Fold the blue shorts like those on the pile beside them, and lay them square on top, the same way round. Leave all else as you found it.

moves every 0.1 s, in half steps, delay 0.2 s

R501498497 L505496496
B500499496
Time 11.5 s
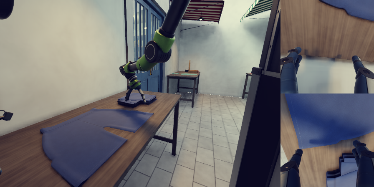C515 R490568473500600500410500544126t500425646i512574647m488574647e522488412 L385568328500600500590500456126t500575645i512426647m488426647e436467304

B499495486
B499490473
B498485460
B497481449
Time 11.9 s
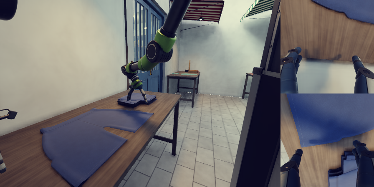C515 R497568476500600500412500547126t500425646i512574647m488574647e527488415 L387569336501600500588500453126t500575645i512426647m488426647e437467310

B496478439
B495476431
B495474426
B495473424
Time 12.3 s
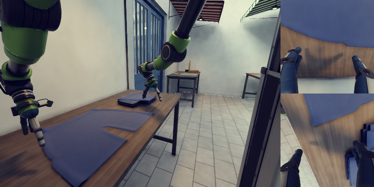C515 R533568490500600500422500562126t500425646i512574647m488574647e551488424 L399569371500600500578499438126t500575645i512426647m488426647e443467336

B495473425
B495474428
B496476433
B496479440
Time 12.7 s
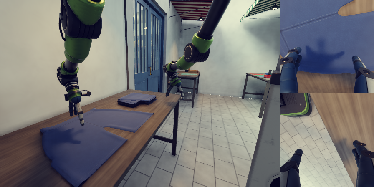C515 R574568497500600500435500576126t500425646i512574647m488574647e575488428 L420568407500600499565499424126t500575645i512426647m488426647e454467360

B497483450
B498487462
B499491476
B499496489
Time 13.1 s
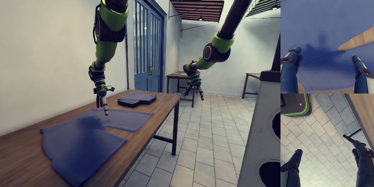C515 R610569496500600500449500586126t500425646i512574647m488574647e601488428 L444568433500600499551500414126t500575645i512426647m488426647e470467383

hold
hold
hold
hold
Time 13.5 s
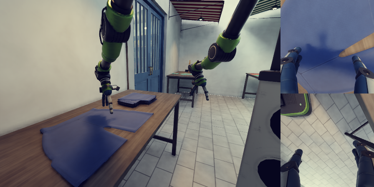C515 R616568495500600500452500588126t500425646i512574647m488574647e608488427 L448568437500600500548500412126t500575645i512426647m488426647e475467388

hold
R496502495503504501500t500507500i500493500m500493500 L506496498500492500500t500492500i500508500m500508500e494478513
R487504492504508501500t500512500i500488500m500488500 L506496498500484500500t500488500i500512500m500512500e487470519
R477508486506512500500t500511500i500489500m500489500 L506496500500474500500t500489500i500511500m500511500e492484507
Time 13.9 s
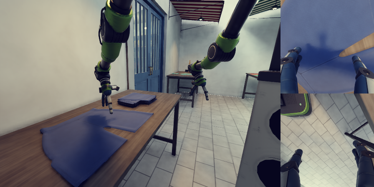C515 R616568495500600500452500588126t500427646i512572647m488572647e608488427 L448568437500600500549500413126t500573646i512428647m488428647e475466388

R472508484511516501500t500510499i500490499m500490499 L509496501500466500500t500489500i500511500m500511500e496492501
R466510479513518500500t500511500i500489500m500489500 L512496505500460500500t500489500i500511500m500511500
R463512476513520502500t500511500i500489500m500489500 L514496506502456499500t500489500i500511500m500511500
R460514475513522502500t500512500i500488500m500488500 L517496507502454499500t500489500i500511500m500511500e492498501
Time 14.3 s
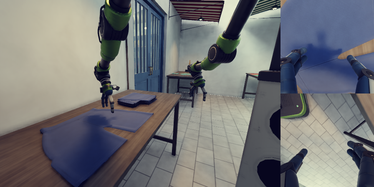C515 R612570493500600505459496591097t500442646i512556647m488556647e607491423 L449569438500600499563500422097t500557646i512444647m488444647e473464389

R458516474511522503500t500511500i500489500m500489500 L518498509500452500500t500489500i500511500m500511500e498506492
R457516472511522503500t500511500i500489500m500489500 L516500512500452500500t500489500i500511500m500511500
R459514471509524503500t500511500i500488500m500488500 L516500510500452500500t500489500i500511500m500511500e507526481
R460512469509524503500t500503500i500498500m500498500 L514498510502452499500t500498500i500502500m500502500e510536474
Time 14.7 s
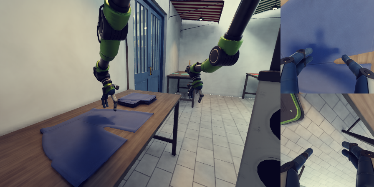C515 R606573490500599511470489595069t500456646i512542647m488542647e605494416 L451569441500600499581500441069t500544646i512457647m488457647e473465389

R462510468508524504500t500513498i500490499m500490499 L514498510502452499500t500488498i500510499m500510499e514544466
R464510465508524504500t500502500i500499500m500499500 L514498510502452499500t500498500i500501500m500501500e512536471
R465510463506524504500t500512498i500490499m500490499 L514500510502452499500t500487498i500510499m500510499
R465510463505524503500t500499500i500499500m500499500 L514500510502450499500t500499500i500501500m500501500
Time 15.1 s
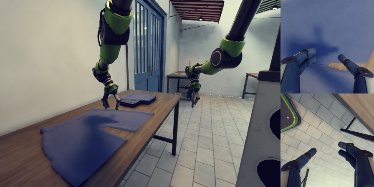C515 R600575485500599516483484597050t500467645i512534646m488534646e604497409 L453569443500600499593500464051t500534645i512466647m488466647e475471384

R464510461503524503500 L514500512502450499500t500501500
R464508461503524503500t500496501 L516500512500452500500
R466506459502524506500 L516502512500452500500
R467504456502524506500 L517500513502452499500
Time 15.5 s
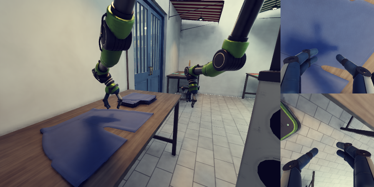C515 R594576481501598518495482598048t500467645i512532646m488532646e604498405 L455569445500600500599500487048t500532645i512468646m488468646e477475380

R470502453501524504500 L516500512502452499500
R471500450499524504500 L515498514502452499500
R471498450499524504500 L513500513500452500500
R471498450497524505500 L513500513500452500500
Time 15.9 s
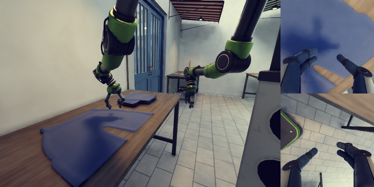C515 R589577473502598519510481598049t500466645i512532646m488532646e604501396 L458570448500600500599500517049t500534645i512467646m488467646e480481375

R471498450497524505500 L513500513502452499500
R471498448497524505500 L513500513503452501500
R473496443495524504500 L514500512503452501500
R475496443495524504500 L514500512501452502500
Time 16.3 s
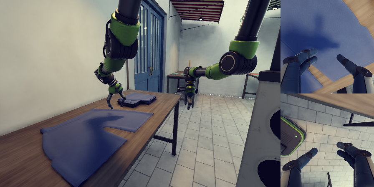C515 R584577465502598517523483596049t500466645i512532646m488532646e605502389 L459570450500600500591500542049t500534645i512467646m488467646e483484372

R477494440493524504500 L514500512500452500500
R477492440493524504500 L514500512502452499500
R476490438491524505500 L513500515502452499500
R478488438491524505500 L513500515502452499500
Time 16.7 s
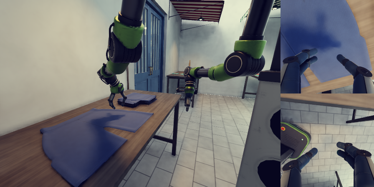C515 R580576456502599514536486592049t500466645i512532646m488532646e606503382 L462570452500600500576500565049t500534645i512467646m488467646e487488368

R478488438489522504500 L513500513500452500500
R478486438489522504500 L513500515501452502500
R475486437489522504500 L513502515501452502500
R478484438489520504500 L513502515503454501500
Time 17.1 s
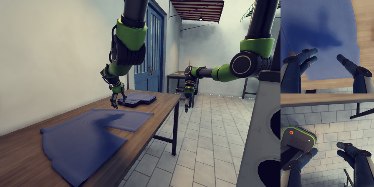C515 R576574447502600508548492587049t500466645i512532646m488532646e607503375 L463571455500600500557500582049t500534645i512467646m488467646e490490366

R482482443489518504500 L510500511503456501500
R487484454490516503500 L507500508502464499500
R490488463492512502500 L506502506500474500500
R493492477
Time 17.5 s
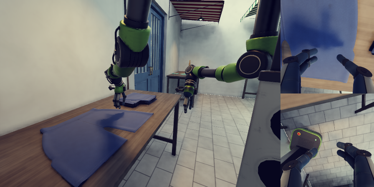C515 R573572437501600502557498582049t500466645i512532646m488532646e609502369 L465571457500600500535500594049t500534645i512467646m488467646e492491364

hold
hold
hold
R501498497
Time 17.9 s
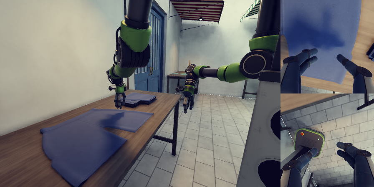C515 R572571435500600500560500580049t500466645i512532646m488532646e610502368 L465571458500600500529500596049t500534645i512467646m488467646e493491364

hold
hold
hold
R501498497
L501496496
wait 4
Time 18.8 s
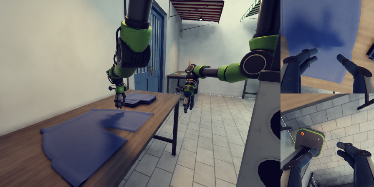C515 R572571435500600500560500580049t500466645i512532646m488532646e610502367 L466571458500600500529500596049t500534645i512467646m488467646e493491364

B503502500
B511507500
B522515500
B533522500
B542528500
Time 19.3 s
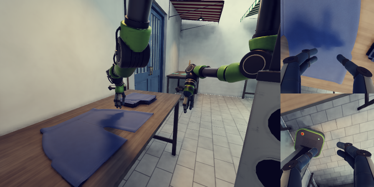C515 R570571436499600501560500580049t500466645i512532646m488532646e605502370 L463570459499600500529500596049t500534645i512467646m488467646e488491367

B548532500
B550535500
B550534501
B547532501
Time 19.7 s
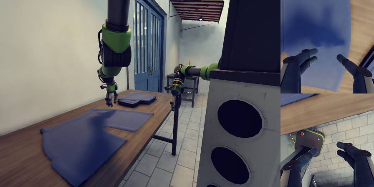C515 R552571445500600500560500580049t500466645i512532646m488532646e590502378 L446571468500600500529500596049t500534645i512467646m488467646e473491374

B542528500
B533522500
B523515500
B511508500
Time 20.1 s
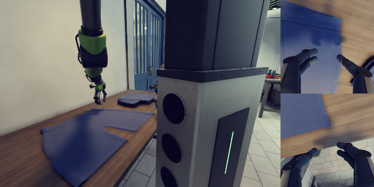C515 R527571457500600500559500580049t500466645i512532646m488532646e565502390 L421571480500600500529500596049t500534645i512467646m488467646e448492387

hold
hold
hold
L500500500500498500500
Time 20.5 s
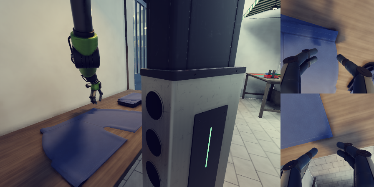C515 R523571459500600500559500580049t500466645i512532646m488532646e562502392 L417571482500600500529500596049t500534645i512467646m488467646e445492388

L495504504
hold
hold
hold
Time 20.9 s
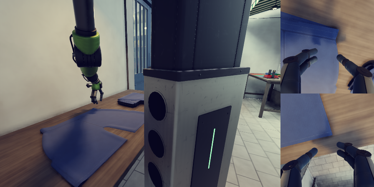C515 R523571459500600500559500580049t500466645i512532646m488532646e562502392 L417571482500600500528500596049t500534645i512467646m488467646e445491389

hold
hold
hold
hold
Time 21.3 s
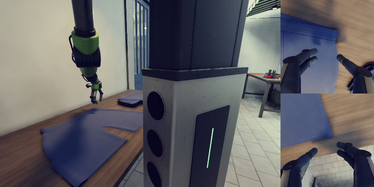C515 R523571459500600500559500580049t500466645i512532646m488532646e562502392 L417571482500600500528500596049t500534645i512467646m488467646e445492388

hold
R492504501 L494504500
R484512501 L489508499
R471522501 L478516497
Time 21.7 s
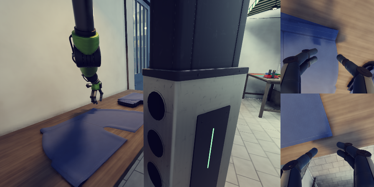C515 R523571459500600500559500580049t500466645i512532646m488532646e562502392 L417571482500600500528500596049t500534645i512467646m488467646e445491389

R461530502 L472526497
R459538505 L471536495
R462544506 L476544497
R471550507 L482550497
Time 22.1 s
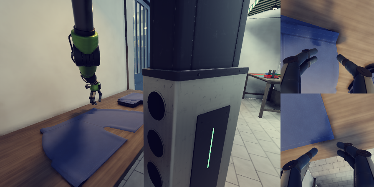C515 R519575460500600500559500580049t500466645i512532646m488532646e561503396 L414574482500600500528500596049t500534645i512467646m488467646e442489391

R477554505 L487554498
R485550505 L493548498
R492542501 L497538497
R496528499 L499522496
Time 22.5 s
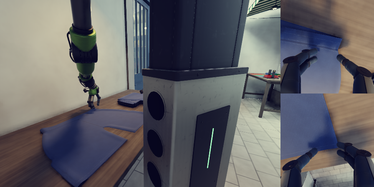C515 R514583461500600500560500580049t500466645i512532646m488532646e559503400 L410583482500600500528500596050t500534645i512467646m488467646e438484398

L501510496
hold
hold
hold
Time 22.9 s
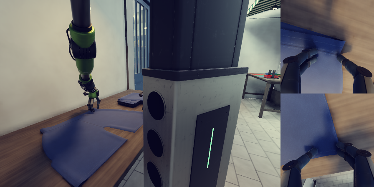C515 R513587462500600500560500580049t500466645i512532646m488532646e558503402 L410587482500600500528500596050t500534645i512467646m488467646e436482401

hold
hold
hold
L502496499
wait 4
R501500497 L501500497
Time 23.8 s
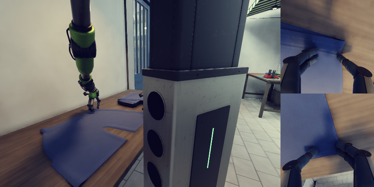C515 R513588461500600500559500580049t500466645i512532646m488532646e558503402 L410587482500600500528500596050t500534645i512467646m488467646e436481401

R501502497 L501502497
R501504497 L501504497
R499506498 L503506495
R500506500 L503506495
R500506500 L501506497
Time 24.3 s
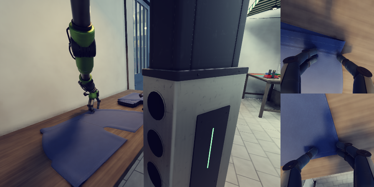C515 R513588461500600500560500580049t500466645i512532646m488532646e558503402 L410588482500600500528500596050t500534645i512467646m488467646e435480403

R500506500 L501504496
R500506500
L502502493
hold
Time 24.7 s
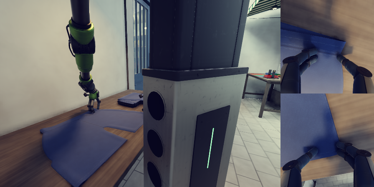C515 R513589461500600500559500580049t500466645i512532646m488532646e558503402 L410589482500600500528500596050t500534645i512467646m488467646e434476407

R499504498i500501500m500501501
Rm500502501
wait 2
Rt500505500i500496500m500496500 L502502493t500495500i500504500m500505500
R499504496 L501502491
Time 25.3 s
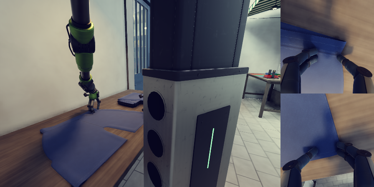C515 R513589461500600500560499580049t500466645i512533646m488533646e558503402 L410589482499600500528500596049t500534645i512467646m488467646e433475407

R498504494t500505500i500495500m500495500 L501502489
R498504492t500505500i500496500 L501502489t500495500i500504500m500505500
R497504490t500505500i500496500m500496500 L500502487
R495504491t500505500i500496500m500496500 L500502487t500495500i500504501m500505500
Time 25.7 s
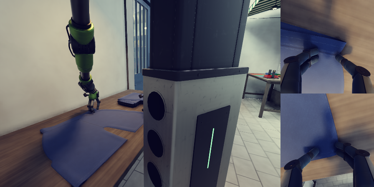C515 R512589461500600501559499580041t500471646i512528646m488529646e558503402 L410589481499600500528500596041t500529645i512470646m488471646e434478405

R495504491t500505500i500496500m500496500 L500502485t500496500i500504501
R495504491t500505500i500496500m500496500 L500502485t500496500i500504501m500505500
R497504490t500505500i500496501m500496501 L500502485t500495500i500504500m500504500
R497504490t500505500i500496500m500496501 L500504487i500504500m500504500
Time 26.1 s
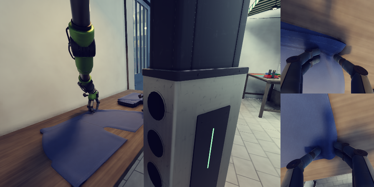C515 R512589460500600501559500580032t500476646i512524646m488526646e558503402 L410589480499600500528500596032t500524645i512475646m488475646e435481402

R497504490t500505500i500495500m500496501 L501504489t500495500i500504500m500504500
Rt500506500i500495500m500495500 L501502489t500495500m500504500
Rt500506500i500495500m500495500 Lt500495500i500503501m500504500
R501504496t500506500i500495500m500495500 L499504492t500495500i500503501m500504500
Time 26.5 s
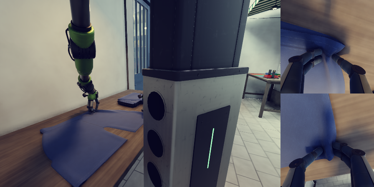C515 R511589459500600501559499580023t500481646i512520647m488522647e559503401 L409589479499600500528500596023t500519645i512479646m488480646e436482400

Rt500506500i500495500m500495500 Lt500495500i500504500m500504500
Rt500506500i500494500 Lt500495500i500504500m500504500
Rt500502499i500494499m500496500 Lt500495500i500504500m500505500
Ri500494499m500496500 Lt500495500
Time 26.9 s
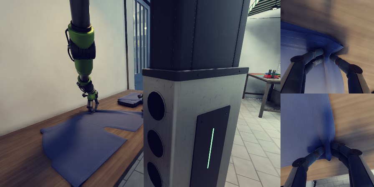C515 R510589459500600501559500580014t500485646i512516647m488517646e559503401 L409589479500600500528500596015t500514646i512482646m488483646e436483399

Ri500494499m500496500 Lt500495500i500504501m500505500
Rm500496500 L503504495t500495500m500505500
Rt500501500i500494500m500496501 L503504495t500495500i500504500m500505500
Rm500496500 Lt500494500i500505500m500506500
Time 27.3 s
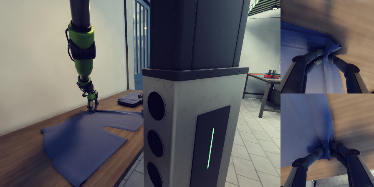C515 R511589459500600501559500580011t500484646i512512647m488512646e559503401 L409589479499600500528500596006t500509646i512485647m488486647e436483399

Ri500499499m500495500 Lt500498499i500505500m500507499
Rm500494500 Li500503500m500502499
Lt500493497i500504498m500505498
Rm500494500 Lt500489496i500506497m500507497
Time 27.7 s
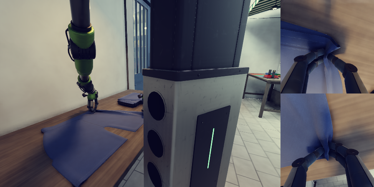C515 R511589459500600501559500580009t500484646i512511647m488508647e559503401 L409589479499600500528500596004t500508646i512486647m488487648e436483399

Rm500494500 Lt500488495i500507497m500509497
Rt500505498i500497499m500497498
Rt500509497i500494498m500495497 Li500508498
Rt500511496i500493498m500494497
hold
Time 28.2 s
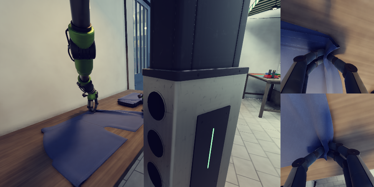C515 R511589459500600501559500580007t500484646i512511647m488505647e559503401 L409589479500600500528500596003t500506646i512486646m488487647e436483399

Ri500494498
hold
Rt500509496i500494497m500493497 Lt500488495m500510497
Rt500516493i500488495m500488494 L503504495t500481490i500515495m500516494
Rt500524487i500482491m500481490 L503502495t500473484i500521491m500522490
Ri500482491 Lt500473483m500522489
L503500495i500521490
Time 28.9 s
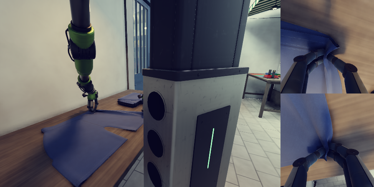C515 R511589459500600500559500580000t500489644i512508646m488504646e559503401 L409589479500600500528500596002t500506646i512487647m488488647e436483399

hold
hold
L501502496
hold
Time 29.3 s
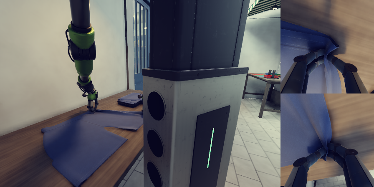C515 R511589459500600500559500580000t500490644i512506645m488504646e559503401 L409589479500600500528500596001t500506646i512487646m488489646e437484398

hold
hold
hold
R501490496501500497500 L501494496501502497500
R500474494503500497500 L500486494503502495500
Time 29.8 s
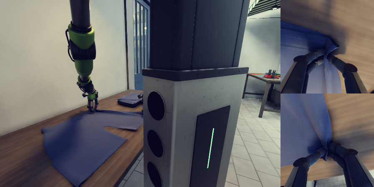C515 R511589459500600500559500580000t500490644i512506645m488504646e559503401 L409589479500600500528500596001t500506646i512487646m488489646e436483398

R499454492505500496500 L498474492506504494500
R499436490506498494500 L498464492508504491500m500521490
R495424485508498493500 L496458489510504491500
R493418479510498493500i500486493 L498454486510506491500
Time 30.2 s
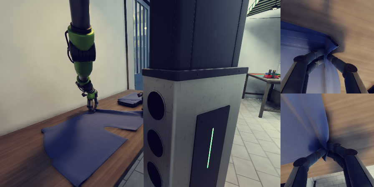C515 R510584458502600503559497580000t500490643i512505644m488504646e560503398 L409586478503600502530497595001t500506646i512487646m488489646e437487394

R489414478510498493500 L495452485510506491500
R488414475510498493500 L494452487510506493500
R484414471510496493500 L491452484511504494500
R483416466510496493500 L489452480511502496500
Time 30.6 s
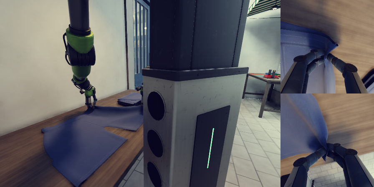C515 R509570455506599508558490581000t500490643i512505644m488504646e564502394 L408579477508599507532490594001t500506646i512487646m488489646e439491387

R478416459510496493500 L490452476510502499500
R478418452511496494500 L491454473510502499500i500521491
R477422449509496495500 L488456470510502499500
R479426448509496495500 L488458468510502499500
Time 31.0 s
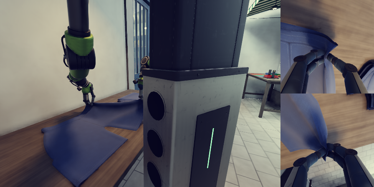C515 R506559450509599513556484581000t500490643i512505644m488504646e566502392 L407572474509599512533485593001t500506646i512487646m488489646e440493382

R478430444507496496500 L485460467510502499500
R475434441507496496500 L483460468510502499500
R469440436505496496500 L485462465510502497500
R466446433505496496500 L484464463510504497500
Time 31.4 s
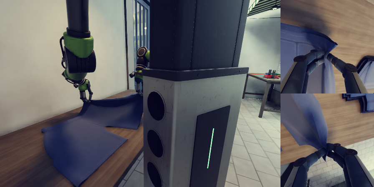C515 R502547442512598519553478582000t500490643i512505644m488504646e570502391 L405566469510598518534480592001t500506646i512487646m488489646e442496375

R467448431506496498500 L485468459510504497500
R468450428506496498500 L482468457510504497500
R468454428504496499500 L481470454510504497500
R468458426504496499500 L479470454510504497500
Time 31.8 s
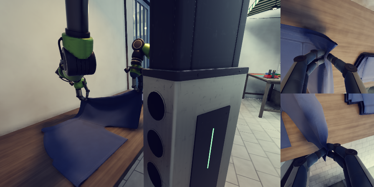C515 R496537431513596523551473582000t500491643i512505644m488504646e572502394 L401560463512596523536474590001t500506646i512487646m488489646e444498369

R467466423503496501500 L478476452511504494500
R464470421503496501500 L478480452511504494500
R465474419501496502500 L478484452512506492500
R466478421501496502500 L480486452512506492500
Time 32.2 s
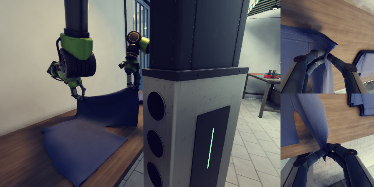C515 R490531419513596526549471582000t500491643i512505644m488504646e570502398 L398556456515595529537468587001t500506646i512487646m488489646e445499365

R467482423501496504500 L481490454512506492500
R466484427 L481492456510506493500
R473488437499496504500 L483496466508506493500
R481492454 L488498475
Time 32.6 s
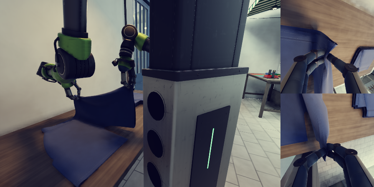C515 R485528408512596527548471583000t500491643i512505644m488504646e567502400 L395554450520592534538461584001t500506646i512487646m488489646e444500362

R491496471 L493500485503502497500
L498500492
hold
hold
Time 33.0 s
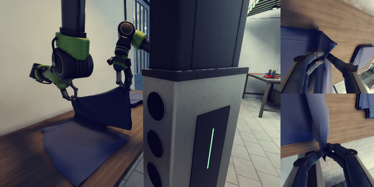C515 R481527401510596527547471584000t500491643i512505644m488504646e564503401 L393554446523590536538458582001t500506646i512487646m488489646e443500361

hold
hold
hold
L503500501
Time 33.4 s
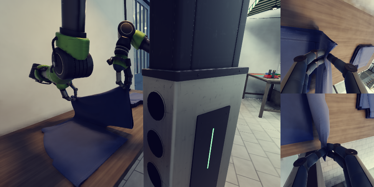C515 R481527401510596527547472584000t500491643i512505644m488504646e564503401 L393554446523590536538458582001t500506646i512487646m488489646e443500361

R504500499
hold
hold
hold
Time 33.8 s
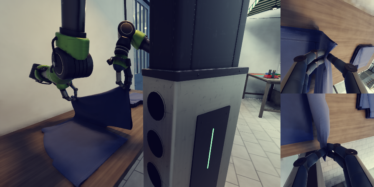C515 R482527401510596527547472584000t500491643i512505644m488504646e564503401 L393554446523590536538458582001t500506646i512487646m488489646e443500361

R504498499
hold
hold
hold
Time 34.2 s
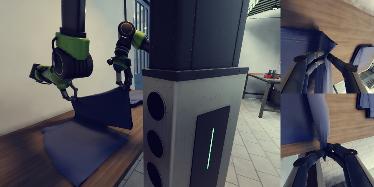C515 R482527401510596527547472584000t500491643i512505644m488504646e564503401 L393554446523590536538458582001t500506646i512487646m488489646e443500361

hold
hold
hold
hold
hold
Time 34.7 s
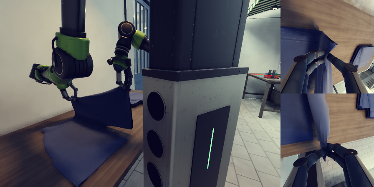C515 R482527401510596527547472584000t500491643i512505644m488504646e564503401 L393554446523590536538458582001t500506646i512487646m488489646e443500361

hold
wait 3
R497500484 L499498490504502499500
R490500468501500502500 L494498483507504496500
R479504448501498504500 L491500471510508493500
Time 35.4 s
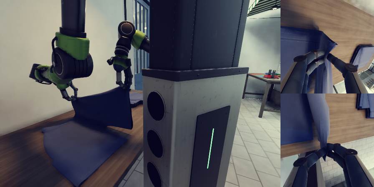C515 R482527401510596527547472584000t500491643i512505644m488504646e564503401 L393554446523590536538458582001t500506646i512487646m488489646e443500361

R473506435500498506500 L486500464511510490500
R469512424501498508500 L483502459515510487500
R467516416501498508500 L481502456517512486500
R464522413501498508500 L479506454518512486500
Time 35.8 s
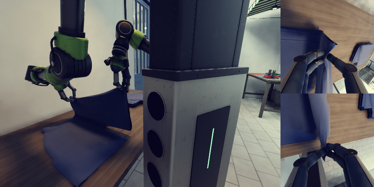C515 R478528393508596527547472584000t500491643i512505644m488504646e561503401 L391554442528587539540452578001t500506646i512487646m488489646e440499361

R461526412501496508500 L479512454518512484500
R462534416 L478516452518512484500
R463540419504496505500 L478520450518512484500
R465546423508496504500 L478524450516510484500
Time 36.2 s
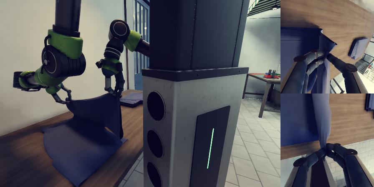C515 R472532380504596528547473584000t500491643i512505644m488504646e555503400 L388556435538580546540441570001t500506646i512487646m488489646e433497361

R469550424511494501500 L478526452515508487500
R472556425516494497500 L481528456511504490500
R475560428520494491500 L483530459509502495500
R474566433524494488500 L485532461508500499500
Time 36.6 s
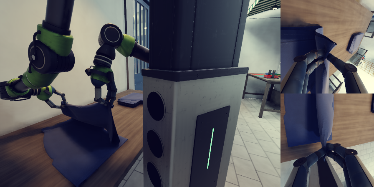C515 R465539368502594533545470584000t500491643i512505644m488504646e548502396 L384560427547572550538432563001t500506646i512487646m488489646e423493361

R473570437526494483500 L488534462505498503500
R473576443524496477500 L488538464504494507500
R475578449523500474500 L490540468504492511500
R478580457519502473500 L490542470502490514500
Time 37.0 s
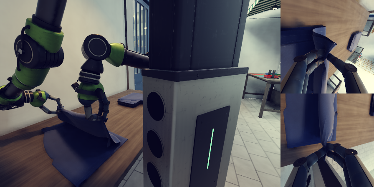C515 R461550358508589545539455580000t500491643i512505644m488504646e536499388 L381565421548570553537429560001t500506646i512487646m488489646e416489361

R481582460517502476500 L491544473501490516500
R485586467513500481500 L493546479499488517500
R489590472508498487500 L496546482499486517500
R496590480504496494500 L500546487497486518500
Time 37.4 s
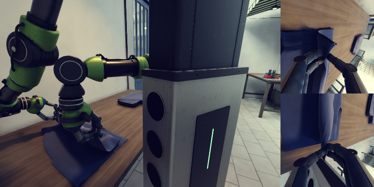C515 R457563351521581555532441574000t500491643i512505644m488504646e521492377 L379573417540572557539430560001t500506646i512487646m488489646e414489359

R498586486500496500500 L501542491497486516500
R499570490499496503500 L503532495496490514500
R498552494499496503500 L501522497497492511500
R499530498 L502512499
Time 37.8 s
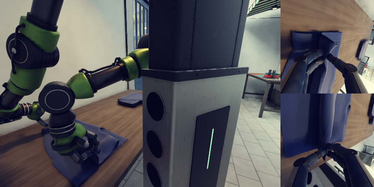C515 R455578348524578558529437572000t500491643i512505644m488504646e511484370 L378580415529576559540435564001t500506646i512487646m488489646e417491357

R502516499
L503500501
hold
hold
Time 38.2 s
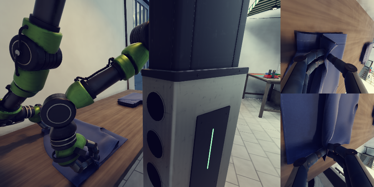C515 R455583347522578558528437573000t500491643i512505644m488504646e507480367 L378583415525577559541437566001t500506646i512487646m488489646e419492357

hold
R508484506498500501500 L504490505501500497500
R513468515499500503500 L506482511500502494500
R519448527497500505500 L507472517499506492500
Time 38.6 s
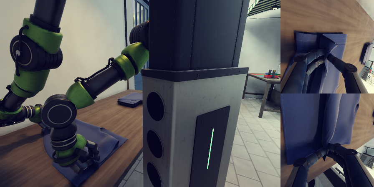C515 R455583347522578558528438573000t500491643i512505644m488504646e508481368 L378583415525577559541437566001t500506646i512487646m488489646e419492357

R525434538498502507500 L509466522498508488500
R527424546496502508500 L513460527498510486500
R532420553496502508500 L514458531497510484500
R533418557496502508500 L514456531498510486500
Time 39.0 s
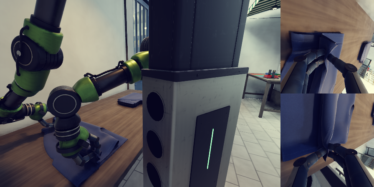C515 R457575351520580556530440574000t500491643i512505644m488504646e522492378 L379579417530576557540435565001t500506646i512487646m488489646e419491359

R536416560496502508500 L515456533498510486500
R534416560495502510500 L517456534498508488500
R535416562492500509500 L519456538497508490500
R535418564490500509500 L521456539
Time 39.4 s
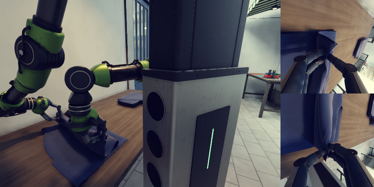C515 R461563360517583554533444576000t500491643i512505644m488504646e534498387 L381573423539574554538433564001t500506646i512487646m488489646e419491361

R536420566489502510500 L521458539497506499500
R539422567489502510500 L522460541498506501500
R541422569488502508500 L522460541497504503500
R542428573489502506500 L522462543496502506500
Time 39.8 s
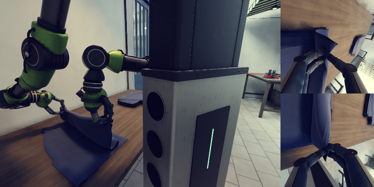C515 R466550370512587548537451579000t500491643i512505644m488504646e545502395 L384566429543574551538434564001t500506646i512487646m488489646e423493363

R542434579489504504500 L526466542494500508500
R543444581492504501500 L529468545495498510500
R541452581494506500500 L532472546494496513500
R540460579497506497500 L530474547494494514500
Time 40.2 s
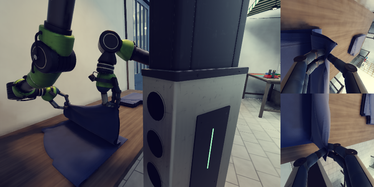C515 R472539382509590542540458582000t500491643i512505644m488504646e555503400 L387561436542577548541437565001t500506646i512487646m488489646e430496363

R539466576498506494500 L527480544494492514500
R533474563 L520484536495492512500
R524482547501504496500 L514490525497494509500
R513490527 L509494514
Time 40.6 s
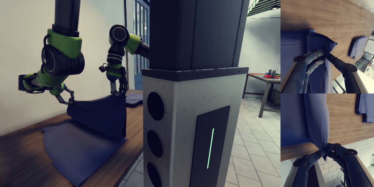C515 R479533394512591539542460582000t500491643i512505644m488504646e560503401 L391557443534582546544443569001t500506646i512487646m488489646e437498363

R508494512
hold
hold
hold
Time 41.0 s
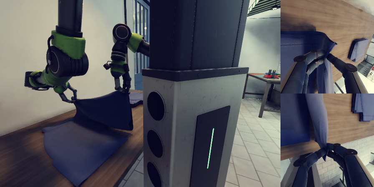C515 R481531399514591539542459581000t500491643i512505644m488504646e561503401 L392557446531583546544445571001t500506646i512487646m488489646e438498363

hold
hold
hold
hold
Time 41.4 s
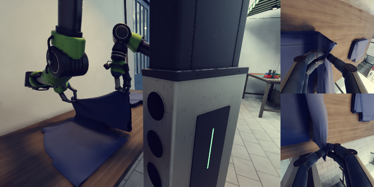C515 R481531399514591539542459581000t500491643i512505644m488504646e561503401 L392557446531583546544445571001t500506646i512487646m488489646e438498363

hold
hold
hold
hold
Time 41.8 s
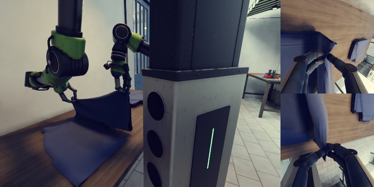C515 R481531399514591539542459581000t500491643i512505644m488504646e561503401 L392557446531583546544445571001t500506646i512487646m488489646e438498363

hold
hold
hold
hold
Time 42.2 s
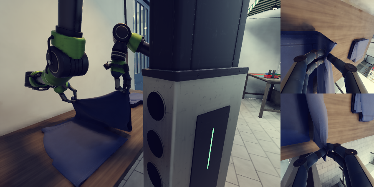C515 R481531399514591539542459581000t500491643i512505644m488504646e561503401 L392557446531583546544445571001t500506646i512487646m488489646e438498363

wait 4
R498504492497498499500 L501504496497498503500
R493510485496498499500 L499508490496498506500
R488518475494498500500 L497514484494496506500
R486526469492498501500 L495516478496496506500
R483534461492496501500 L494520475
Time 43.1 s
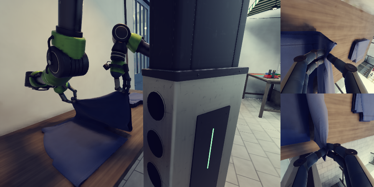C515 R480532398514592538541460582000t500491643i512505644m488504646e560503401 L392558445529584545544446572001t500506646i512487646m488489646e439499362

R485540459492496502500 L491522473498498501500
R483542455 L491526471499500498500
R485540454495498504500 L489526472501502496500
R483542455497498505500 L490526474
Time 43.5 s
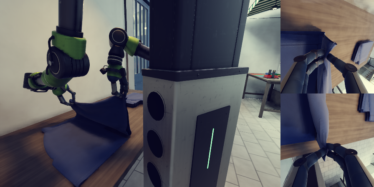C515 R477537393514593535540463584000t500491643i512505644m488504646e559503401 L391560442527586544544448573001t500506646i512487646m488489646e439499361

R483544455 L490524474502502493500
R481546456 L490522474504502492500
R479546454 L491522473504502492500
R480546456501498502500 L491522473504502494500
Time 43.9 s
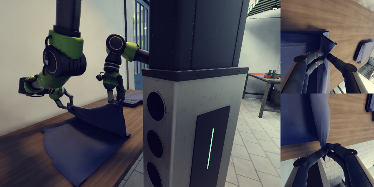C515 R474545385512594533540465585000t500491643i512505644m488504646e557503400 L388565437530584544543446573001t500506646i512487646m488489646e435498361

R481546456503498501500 L492522475504502494500
R482546457504500499500 L490522476507500496500
R482546457506500498500 L491522478507500496500
R484546457507500496500 L491520478505498496500
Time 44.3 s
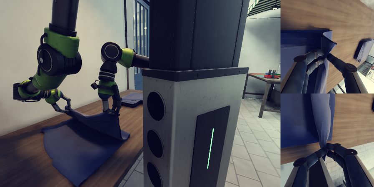C515 R470552378511593534539464585000t500491643i512505644m488504646e552503399 L387569433534582546542443571001t500506646i512487646m488489646e431496362

R485546454508500493500 L493520477506498498500
R483544455510500493500 L492520475506496498500
R481544456510500491500 L494520475506496500500
R480544456511500490500 L492520475506496500500
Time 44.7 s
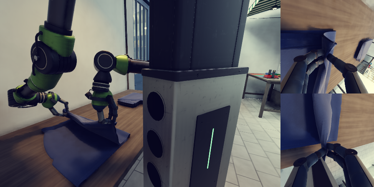C515 R467560372514591538538459583000t500491643i512505644m488504646e545502395 L385573430535580549540440569001t500506646i512487646m488489646e427495362

R480548456511502490500 L492520475505496503500
R480548458513502489500 L490518476505494503500
R480548458513502489500 L490518476505494503500
R481548456512500492500 L493518479505494503500
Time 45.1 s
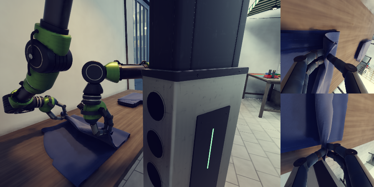C515 R463567365520587544536451580000t500491643i512505644m488504646e535499390 L383576426534578553539437568001t500506646i512487646m488489646e424493361

R481546454512500492500 L493518479504494505500
R483544453511498494500 L494518481504494505500
R483540453511498496500 L494518481504494505500
R483538453510498499500 L494516483503494503500
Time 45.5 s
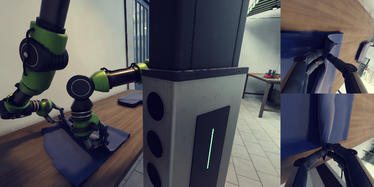C515 R460575358525583551533444576000t500491643i512505644m488504646e524494381 L381580423531577556537436567001t500506646i512487646m488489646e421493360

R483534455509500501500 L495514485
R486528464 L496510489503496501500
R491520473504498501500 L498506492
L501502496501498502500
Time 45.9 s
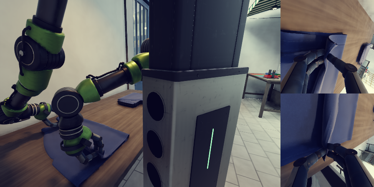C515 R457581351525579556532439572000t500491643i512505644m488504646e512485372 L380583420528576558536435567001t500506646i512487646m488489646e418491359

R501504491
hold
hold
hold
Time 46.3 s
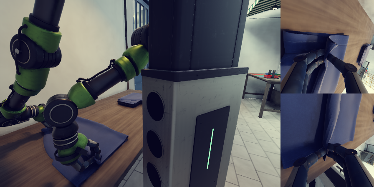C515 R455584349525578557532437571000t500491643i512505644m488504646e508481368 L379584419527576559536435567001t500506646i512487646m488489646e417490359

hold
R502498499t500520489 L499496498t500474484
R501496497t500513493i500493496m500490494 L499494496t500483490i500515494m500514494
R501496497t500499499i500506500m500505499 L496492495t500501497i500502498m500500498
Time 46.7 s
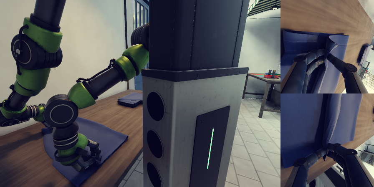C515 R455584349525578557532438571000t500491643i512505644m488504646e508481368 L379584419527576559536436567001t500506646i512487646m488489646e417491359

R501494496t500488502i500515502m500516501 L498490494t500515500i500493500m500491500
R501494496497502499500t500486503i500515502m500517501 L498490494497502503500t500516500i500491500m500489500
R498492492494504500500t500488503i500511502 L499492492492504502500t500516501m500490501
R493494483488504502500t500496501i500505501m500505500 L496494482487504506500t500506500m500496500
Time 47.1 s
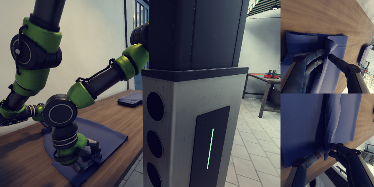C515 R455583348525578557532438572018t500482645i512517646m488516646e508480368 L378583419526577559536436568018t500517645i512482646m488482646e418491359

R489496472482504504500i500501500m500501500 L490496474483504507500t500501500i500499500m500499500
R484498463477502507500 L486498463482504508500t500498500m500501500
R482498457476502510500 L481496456480502509500
R480496456473500515500 L478496452480502509500
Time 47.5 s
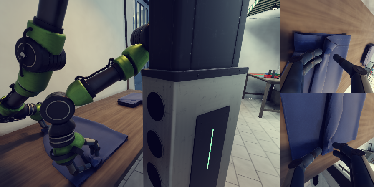C515 R453583344525583550534444576027t500477646i512521647m488521646e508481369 L377582415525582552540443571028t500523645i512479646m488478646e422493357

R479494454472500517500 L478494452478502509500
R481494456471502520500 L478494452477504507500
R482496457471502520500 L480492452475506506500
R486492463473500521500 L480490452474508504500
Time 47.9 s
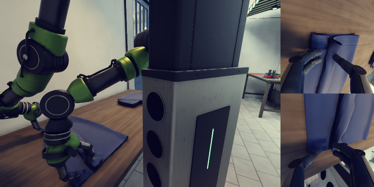C515 R449582337518591537538459583027t500477646i512521646m488521646e512485372 L373582407522588541544453577026t500522645i512479646m488479646e425495355

R487486466475500521500 L481484456475512500500
R491472473479500519500 L483474461478514497500
R493460479485500518500 L487462466481516493500
R496454487488498514500 L491456473483516493500
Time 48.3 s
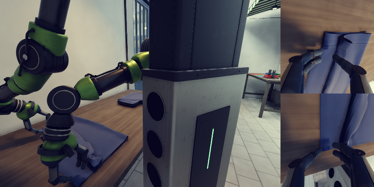C515 R446581331507597524542476587027t500477646i512521646m488521646e518490376 L370580400523593528548464580026t500522645i512479646m488479646e424494355

R499452490491498511500 L495454478485514492500
R500460494492498509500 L500462485489510493500
R501468496496500506500 L501470491492506496500
L501480496495504497500
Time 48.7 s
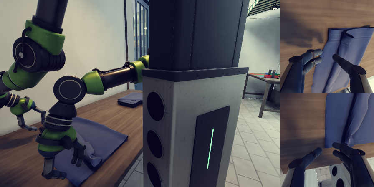C515 R445574329500598518543484589027t500477646i512521646m488521646e524493379 L368574396528594518553469579026t500522645i512479646m488479646e421493356

R501490497499500503500
hold
hold
hold
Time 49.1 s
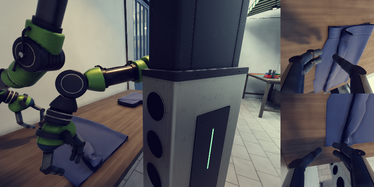C515 R445571329499599517543486589027t500477646i512521646m488521646e525494380 L368572395530594516554470578026t500522645i512479646m488479646e421493356

R495498510498502501500t500496499i500504500m500504500
R484498522496504501500t500488499i500513500m500512500
R474498538493506504500t500480500i500520500m500520500
R465498549489508506500t500483500i500517500m500518500
R465500560488510508500m500511500
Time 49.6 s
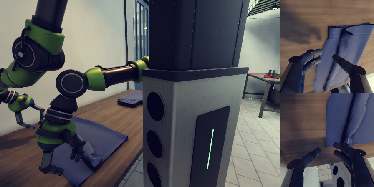C515 R444571331498599515544487589042t500470645i512529647m488528647e525494381 L368572395530594516554470578026t500522645i512479646m488479646e421493356

R463498567486512509500
R465500574484512509500i500502500
R464498579482512510500
R471498581480514511500
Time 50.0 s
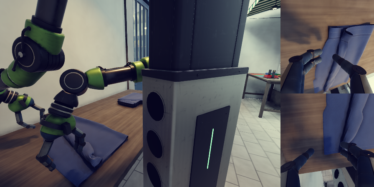C515 R438571338496599510549494587068t500457645i512542647m488542647e526495385 L368572395530594516554470578026t500522645i512479646m488479646e421493356

R482500581478514511500
R500502580476512512500
R521508579476510512500
R537514574478506509500
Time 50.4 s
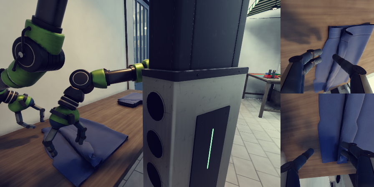C515 R433571352490599498555507583069t500456645i512543647m488542647e530498393 L368572395530594516554470578026t500522645i512479646m488479646e421493356

R547518569480502509500
R552522563481498506500
R552528557483494506500
R538540540487494504500
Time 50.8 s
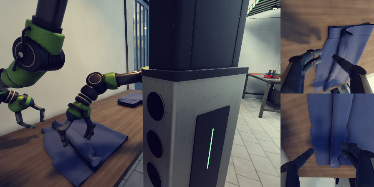C515 R438573364485598486557520579069t500456645i512543647m488542647e541501398 L368572395530594516554470578026t500522645i512479646m488479646e421493356

R524550522
R511550509
R504540501
R502524499
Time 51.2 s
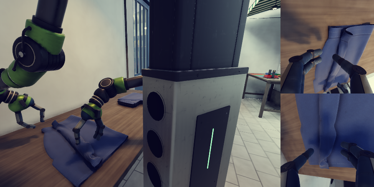C515 R443579370483596479555527579069t500456645i512543647m488542647e544502400 L368572395530594516554470578026t500522645i512479646m488479646e421493356

hold
hold
L504498501
hold
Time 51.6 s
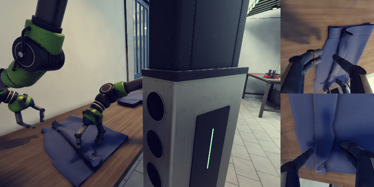C515 R444584370483596478554527579069t500456645i512543647m488542647e542501400 L368572395530594516554470578026t500522645i512479646m488479646e421493356

hold
R498500494
R494500489
R488500481
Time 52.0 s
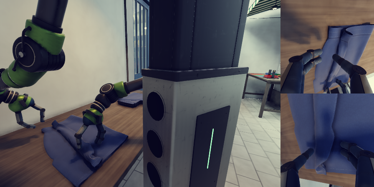C515 R443584370483596478554527579069t500456645i512543647m488542647e542501400 L368572396530594516554470578026t500522645i512479646m488479646e421493356

R484500476
R482500470
R481500468
R479498467
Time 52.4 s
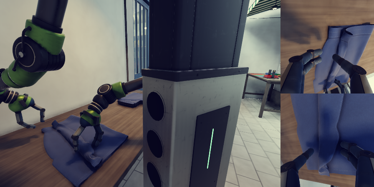C515 R441584367483596479554527579069t500456645i512543647m488542647e539501399 L368572396530594516554470578026t500522645i512479646m488479646e421493356

R480500464
R480498464
R478498465501500502500
R479498467
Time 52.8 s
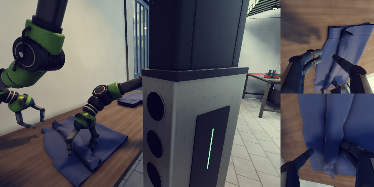C515 R437584361483596479555527579069t500456645i512543647m488542647e534499398 L368572396530594516554470578026t500522645i512479646m488479646e421493356

R478496469
R478496469
R478496469
R478496469
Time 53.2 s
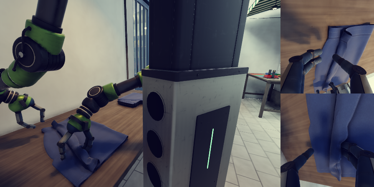C515 R433584356483596479554527579069t500456645i512543647m488542647e530498396 L368572396530594516554470578026t500522645i512479646m488479646e421493356

R478494469
R478494469
R480494471
R484496478
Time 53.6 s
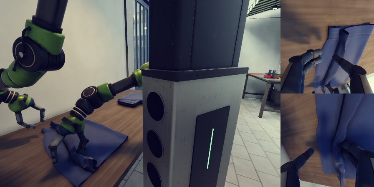C515 R429584352483596479554527579069t500456645i512543647m488542647e524496393 L368572396530594516554470578026t500522645i512479646m488479646e421493356

R490496482
hold
hold
hold
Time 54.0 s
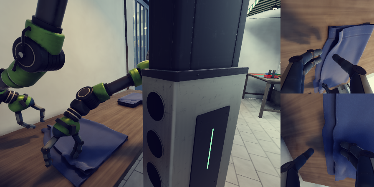C515 R427583348483596479554527579069t500456645i512543647m488542647e521494392 L368572396530594516554470578026t500522645i512479646m488479646e421493356

hold
R502496499t500501500i500499500m500499500 Lt500502500i500499500m500498500
R503480501496502501500t500505500i500495500m500495500 L504498501498496501500t500510500i500491500m500490500
R506460506493506504500 L505498503496490501500t500512500i500489500m500488500
R511440520489510506500t500505500i500495500m500495500 L508496506493482504500
R514432536489514504500t500505500i500495500m500495500 L512496511491476505500
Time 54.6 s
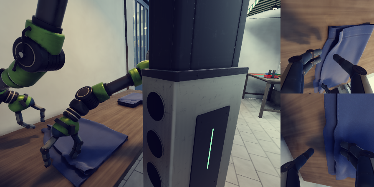C515 R427582348482596478555528579064t500459645i512540647m488540647e523495392 L368572396530594515553470579037t500528646i512474646m488474646e422493356

R514438563493514498500t500505500i500495500m500495500 L516496516489472510500
R512452589500516494500t500506499i500495499m500495499 L519494521487470511500
R507466607507516489500t500502500i500498500m500498500 L519494521487470513500
R502476617510516486500t500507499i500494499m500494499 L517492522487470513500
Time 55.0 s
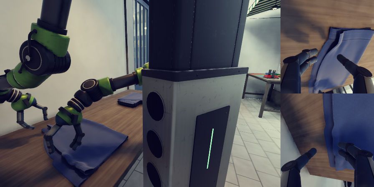C515 R428572355479595475560533573053t500465645i512534647m488534647e532499397 L370572397525596514544476587050t500534645i512468646m488467646e430497355

R498482618512516484500t500499500i500500501m500500501 L517492522487470513500
R496486619512518484500i500501500m500501500 L515492520487470513500
R496490617514520485500t500497501 L515494520487470513500
R493492616514522485500i500501500 L515494520489468512500
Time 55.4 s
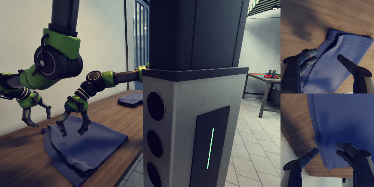C515 R428569373484597481568525569046t500468645i512531646m488531647e533499400 L372571401516598510530486594050t500534645i512468646m488467646e440500354

R491494614512524486500 L517496520489468510500
R489496615513526487500 L516496518490466509500
R489498615511528488500 L516496516490466507500
R485498616511530490500 L514496517492466507500
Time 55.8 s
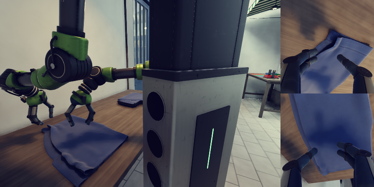C515 R427568392491599488578515561050t500466646i512533646m488533646e530498403 L374570404509599505514494599050t500534645i512468646m488467646e447501353

R481498616510532491500 L514496517494464506500
R474496615510532491500 L514496517494460508500
R467496614508534493500 L514498517496458508500
R466496610506534494500 L514498517498456507500
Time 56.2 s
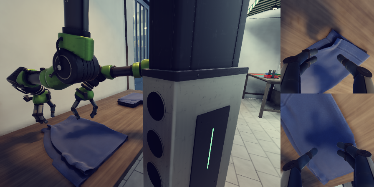C515 R424568411495600495587507548050t500466646i512533647m488533646e525496407 L375570407505600502494499600050t500534645i512468646m488467646e452502352

R464498598505532496500 L513500515499456504500
R464498583505528496500 L510498511499458504500
R468500563505522496500 L509498508499466504500
R476500543503516497500 L508498506499474504500
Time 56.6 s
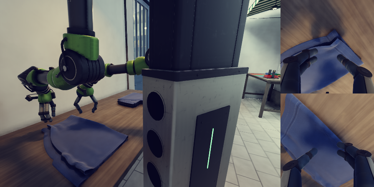C515 R419567428498600498595502532050t500466646i512533647m488533646e517492413 L377570409502600501471500596050t500534645i512468646m488467646e457503350

R487500525502510499500
hold
hold
hold
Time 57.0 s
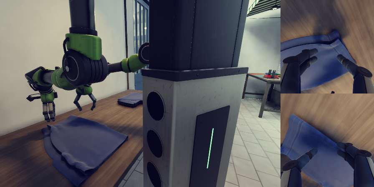C515 R415568435500600499597500524050t500466646i512533647m488533646e512489415 L378570410500600500458500591050t500534645i512468646m488467646e459503349

L502498499
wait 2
L503498501
R505498503500502500500 L505498503 B500500502
R508498504 L506498506500502500500 B501500504
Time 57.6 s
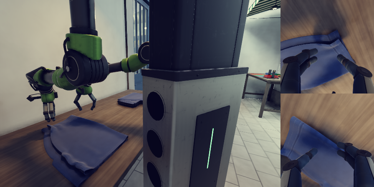C515 R415568435500600500597500523050t500466646i512533647m488533646e512489415 L378570410500600500458500591050t500534645i512468646m488467646e459503349

R511498507500504500500 L509498510 B501500506
R514500510 L511498515500504500500 B501500507
R516500512500504500500 L512498519500504500500 B501500508
R519498515500504500500 L513498521500506500500 B501500510
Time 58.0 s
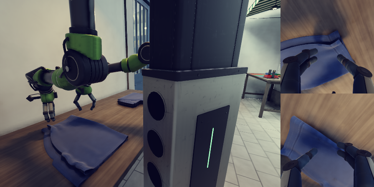C515 R414568435500600500597500523050t500466646i512533647m488533646e512490415 L378570410500600500457500590050t500534645i512468646m488467646e459503349

R520498517500506500500 L514498525500506500500 B501500511
R521498519500506500500 L517498526500506500500 B502500513
R526498521500508500500 L518498530500506500500 B502500514
R527498525500508500500 L519498534500508500500 B502500515
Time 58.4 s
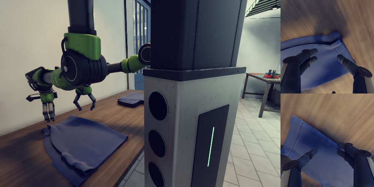C515 R414568435500600500597500524050t500466646i512533647m488533646e512491416 L378570409500600500457500590050t500534645i512468646m488467646e458503348

R529498526500510500500 L521498538500510500500 B502500516
R532498528500510500500 L524498541500510500500 B503500518
R535500529500510500500 L524498543502510499500 B503500519
R536498533500510500500 L527498546503510501500 B503500520
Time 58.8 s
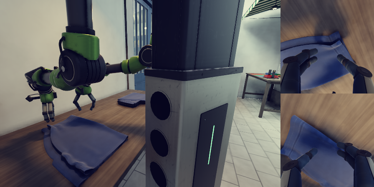C515 R414568434500600499597500524050t500466646i512533647m488533646e513493417 L377570409500600500457500590050t500534645i512468646m488467646e457503347

R536500535500510500500 L528498548501510502500 B503500520
R538498534500512500500 L529498550500512500500 B503500521
R539498536500512500500 L529498552500512500500 B503500522
R541498535502512499500 L530498553500512500500 B503500523
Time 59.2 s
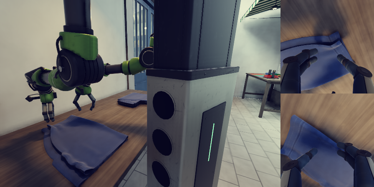C515 R414568435500600499597500524050t500466646i512533647m488533646e513495418 L377570409499600500456500590050t500534645i512468646m488467646e456502345

R541498537503512501500 L532498553500512500500 B503500524
R544500538502514499500 L530498555500514500500 B503500524
R545498540500514500500 L533498557502514499500 B504500524
R545498540500514500500 L534498559502514499500 B504500524
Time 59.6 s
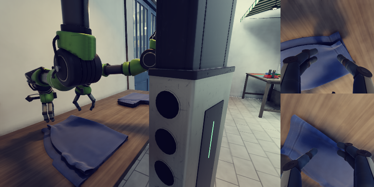C515 R414568434500600500597500524050t500466646i512533647m488533646e514497419 L377570409500600500456500590050t500534645i512468646m488467646e455502344

R543498541500514500500 L534498559502514499500 B504500525
R545500540500514500500 L532498559500514500500 B503500525
R545498540500514500500 L533498557500514500500 B503500525
R546500540500512500500 L533498557500514500500 B503501525
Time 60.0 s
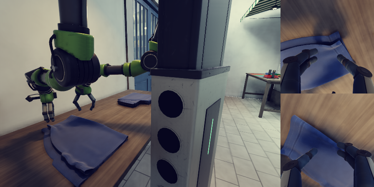C515 R414568435500600500597500524050t500466646i512533647m488533646e515499421 L377570409500600500457500590050t500534645i512468646m488467646e454502342

R545498540500512500500 L533498557500512500500 B504501525
R543500541500512500500 L531498557502512499500 B504500524
R541500542500514500500 L531498557502512499500 B503500524
R543500541500514500500 L531498557500514500500 B503500524
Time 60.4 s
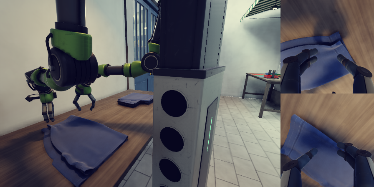C515 R414568434500600499597501524050t500466646i512533647m488533646e515500421 L377570409500600500457500590050t500534645i512468646m488467646e453502341

R541498537502514499500 L532498553500514500500 B503500523
R543498535502512499500 L531498551500512500500 B503500522
R538498534500512500500 L529498552502512499500 B503500521
R538500534500510500500 L526498548502512499500 B503500520
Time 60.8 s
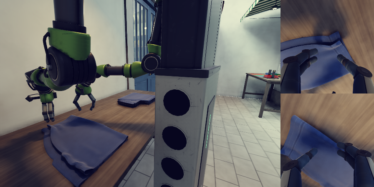C515 R414568435500600500597500523050t500466646i512533647m488533646e516502423 L377570409500600500457500590050t500534645i512468646m488467646e453501340

R534500533500510500500 L525498546500512500500 B503500520
R535500531500510500500 L525500545500510500500 B503500519
R533498529500510500500 L524498543501510502500 B503500518
R532498528500510500500 L524498541501508502500 B502500516
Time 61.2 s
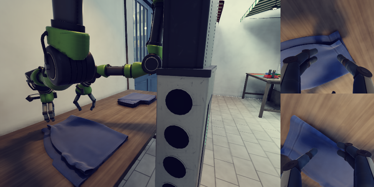C515 R414568435500600499597501524050t500466646i512533647m488533646e516502423 L377570409500600500457500590050t500534645i512468646m488467646e452501340

R529498524502510499500 L522498535500508500500 B502500515
R526498523502508499500 L521498533500508500500 B502500514
R523500520502506499500 L518498530502508499500 B502500513
R521500519500506500500 L515498527 B501500511
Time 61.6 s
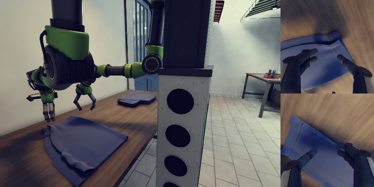C515 R414568435500600500597500523050t500466646i512533647m488533646e516503423 L378570410499600500457500590050t500534645i512468646m488467646e451500340

R518500517500506500500 L514498523502506499500 B501500509
R517498513 L512498519 B501500508
R514498512500504500500 L512498517500504500500 B501500507
R511498509 L509500514 B501500505
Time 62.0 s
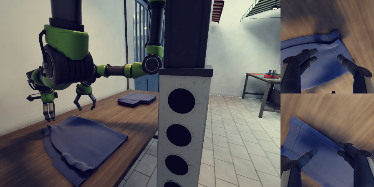C515 R415568435500600500597500523050t500466646i512533647m488533646e517503423 L378570410500600501457499590050t500534645i512468646m488467646e451500339

R509500508 L506500511500502500500 B501500503
R506500504500502500500 L504498507500502500500 B500500502
L503498503
hold
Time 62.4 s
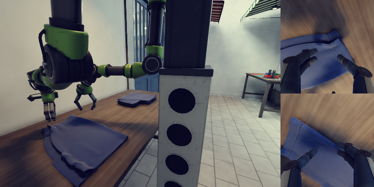C515 R415568436500600499597500523050t500466646i512533647m488533646e517503423 L378570411500600500458500591050t500534645i512468646m488467646e451500340

hold
hold
hold
R488500502500502500500 L498500501500498500500
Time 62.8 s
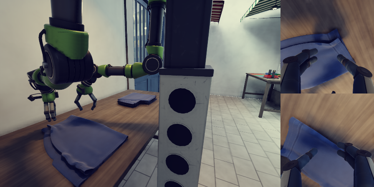C515 R415568436500600499597500522050t500466646i512533647m488533646e517503423 L378570411500600500458500591050t500534645i512468646m488467646e451500340

R474502504499506498500 L495500504499494498500
R457504510497510499500 L491500505499492498500
R446508515497512497500 L490502507501488496500
R437510518497514497500 L488504508501486496500
R431510520497516497500 L484506509500482494500
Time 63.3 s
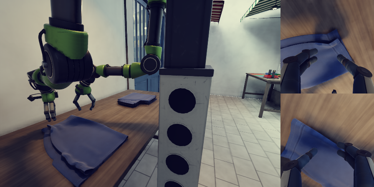C515 R411569437501600499598500519050t500466646i512533647m488533646e511502425 L377570412501600500455500589050t500534645i512468646m488467646e450499341

R426514520497520497500 L482506508500480494500
R425516520495522497500 L482510508500480494500
R426520520494522496500 L480512509500478494500
R430524518494522496500 L480518511500478494500
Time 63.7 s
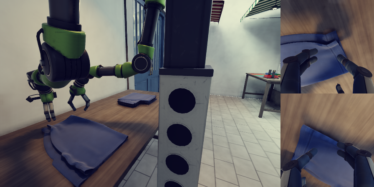C515 R400571440503600497599498510050t500466646i512533647m488533646e498500427 L375572413504600500447502585050t500534645i512468646m488467646e446498344

R439536513496520495500 L482528510498480494500
R448546508497516497500 L484540509498484494500
R460556507 L488552508
R472558505501502502500 L492558509500498500500
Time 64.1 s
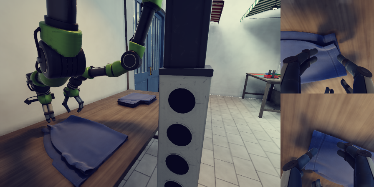C515 R389576443505600493600495498050t500466646i512533647m488533646e484496430 L372575415508600501438504578050t500534645i512468646m488467646e442496348

R484550503 L497552505
R492536501 L503540503
R497520499 L504524501
hold
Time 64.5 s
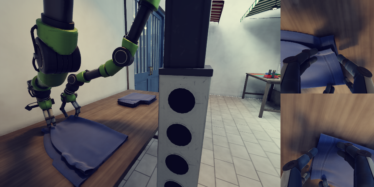C515 R384585444505600493600494496050t500466646i512533647m488533646e475492432 L370584416509600500436505577050t500534645i512467646m488467646e437493351

hold
hold
hold
hold
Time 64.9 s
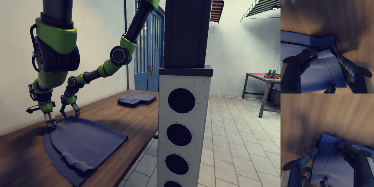C515 R383587444505600493600495496050t500466646i512533647m488533646e474491432 L370586416508600501436505577050t500534645i512467646m488467646e437493352

hold
hold
hold
R501500497
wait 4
R502500499 L502500499
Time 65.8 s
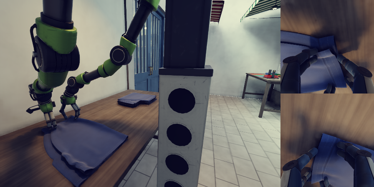C515 R383587444505600493600495496050t500466646i512533647m488533646e474491432 L370586416508600501436505577050t500534645i512467646m488467646e437493352

R502502499 L502504499
R502504499 L502506499
L502508499
L502506499
R502502499 L502506499
R502502499 L504508499
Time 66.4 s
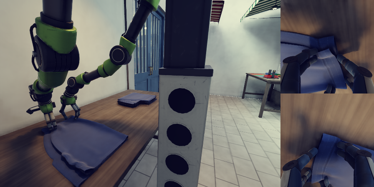C515 R383587444505600493600495496050t500466646i512533646m488533646e474491432 L370588416509600501436505577050t500534645i512467646m488467646e436492352

R502502499 L504508499
R502502499 L504508499
L504508499
R502504499
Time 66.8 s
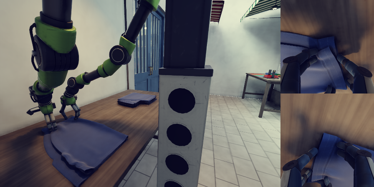C515 R383588444505600493600495496050t500466646i512533646m488533646e473490432 L370589416508600501436505577050t500534645i512467646m488467646e436492353

L504506499i500500501m500500501
Ri500500501 Li500500501
Lm500501501
R502500499
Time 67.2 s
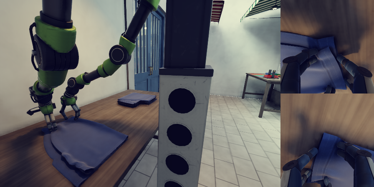C515 R383588444505600493600495496049t500466646i512533646m488533646e473490432 L370589417508600501436504577050t500533645i512467646m488466647e435492353

hold
Lt500502501
hold
Lm500502500
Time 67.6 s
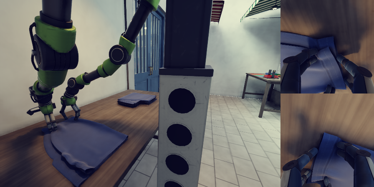C515 R383588444505600493600495496049t500466646i512533647m488533646e473490432 L370589417508600501436505577050t500533645i512467647m488466647e435492353

R502502499 L506504498
R502504499i500501500 Lm500502499
Lt500503501
R502504499
hold
Lt500503500
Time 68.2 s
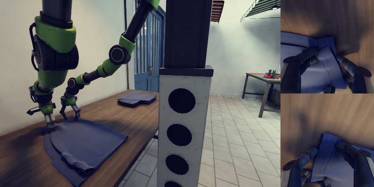C515 R383588444505600493600495496050t500466646i512533647m488533646e473490432 L370589417508600501436504577049t500534646i512467647m488468646e436492353

L504506499
Li500500499
Lm500499500
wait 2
R504504499t500505500i500495500m500495500 L506504498t500496500i500504500m500505500
R506504498 L507504496
R508504498t500505500 Lt500495500
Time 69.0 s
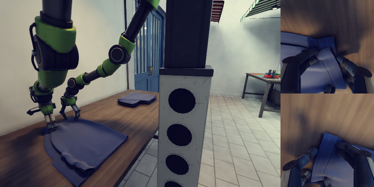C515 R383588444505600493600495496049t500466646i512533646m488533646e472490432 L370589417508600501436504577049t500534645i512467646m488467646e435492353

R510504499t500505500i500495500m500495500 L508504493t500495500i500504500m500504500
R510504499t500505500 L510506491t500495500m500504500
R510502499t500505500i500496500m500495500 L510506491t500495500i500504500m500504500
R510504499t500505500i500496501m500495500 L510506491t500495500m500504500
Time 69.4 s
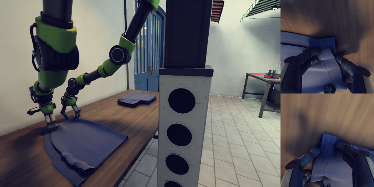C515 R384589444505600493600495496038t500473646i512529646m488527646e474491432 L371589416508600501436504577041t500529645i512471646m488472646e436492352

R510504499t500506500i500496501m500495500 L510504491t500495500i500504501m500504500
R510504499t500506500i500496501m500495500 L510504491t500495500i500504501m500504500
R510504499t500506500i500496501m500495500 L510506491t500495500i500504501m500504501
R510504499t500506500i500496501m500495500 L510506491t500494500i500505500m500504500
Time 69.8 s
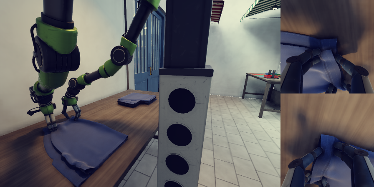C515 R385589443505600493600495496028t500479646i512525646m488523647e475491432 L372589415508600501436504577033t500526646i512476646m488476646e437493351

R510504499t500506500i500496501m500495500 L510506491t500494500i500505500m500505500
R510504499t500506499i500495500m500494499 L510506491t500494500i500505500m500505500
R510504499t500507499i500495500m500494500 L510506491t500494499i500505500m500505500
R510504499t500506499i500495500m500495500 L508506491t500493499i500505500m500505500
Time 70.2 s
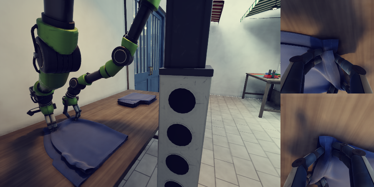C515 R386588443505600493600495496017t500485646i512521647m488518647e477492431 L372589414508600501436504577025t500522646i512480647m488480647e438494350

R510506499t500506500i500495500m500495500 L508506491t500493499i500505500m500505500
Rt500505500m500494500 Lt500499499i500505500m500505500
R506504500t500504500i500496501m500494500 Li500505500m500505500
Rt500501499i500496500m500494499 Li500505500m500506500
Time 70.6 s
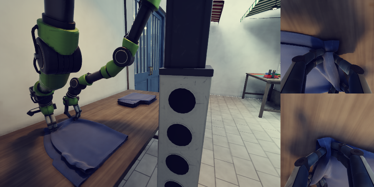C515 R387588443505600493600495496009t500490646i512518646m488513647e478493431 L373589414508600501436505577018t500519646i512484647m488484647e439494350

Ri500495500m500493499 Li500505500m500506500
Ri500494500m500493499 Lt500499500i500506500m500506500
L503506497i500506500m500501499
Ri500500499m500493499 Li500506500
Ri500501499m500493499 L501506497i500502499m500503499
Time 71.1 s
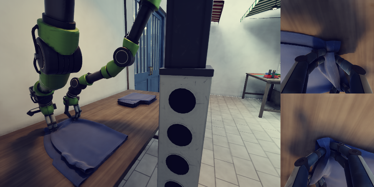C515 R388588443505600493600495496005t500488646i512514647m488507648e478493431 L373588413508600501436505577017t500522646i512489647m488488647e439494350

Rt500505498i500496499m500496498 Lt500495498i500504498m500506499
Rt500508497i500493499m500494497 Lt500491497i500506497m500508498
Rt500513494i500490497m500490494 Lt500487495i500510496m500511496
Rt500518491i500486495m500485493 Lt500483493i500514494m500514494
R502502499t500519490i500486495m500484492 L501502497t500484493m500513494
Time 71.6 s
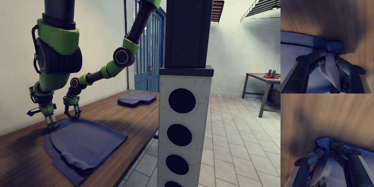C515 R387588443505600493600495496002t500490645i512512646m488506647e478493431 L373589413509600501436505577008t500517644i512493645m488492646e439494350

Li500511495
R503502501t500517491i500490496 Li500511495
L503504497
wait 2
R504498499 L503496497
R506490498 L504488494
R506480498500498500500 L506478494
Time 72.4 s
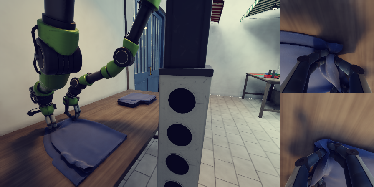C515 R387588443505600493600495496000t500492644i512508645m488506647e479493431 L373589413508600501436505577004t500515643i512495645m488493645e439495349

R508470498 L506468494
R508464498 L505462496
R508462499499498503500 L505458496
R506460500 L507458496502502499500
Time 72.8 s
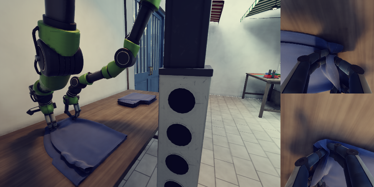C515 R388585443505600493600495497000t500492644i512507644m488506647e482495430 L374586413509600501436505577003t500515643i512495645m488494645e442496347

R506460498 L508460498
R506464498 L507464496
R506472498 L505472496
R506482498500498500500 L501480497
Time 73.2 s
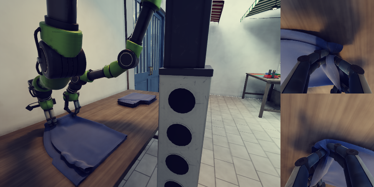C515 R389579443504600492600496498000t500492644i512507644m488506647e485496430 L375579413509600501437505577003t500515643i512495645m488494645e445497345

hold
L502494499
hold
L502498499
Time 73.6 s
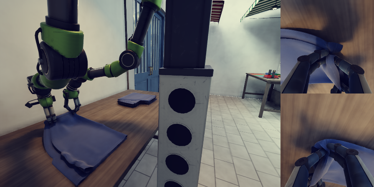C515 R389577442504600492600496498000t500492644i512507644m488506647e486497430 L375577412509600501437504577003t500515643i512495645m488494645e446498344

hold
R502496499 L501496497501500502500
R508486498501500502500 L505486496
R515472495 L511472494501502504500
R525454492502498506500 L520454491504504505500
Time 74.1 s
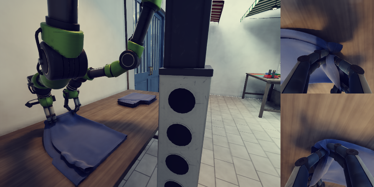C515 R389576442504600492600496499000t500492644i512507644m488506647e487497430 L375576412508600501437504577003t500515643i512495645m488494645e446498344

R534438489501496508500 L528438489504504507500
R539428485501494508500 L533428485506506506500
R543426484501494508500 L539424483506506506500
R544428481501494508500 L544426481506506506500
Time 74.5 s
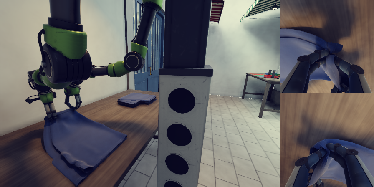C515 R393568441500600493600500500000t500493644i512506644m488506647e495500428 L378568411505600503439501579003t500514643i512495645m488494645e452500339

R546432479501494508500 L550430480506506506500
R551434475501492510500 L556434478506506506500
R556438471501492508500 L558438477506506506500
R560440470501492508500 L559440475506506506500m500512495
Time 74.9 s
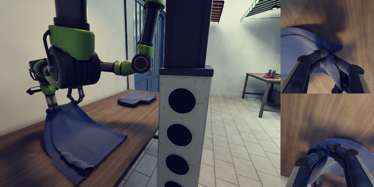C515 R400557438495600493600505504000t500493644i512506644m488506647e505502426 L386557408501600507441495581003t500514643i512495645m488494645e460502333

R560442472501494508500 L558442473506506504500
R553452475500496506500 L553452475506504504500
R542462480500496506500 L543462478503504503500m500512494
R527476487 L529478484
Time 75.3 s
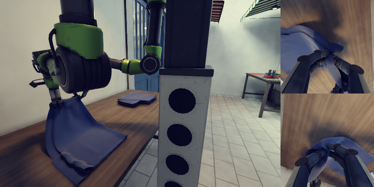C515 R409548433491599493599510507000t500493644i512506644m488506647e517503423 L394548404498599510444491582002t500514643i512496645m488494646e468503325

L514488491
hold
hold
hold
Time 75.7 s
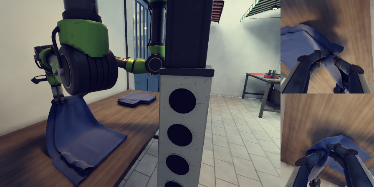C515 R412545432489599493599511509000t500493644i512506644m488506647e520503423 L398545402498599511445490583002t500514643i512496645m488494646e471503323

L502498499502500499500
B499500500
B493500500
B481500500
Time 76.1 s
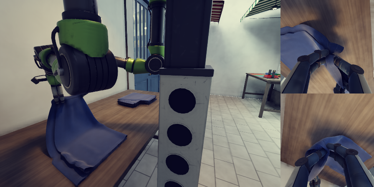C515 R412545432489599493599511509000t500493644i512506644m488506647e520503423 L398545402498599511445490583002t500514643i512496645m488494646e471503323

B467500500
B455499501
B446499501
R509496495 B440499501
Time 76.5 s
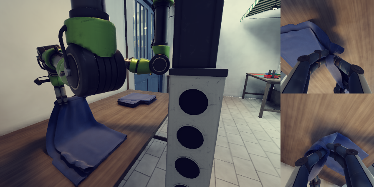C515 R423545426490599493599511509000t500493644i512506644m488506647e532503417 L408545397498599511445490583002t500514643i512496645m488494646e483503316

B437499500
B438499500
B442500500
B450500501
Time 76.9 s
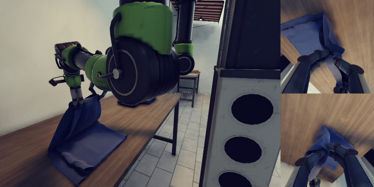C515 R448545414489599493599511509000t500493644i512506644m488506647e555503406 L433545384498599511445489583002t500514643i512496645m488494646e506503305

B460499501
B471499500
B485500500
hold
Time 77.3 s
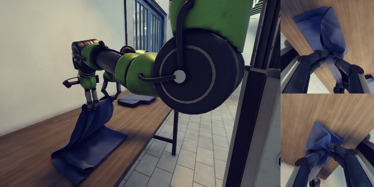C515 R464544405489599493599512509000t500493644i512506644m488506647e571503398 L450545376497599512445489583002t500514643i512496645m488494646e522503297

R492504502499500498500
hold
hold
hold
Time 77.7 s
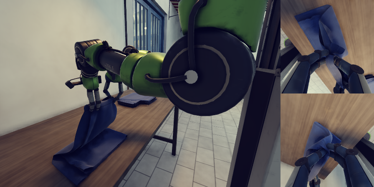C515 R463545406490599493599511509000t500493644i512506644m488506647e572503397 L449545376498599511445490583002t500514643i512496645m488494646e523503297

R510494497
hold
hold
hold
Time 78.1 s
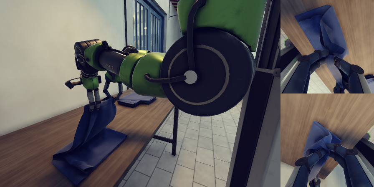C515 R465545405490599493599511509000t500493644i512506644m488506647e572503397 L450545376498599511445489583002t500514643i512496645m488494646e523503297

R500500500 L500500500
hold
hold
hold
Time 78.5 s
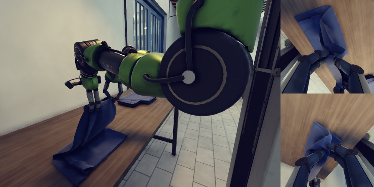C515 R464545406490599493599511509000t500493644i512506644m488506647e572503397 L449545376498599511445490583002t500514643i512496645m488494646e523503297

hold
hold
hold
hold
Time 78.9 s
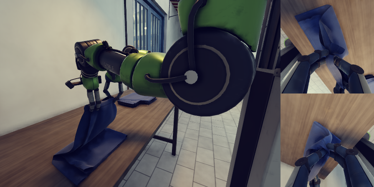C515 R464545405490599493599511509000t500493644i512506644m488506647e572503397 L450545376498599511445489583002t500514643i512496645m488494646e523503297

hold
R506506498501500502500 L507504496501500502500
R511516496501502504500 L510512493
R515528495502502506500 L515524489503498503500
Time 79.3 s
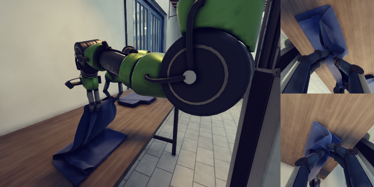C515 R464545405490599493599511509000t500493644i512506644m488506647e572503397 L450545376498599511445489583002t500514643i512496645m488494646e524503297

R518536492500502506500 L519532488506498504500
R522542491501502508500 L522540484506496506500
R525546488501502510500 L522544484507496508500
R528548489501504510500 L524546484507496508500
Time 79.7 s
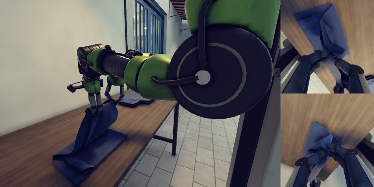C515 R466550404486599494599514508000t500493644i512506644m488506647e577503397 L452550374495599513444486582002t500514643i512496644m488494646e527502293

R529548491501504510500 L527546485507498508500
R529546491501504510500 L527546485506498506500
R530546488501502510500 L527548485506498506500
R529546486503502510500 L527548485507498508500
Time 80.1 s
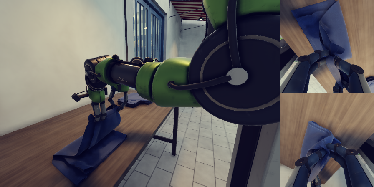C515 R470557403482598494598519506000t500493644i512506644m488506647e582502396 L455556373491598516443482580002t500514643i512496644m488494646e531502289

R532546488503502510500 L529548486507498508500
R529548486503502510500 L531548486507498508500
R529550484501502510500 L531550484507500508500
R526548483501500510500 L531550484507500508500
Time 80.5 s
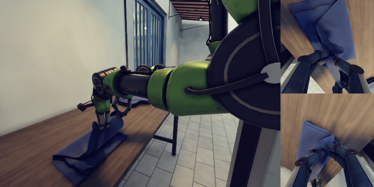C515 R475565401476597496597524506000t500493644i512506644m488506647e590501396 L460565370487597520443476579002t500514643i512496644m488494646e535500284

R529548484501500510500 L531550484505500509500
R529548486501500510500 L531550486507500508500
R529548486503500510500 L529550486507500508500
R527548487503500510500 L526548490507500508500
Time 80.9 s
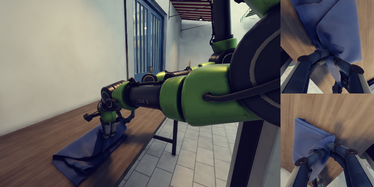C515 R479573398471596497596529505000t500493644i512506644m488506647e594500396 L464573368483596523445471578002t500514643i512496644m488494645e538499280

R524544490503500510500 L522544491506500506500
R518536492501500508500 L517534494504500507500
R515526495500500506500 L513524494504500505500
R510516497
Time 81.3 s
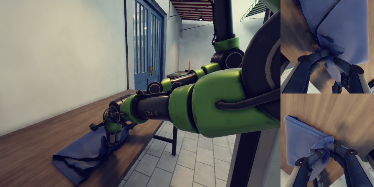C515 R482580397466594498594534506000t500493644i512506644m488506647e597499397 L468581367479594526446466577002t500514643i512496644m488494645e538499277

hold
L502502499
hold
hold
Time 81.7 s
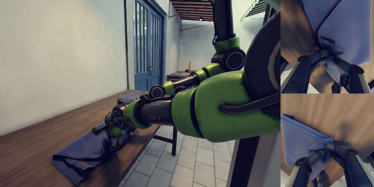C515 R483582396465594498593535506000t500493644i512506644m488506647e597499397 L468582366477594527446465577002t500514643i512496644m488494645e538498277

hold
Rt500510495i500498499m500490495 Lt500492497i500504498m500506497
R499498498t500485504i500521505m500516503 L502498499t500514504i500480505m500482504
Rt500460505i500547505m500543503 Lt500539504i500454505m500453503
Rt500445501i500553501m500550501 Lt500544502i500447502m500447501
Rt500459498 Lt500536499i500464499
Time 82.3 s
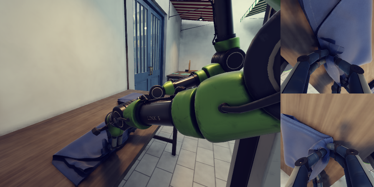C515 R483582396465594498593535506012t500486646i512516647m488513648e597499397 L468582366477594527446465577018t500521645i512486647m488485648e538498277

Rt500478496m500522495 Lt500518498i500479496m500481496
Rm500511497 Lm500493498
Lm500497499
R502498499 L502498499
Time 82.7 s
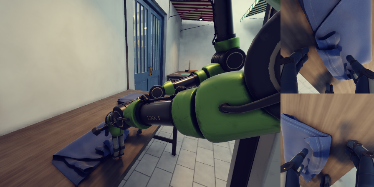C515 R483582396465594498593535506106t500437646i512561647m488559648e597499397 L469582366477594527446465577106t500563646i512440648m488439647e538498277

R502496499 L501496497
R502494499 L501494497
L501494497
R500494500 L502494499
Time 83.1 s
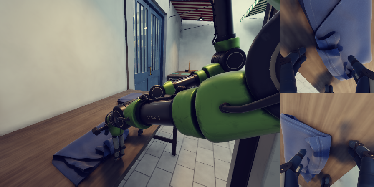C515 R483582396465594498593535506110t500436645i512563647m488563647e597499397 L469582366478594527446465577109t500564646i512437646m488438647e539498276

R500494500 L500494500
R502492499 L500494500
hold
L502496499
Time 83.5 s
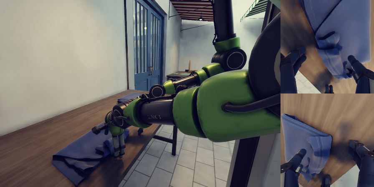C515 R483581396465594498593535506110t500436645i512563647m488563647e597499397 L469581366477594527446465577109t500564646i512437646m488437647e539498276

hold
hold
hold
R500498500
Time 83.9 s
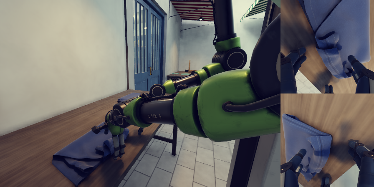C515 R483581396465594498593535506110t500436645i512563647m488563647e598499397 L469580366477594527446465577109t500564646i512437646m488437647e539498276

hold
hold
hold
hold
L499500498
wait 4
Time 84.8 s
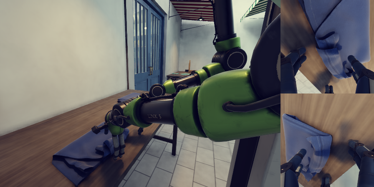C515 R483580396465594498593535506110t500436645i512563647m488563647e598499397 L469581366477594527446465577109t500564646i512437646m488437647e539498276

R501486497t500505500i500496500m500496500 L500486500t500496500i500505500m500504500
R499472498i500495500m500495500 L498472501t500495500m500505500
R498454501t500505500i500495500m500495500 L496450501i500506500m500505500
R494442502499500498500t500505500i500495500m500495500 L489438499497500499500t500495500i500506500m500505500
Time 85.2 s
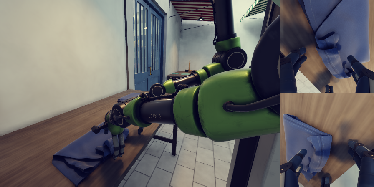C515 R483579396465594498593535506103t500439645i512560647m488560647e598499397 L468579366477594527446465577103t500560646i512441646m488440647e540498276

R482442508501500491500t500505500i500495500m500495500 L470438499494498494500t500495500m500505500
R467450515501500485500i500497500m500498500 L451448497488494489500t500498500i500502500m500502500
R451462524501500479500t500510501i500492501m500493501 L432460497483492487500t500492501i500507501m500507501
R441474532501502477500t500504500i500497500m500497500 L420470499481490487500t500497500i500503500m500503500
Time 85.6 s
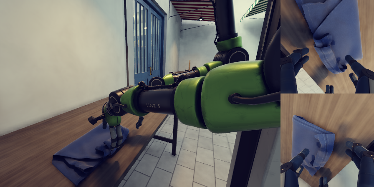C515 R481570397468595499595532506093t500445645i512554646m488555647e598499397 L465570366480595524445468577093t500555646i512446646m488446647e541498277

R433484534501502477500t500499500i500501500m500499500 L413480497481490487500t500492500i500507500m500506500
R431490535499502477500i500503500 L410488495481490485500t500503500i500498500m500498500
R433494532499502477500i500502500 L412496495482492485500t500504500m500497500
R432498530497502478500m500501500 L416500493483492487500i500496500
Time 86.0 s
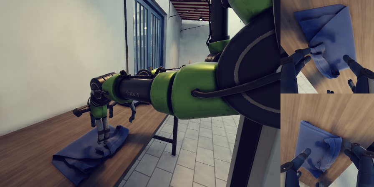C515 R471567402480598499598520505088t500447646i512553647m488552647e584502396 L452566365486598514439481577082t500550646i512451647m488450647e534501287

R432502530498502480500 L418504493486494488500
R430504531496500482500 L417508495486496488500
R430506531496500482500 L415510498487496485500
R430508529496500482500 L415512502487498485500
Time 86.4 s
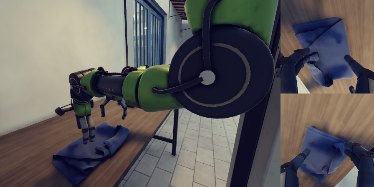C515 R460568407492600497600508504089t500446646i512553647m488552647e568503398 L438567364493600505435492575090t500554646i512448647m488447647e523503298

R436512529494500481500 L418516506489500485500
R443514527494500481500 L425518507491502484500
R457514522495500485500 L442516508493502485500
R469512516496500489500 L460512507496502487500
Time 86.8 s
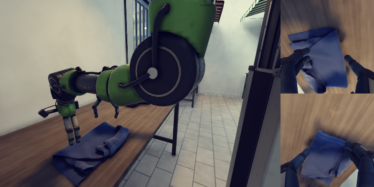C515 R450570412502600494600498504089t500446646i512553647m488552647e551500401 L425570365502600498434503575090t500554646i512447647m488447647e508501307

R483508507498500492500 L480508504
L492502501
hold
R502498499
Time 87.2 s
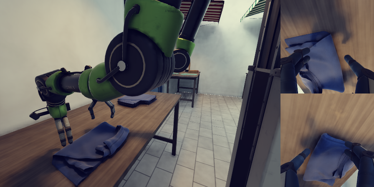C515 R446572414508599492600492504089t500446646i512553647m488552647e543498403 L420572366508600496435508576090t500554646i512447647m488447647e500500311

hold
hold
R497504497500498500500t500504500i500496500m500497500 L502504506t500497500i500504500m500504500
R494510496498496501500t500512500i500489500m500489500 L503512510t500489500i500512500m500511500
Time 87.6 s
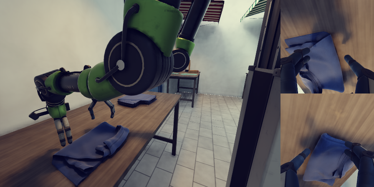C515 R446572414508599492600492504089t500446646i512553647m488552647e543498403 L420572366508600496435508576090t500554646i512447647m488447647e500500311

R489522491498494501500i500489500m500489500 L505524515i500512500m500511500
R486532490498492501500t500511500i500488500m500489500 L505534515t500489500i500512500m500511500
R488540489t500511500i500488500m500488500 L504540513t500489500i500511500m500512500
R491542492t500503500i500498500m500498500 L501544510t500490500i500505500m500505500
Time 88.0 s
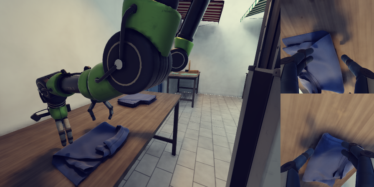C515 R444575413508599492599492507066t500458646i512542647m488542647e540497403 L420575368508600496435508576067t500543646i512460647m488458647e499499312

R496544493t500510498i500493499m500493499 L502544506t500495500i500505500m500505500
R498542494t500502500i500498500m500498500 L503544503t500497499
R501536496t500509499i500492499m500492499 L504538501t500492498i500508499m500508499
R501530497t500499501i500498500m500498500 L504530499t500497499i500502499m500502499
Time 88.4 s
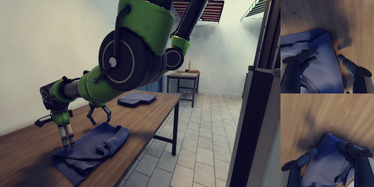C515 R443582412509599491599492509050t500467645i512534646m488534646e536496404 L420583369508600496435508576051t500534646i512467647m488466647e497498314

R502518499 L504518499t500501500i500499500
hold
Rt500499500 Lm500499501
hold
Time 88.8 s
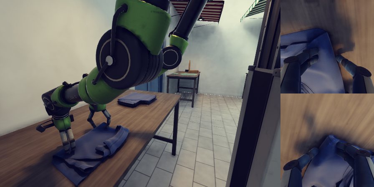C515 R443586411508599491599492509047t500467646i512531646m488532646e534495404 L420587369508600496435508576047t500532645i512469646m488468646e496498315

hold
L501500497
R502502499i500501501 L501502497
R502504499 L502504499
R502506499 L502506499
R504508499 L504508499
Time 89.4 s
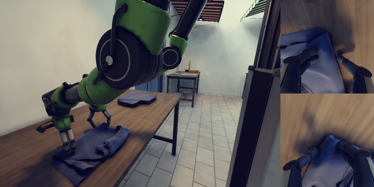C515 R443586411508599491599492509048t500467646i512532647m488532646e534495404 L420587369508600496435508576048t500533645i512468646m488468647e496498315

R504508499 L504510499
R504508499 L504510499
R502508499
R502508499i500500499 L504504499
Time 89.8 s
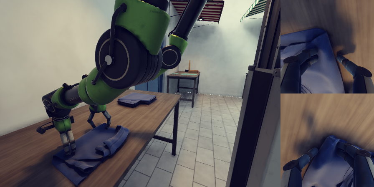C515 R443588411508599491599492509048t500467646i512532647m488532646e533495404 L420588369508600496435508576048t500533645i512468646m488468647e495498315

Lm500499500
hold
L502504499
R504504499
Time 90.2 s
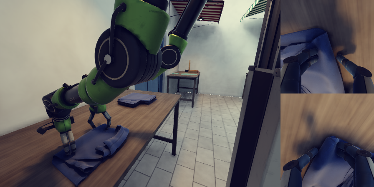C515 R443588411509599492599492509048t500467646i512533646m488532646e533494404 L420588369508600496435508576048t500533645i512468646m488469646e495497315

Ri500499501 L502506499i500499501
hold
hold
Rm500501501 Li500500501
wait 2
Rt500505500i500495501m500495500 L503504497t500496500i500505500m500504500
R504504499 L505504496
R506504498t500505500i500495500m500495500 L507504496t500496501i500505500m500504501
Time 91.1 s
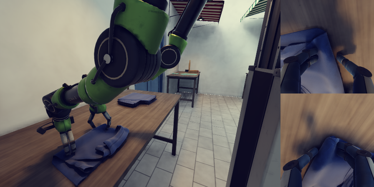C515 R443588411509599492599492509048t500467646i512532646m488531647e533494404 L420588369508600496435509576048t500533645i512468647m488468646e494497316

R506504498t500505500i500495500m500495500 L507504496t500496500i500505500m500504500
R508504499t500505500i500495500m500495500 L504504494t500495500i500505500m500504500
R508504499t500505500i500495500m500494500 L506504494t500495500i500505500m500505500
R508504499t500506500i500495500m500494500 Lt500495500i500505500
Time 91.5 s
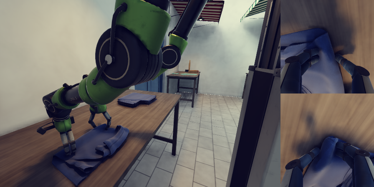C515 R444588411509599492599492509038t500473646i512529646m488527647e533495404 L421588368508600496435509576039t500528646i512472647m488472646e495498315

R508504499t500506500i500495500m500494500 L506504494t500495500i500505500m500504500
R508504499t500506499i500495500m500494499 L506504494t500495500i500505500m500504500
R509504501t500506499i500495500m500494499 L506504494t500494500i500505500m500504500
R508504499t500506499m500494499 L506504494t500494500i500505500m500504501
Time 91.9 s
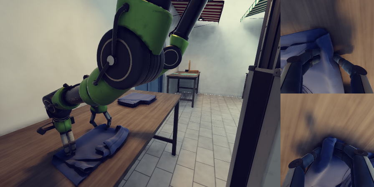C515 R444588411509599492599492509028t500479646i512525646m488523647e534495404 L421588368508600496435508576031t500523646i512475647m488475646e496498314

R508502499t500505500i500496500 L506504494t500494499i500505500m500504500
R508504499t500505500i500496500m500495500 L506504494t500498499i500505500m500505500
R509504501t500505500i500496500m500495500 L508506493i500505500m500505500
R509504501t500502499i500496500m500495500 L508506493i500506500m500505500
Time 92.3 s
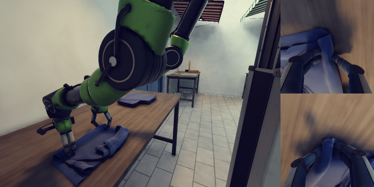C515 R445588411509599492599492509020t500483646i512522646m488520647e536496404 L422588367508600496435508576024t500519646i512478647m488478647e497498314

R509504501m500494499 L506504494t500499500i500506500m500506500
R508504499i500496501m500494500 Lt500499500i500506500m500506500
Ri500501500 Li500506500m500506500
Rt500502499m500494499 L503506497i500506500m500506500
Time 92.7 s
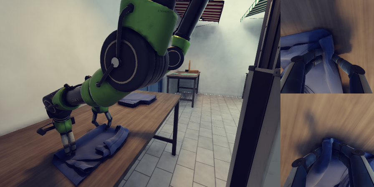C515 R446588412509599491599492509018t500483646i512519646m488517647e537496404 L423588366508600496435508576021t500520646i512482647m488482647e498499313

Ri500502500m500493499 Li500507499m500507499
Rt500503499i500500501m500497499 Li500502499m500504499
Rt500507498i500497500m500495498 Lt500495498i500505498m500505498
Rt500510496i500495499m500493497 L502506499t500492497i500507497m500507497
Rt500510496m500492497 Lt500490497i500508497m500508497
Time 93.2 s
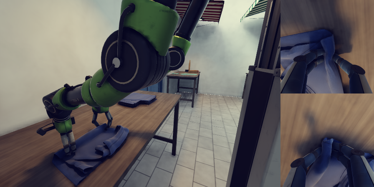C515 R446588411508599491599492509017t500482646i512518646m488514647e537496404 L423588366508600496435508576018t500520646i512485647m488485647e498499313

Rt500512495i500493498m500490496 Lt500488496i500510497m500510497
Rt500517492i500489496m500486494 Lt500484493i500513495m500513495
Rt500517492i500489496 L501502497t500484493i500512495m500512495
Rm500488495 Li500511495m500511495
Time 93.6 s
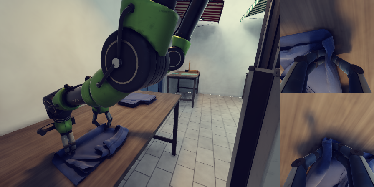C515 R446588411508599491599492509008t500487644i512515645m488511645e537496404 L423588366508600496435508576007t500514644i512491645m488490645e498499313

Rt500514494 Li500511496
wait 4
R505492503 L503492497
R506480500 L503480497
R508464499 L504462494
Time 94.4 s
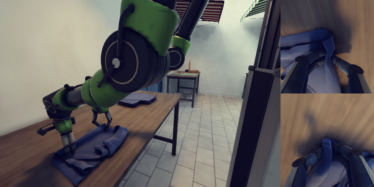C515 R446588411508599491599492509006t500489643i512513644m488510645e537496403 L423588366508600496435508576006t500514643i512491645m488491645e498499313

R512450498 L504448494
R514442498 L508436493
R516436497 L513432494
R517432494 L515430495
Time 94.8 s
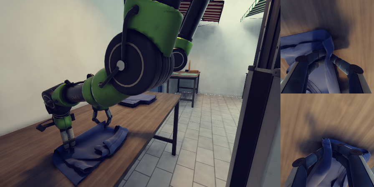C515 R447582411508599491599492509005t500489643i512513644m488510645e542498403 L424581366508600496435508576005t500513643i512491645m488491645e502500311

R517430494 L517430494
R519430494 L518430492
R518432492500498500500m500488495 L520428489
R521430493498498501500 L523430486
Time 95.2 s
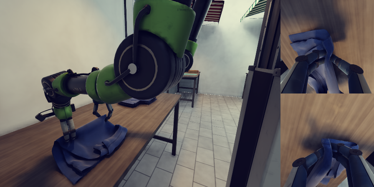C515 R450571410508599491599493509005t500489643i512513644m488510645e547500401 L426570365508600497435508576005t500513643i512491645m488491645e506501308

R523428493 L524430484
R525426492498498501500 L527432485
R527428491 L525430486
R529428491500496500500 L525430488
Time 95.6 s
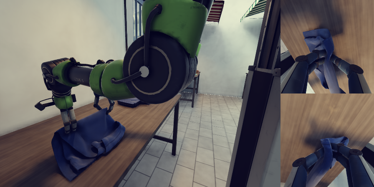C515 R453561408508599491599493510005t500489643i512513644m488510645e552501401 L430560363508600497435508576005t500513643i512491645m488491645e510502306

R529428491500496500500t500514494 L527430487499500498500
R530430488500494500500 L527428487
R529430486 L527428485
R529432486501494502500 L528430483
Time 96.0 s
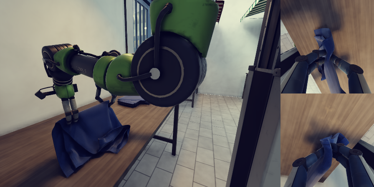C515 R457550406507599491599494512005t500490643i512513644m488510645e555501400 L434549362508600497435508576005t500513643i512491645m488491645e513502304

R530432488501494502500 L528432483
R528434489501494504500 L526432483m500511496
R528434489501494504500 L525430486
R528434489501492504500 L525430486501502502500
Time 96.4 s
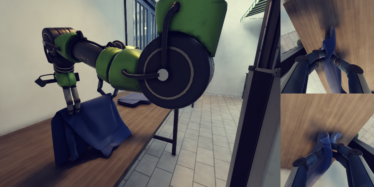C515 R461539404506599492599495515005t500490643i512513644m488510645e558502399 L438538359508600497435508576005t500513643i512491645m488491645e515502303

R526432490501492504500 L523428486i500511495
R524428490504492505500 L523428486501502502500
R522426491504494505500i500492498 L524428488501502502500
R520428491504494505500 L520432489
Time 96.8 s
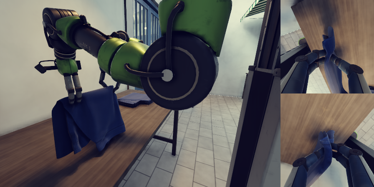C515 R464529402504600493598497519005t500490643i512513644m488510645e560502399 L441528358507600497436507577005t500513643i512491645m488491645e516503302

R518432490502494506500 L518436490499502504500
R515444493502496506500i500491497m500487495 L512448492
R513456494 L509460495
R510472497501498502500 L508474498
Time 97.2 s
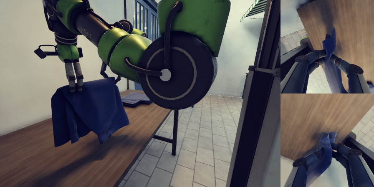C515 R467520401501600494598500521005t500490643i512513644m488510645e560502399 L444519356506600497437506577005t500513643i512491645m488491645e516503302

Rt500515493
hold
hold
hold
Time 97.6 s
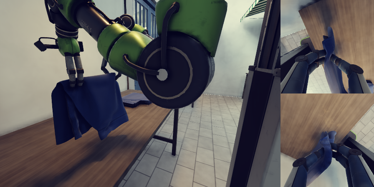C515 R468516400500600495597501522004t500489643i512512644m488509646e560502399 L444515356505600497437506577005t500513643i512491645m488491645e515502303

hold
hold
hold
hold
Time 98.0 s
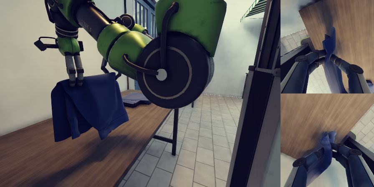C515 R468516400500600495597501522004t500489643i512512644m488509646e560502399 L444515356505600497437506577005t500513643i512491645m488491645e515502303

hold
hold
hold
L501498497
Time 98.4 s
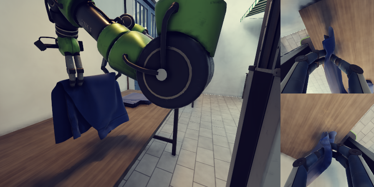C515 R468516401500600495597501522004t500489643i512512644m488509646e560502399 L444515356505600497437506577005t500513643i512491645m488491645e515502303

hold
hold
B500496500
B501491500
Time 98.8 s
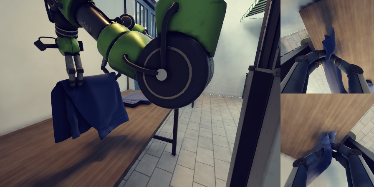C515 R468516400500600495597501522004t500489643i512512644m488509646e560502399 L444515356505600497437506577005t500513643i512491645m488491645e515502303

B501484500
B502478500
B502472500
B503466500
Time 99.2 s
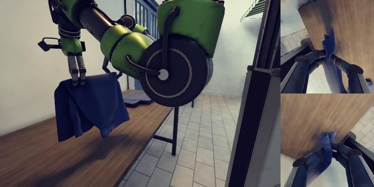C515 R470516405500600495597501522004t500489643i512512644m488509646e562502404 L446515361505600497437506577005t500513643i512491645m488491645e517502309

B503460500
B503455501
B503451501
B504447500
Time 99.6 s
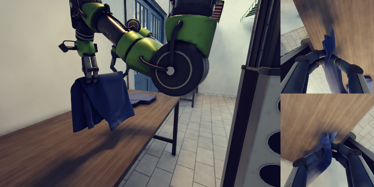C515 R475516419500600495597501522004t500489643i512512644m488509646e566502415 L452515374505600497437506577005t500513643i512491645m488491645e521502320

B505443500
B505439500
B505435500
B505433500
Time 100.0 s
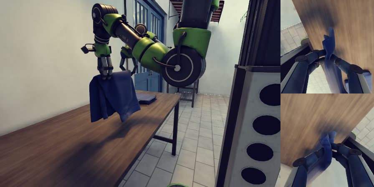C515 R485516444500600495597501523004t500489643i512512644m488509646e577502442 L462515399505600497437506577005t500513643i512491645m488491645e533502347

B505431501
B505430500
B505429500
B506429500
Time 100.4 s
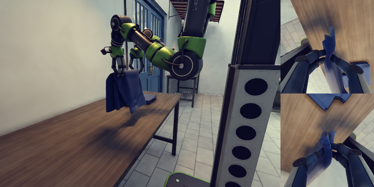C515 R495516468500600495597501523004t500489643i512512644m488509646e586502463 L472515423505600497437506577005t500513643i512491645m488491645e541502367

B506429501
B505430501
B505431500
B505433500
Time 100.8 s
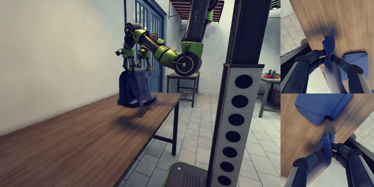C515 R508516500500600495597501523004t500489643i512512644m488509646e600502498 L485515455505600497437506577005t500513643i512491645m488491645e556502402

B505436500
B505439500
B505442500
B504446501
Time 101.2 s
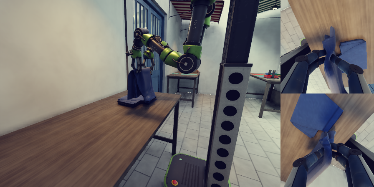C515 R519516526500600495597501523004t500489643i512512644m488509646e611502524 L496515481505600497437506577005t500513643i512491645m488491645e566502428

B503451501
B503455500
B503460500
B503466500
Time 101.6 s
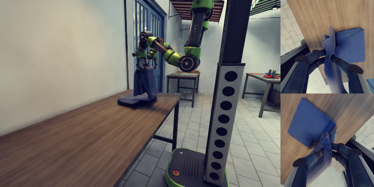C515 R527516546500600495597501523004t500489643i512512644m488509646e619502544 L504515501505600497436506577005t500513643i512491645m488491645e574502448

B502472500
B502478500
B501484500
B501491500
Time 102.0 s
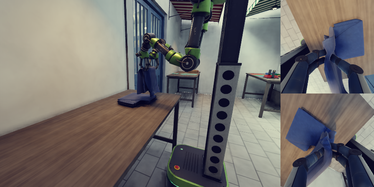C515 R532516558500600495597501523004t500489643i512512644m488509646e624502556 L509515513505600496436506577005t500513643i512491645m488491645e579502460

hold
hold
hold
hold
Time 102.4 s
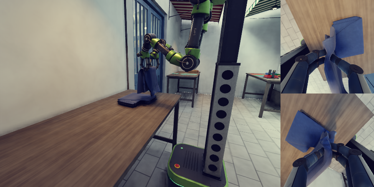C515 R532516560500600495597501523004t500489643i512512644m488509646e624502558 L509515515505600497436506577005t500513643i512491645m488491645e580502462

hold
hold
hold
R502498499
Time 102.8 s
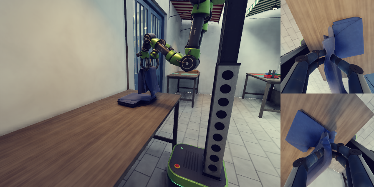C515 R532516559500600495597501523004t500489643i512512644m488509646e624502558 L509515515505600497436506577005t500513643i512491645m488491645e580502462

hold
hold
hold
hold
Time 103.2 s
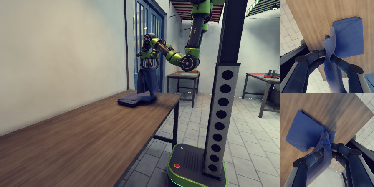C515 R532516559500600495597501523004t500489643i512512644m488509646e624502558 L509515515505600497436506577005t500513643i512491645m488491645e580502462

hold
hold
hold
hold
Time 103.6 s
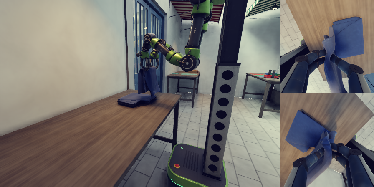C515 R532516559500600495597501523004t500489643i512512644m488509646e624502558 L509515515505600497436506577005t500513643i512491645m488491645e580502462

hold
hold
hold
hold
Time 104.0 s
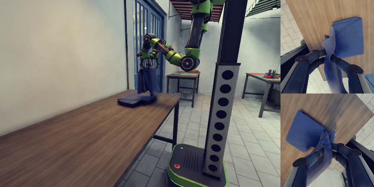C515 R532516559500600495597501523004t500489643i512512644m488509646e624502558 L509515515505600497436506577005t500513643i512491645m488491645e580502462

hold
hold
hold
hold
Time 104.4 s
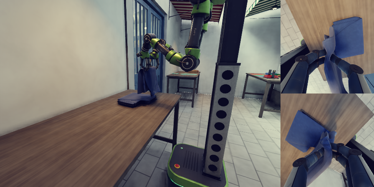C515 R532516559500600495597501523004t500489643i512512644m488509646e624502558 L509515515505600497436506577005t500513643i512491645m488491645e580502462

hold
hold
hold
hold
hold
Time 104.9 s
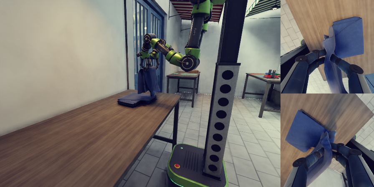C515 R532516559500600495597501523004t500489643i512512644m488509646e624502558 L509515515505600497436506577005t500513643i512491645m488491645e580502462

hold
hold
hold
hold
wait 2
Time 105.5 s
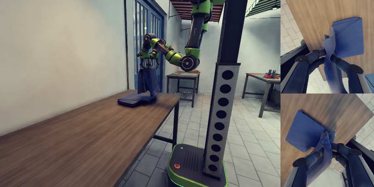C515 R532516559500600495597501523004t500489643i512512644m488509646e624502558 L509515515505600497436506577005t500513643i512491645m488491645e580502462

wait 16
R505504496 L504504494
R508512491497500499500 L506512492
R510522484 L506522486499498498500
R510528480495498497500 L507532483499498496500
R508536479 L507538481499498496500
R504542480495498497500 L505542482499498496500
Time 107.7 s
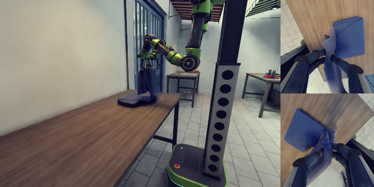C515 R533519557501600494597500523004t500490643i512512644m488509646e626502558 L510518513506600496436507577005t500513643i512491645m488491645e582503461

R501546483495498497500 L503546482499498496500
R498546486494498496500 L503548482499498496500
R498548488 L500550487t500485494
R497548490497502497500 L499550490499500498500
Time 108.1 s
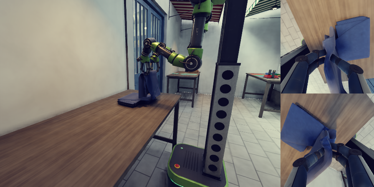C515 R533526554503600491597499524004t500490643i512512644m488510646e628502557 L510525510508600496435509576005t500513643i512491645m488491645e585503459

R492546496499504496500 L491546497499500498500
R485542505499506496500 L482542502
R475536512 L474536510i500512495m500512495
R468530517499506498500 L467532515501500502500
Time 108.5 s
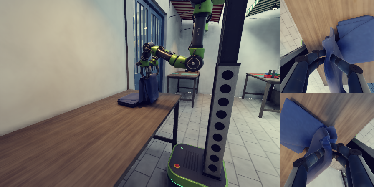C515 R532533554506599490597497523004t500490643i512512644m488510646e628502557 L509533509510599495436510576005t500513644i512491645m488491645e586503458

R464526520500506500500 L462528519
R463522522500508500500 L461524521
R461520523 L461522521503500501500
R461520521502506499500 L461520521503500503500
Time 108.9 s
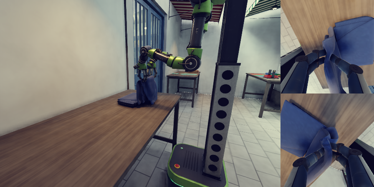C515 R526538556506599490598496520004t500490643i512512644m488510646e624502558 L503538512510599495436510576005t500513644i512491645m488491645e582503460

R462518519502506499500 L460518519
R466516517502506499500 L463514516t500485493
R473512513 L470510512
R480508511 L478508509
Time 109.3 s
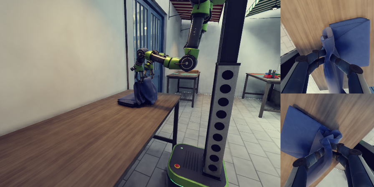C515 R520541559507599490598495517004t500490643i512512644m488510646e619501559 L497541515509600496435508576005t500513644i512491645m488491645e578502462

R489504506
hold
hold
hold
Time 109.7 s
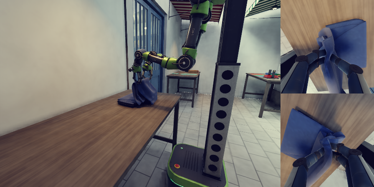C515 R517543561507599490599495515004t500490643i512512644m488510646e615501559 L493543517508600497435508576005t500513644i512491645m488491645e575502464

hold
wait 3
R497502503500502500500 L497502503
R492508507 L489508506
R483514512500504500500 L480514511
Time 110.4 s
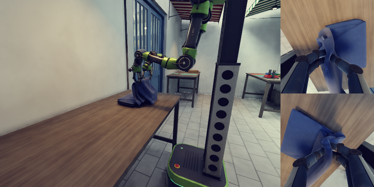C515 R517543561507599490599495515004t500490643i512512644m488510646e615500559 L493543517508600497435508576005t500513644i512491645m488491645e575502464

R475520514 L475518512500502500500
R470524518499504498500 L469524514
R466528519499504498500 L467528515
R464530520499506498500 L463530516
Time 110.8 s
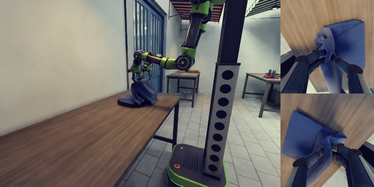C515 R513545563507599490599495514004t500490643i512512644m488510646e612500560 L490545519508600496436508576005t500513644i512491645m488491645e571501466

R464530520 L464530514
R465530522502506499500 L463530516
R465530522 L464530518
R467532521502504499500 L462530519
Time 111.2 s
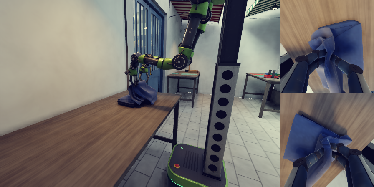C515 R508550565508599489599493511004t500490643i512512644m488510646e607498561 L485550521509600496436508577005t500513644i512491645m488491645e567500468

R467534521 L461532517
R466534519 L461532517
R464534520503502501500 L463534514
R464534520 L465534515
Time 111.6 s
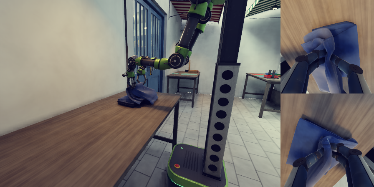C515 R502556569508599490599492509004t500490643i512512644m488510646e599495563 L478556525509600496436508577005t500513644i512491645m488491645e560498472

R467536521 L467534515
R466536519501502502500 L469536516
R466536519 L469536516
R466534519 L469536516501500504500
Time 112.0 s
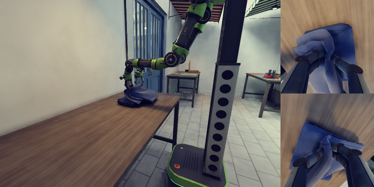C515 R496562572508599491599492509004t500490643i512512644m488510646e592492564 L472561527509600496436508577005t500513644i512491645m488491645e554495475

R467532521 L469536514
R468534519 L467536515
R470534518503500501500 L466538513
R472532517 L466534513
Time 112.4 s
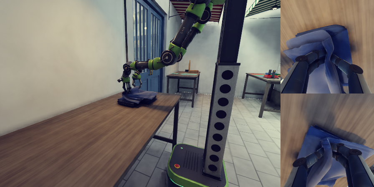C515 R490567575508599490599493508004t500490643i512512644m488510646e584487566 L467568530508600497436508577005t500513644i512491645m488491645e548492479

R472528517503502503500 L468528512
R477522514 L473520509500500500500
R483516512 L479512507
hold
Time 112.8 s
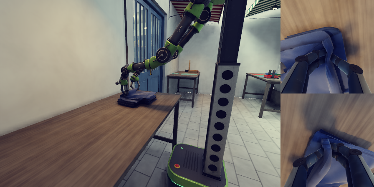C515 R485573577508599491599493508004t500490643i512513645m488510646e575480569 L462573533508600497436508577005t500513644i512491645m488492645e540487483

L494502500
hold
hold
hold
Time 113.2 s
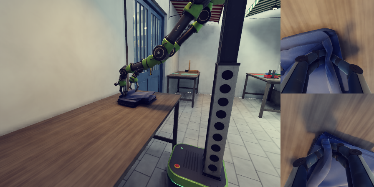C515 R483575578507599492600494507004t500490643i512513645m488510646e571476569 L460575533508600497436508577005t500513644i512491645m488492645e537485484

hold
R501498502501500502500t500512495i500493498m500490496 L498498501t500488494i500509496m500508496
R498498501t500498499i500504500m500503499 L497496503501500502500t500501499i500496500m500495500
R496496499501500504500t500482502i500516502m500518501 L496496506501500504500t500515501i500481501m500480501
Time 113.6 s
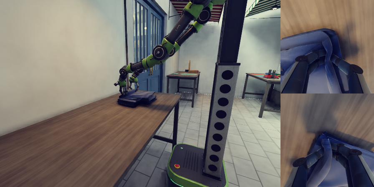C515 R483575578507599492600494507005t500489643i512513645m488510646e571476569 L460575533508600497436508577005t500513644i512491645m488492645e537484484

R495496497502500506500t500477502i500519502m500523501 L496496506502500506500t500520502i500477501m500476501
R494494496502500506500t500478501i500517501m500520500 L498496507502500506500t500520502i500480501m500479501
R494494496504500505500t500490500i500509500m500510500 L498494507502500506500t500509501i500490501m500490501
R495492497504500505500t500498500i500503500 L498494507502500506500i500497500
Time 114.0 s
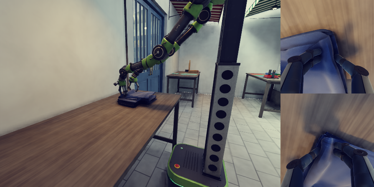C515 R481575578505600492600496507045t500468645i512530647m488530647e571476569 L458574534506600497436506577045t500532645i512470646m488470646e537484484

R495492497 L498494507t500499500
R497494499501500504500 L499496504501500504500
hold
hold
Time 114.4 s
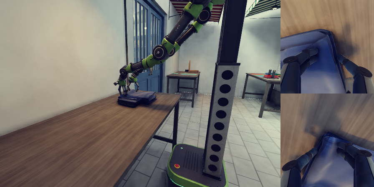C515 R480574578502600494600498507050t500466645i512533647m488533647e571476569 L457574536504600498436504577051t500534646i512467647m488466647e537484485

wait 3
R506496498
R508494498 L504496499
hold
hold
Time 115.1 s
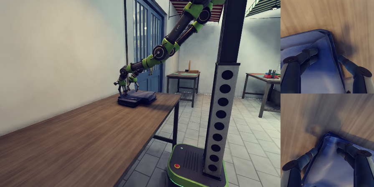C515 R479574578502600494600499507050t500466645i512533647m488533647e572477569 L457574536503600498436503577051t500534646i512467647m488466647e538485485

hold
hold
R504482501 L504484499
R507468502 L504470499
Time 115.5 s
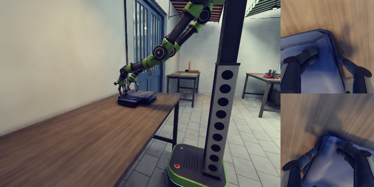C515 R480574578502600494600499507050t500466645i512533647m488533647e572477568 L458574536503600498436503577050t500534646i512467646m488466647e538485484

R507456502 L506460500
R508454499 L506456500
R506454498 L508456499
R504458499 L504456501
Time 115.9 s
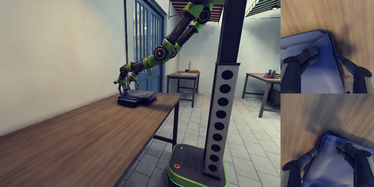C515 R480569578502600494600499507050t500466645i512533647m488533647e577482568 L458570536503600499436503577050t500534646i512467646m488466647e541487483

R502468499 L504468501
hold
L502490499
hold
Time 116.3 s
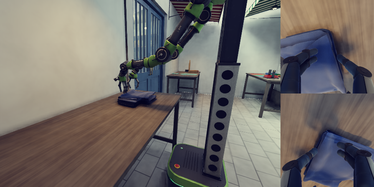C515 R480563578502600494600499507050t500466645i512533647m488533647e579483567 L458564536503600499436503577050t500534646i512467646m488466647e542488482

hold
hold
hold
hold
hold
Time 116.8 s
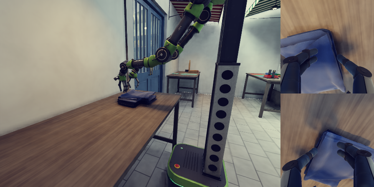C515 R480563578502600494600498507050t500466645i512533647m488533647e579483567 L458563536503600498436503577050t500534646i512467646m488466647e542488482

R500498500
hold
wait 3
R510484499t500491500i500508500m500508500 L508482493t500508500i500491500m500492500
R518468496t500483500i500517500m500517500 L515466487t500517500i500483500m500484500
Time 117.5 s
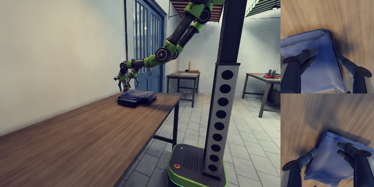C515 R480563578502600494600498507050t500466645i512533647m488533647e579483567 L458563536503600498436503577050t500534646i512467646m488466647e542488482

R531448492498498501500t500477500i500524500m500524500 L526442475502500499500t500523500i500476500m500477500
R542432488t500474500i500524500m500526500 L535428466t500525500i500476500m500475500
R555426487t500476500i500524500m500522500 L545422456t500523500i500478500m500478500
R563426486500498500500 L552424452
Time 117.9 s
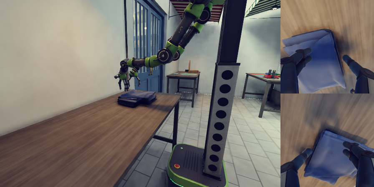C515 R483557577502600493600499507098t500442646i512557647m488557648e585487566 L461556533503600499436503577097t500558646i512443647m488443648e547492479

R571430486500498500500t500492499i500509499m500509499 L558426452t500509499i500490499m500490499
R575434484500496500500 L560430451m500495499
R579436483500496500500 L564434450
R582436480500496500500t500499500i500501500 L564438446
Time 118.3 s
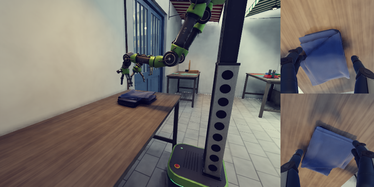C515 R494545575501600494600500509126t500426645i512573647m488573647e596494564 L469544525503600500436502577126t500574646i512427646m488427647e556496473

R584438479500496500500 L566440445497500499500
R584440479499496498500 L567444447
R574448482499496498500 L559452454
R561460487 L547464464
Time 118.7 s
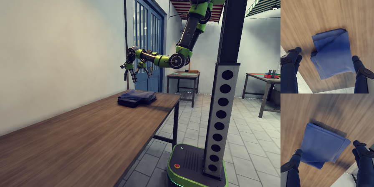C515 R506536572500600494599500511126t500425645i512574647m488574646e607498562 L479535517503600499436503577126t500575645i512426646m488426647e565500468

R539476492 L531476478
L517488488
R508496499
hold
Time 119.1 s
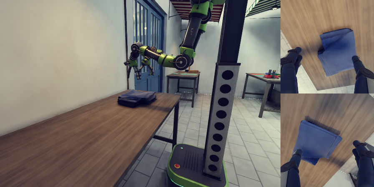C515 R514531570501600494599500512126t500425645i512574647m488574646e612500561 L485530512503600499436503577126t500575645i512426646m488426647e569501466

hold
hold
hold
hold
hold
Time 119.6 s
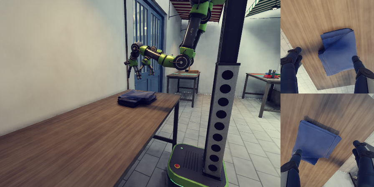C515 R514531570501600493599499512126t500425645i512574647m488574646e612500561 L485530512504600499436503577126t500575645i512426646m488426647e570501465

hold
hold
hold
hold
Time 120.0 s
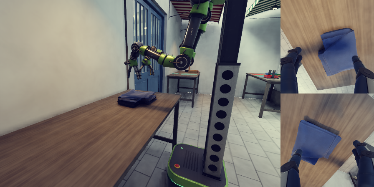C515 R514530570501600493599499512126t500425645i512574647m488574646e612500561 L485530512504600499436503577126t500575645i512426646m488426647e570501465

hold
hold
hold
hold
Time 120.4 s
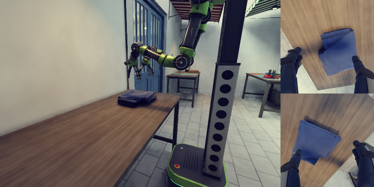C515 R514530570501600493599499512126t500425645i512574647m488574646e612500561 L485530512504600499436503577126t500575645i512426646m488426647e570501465

done
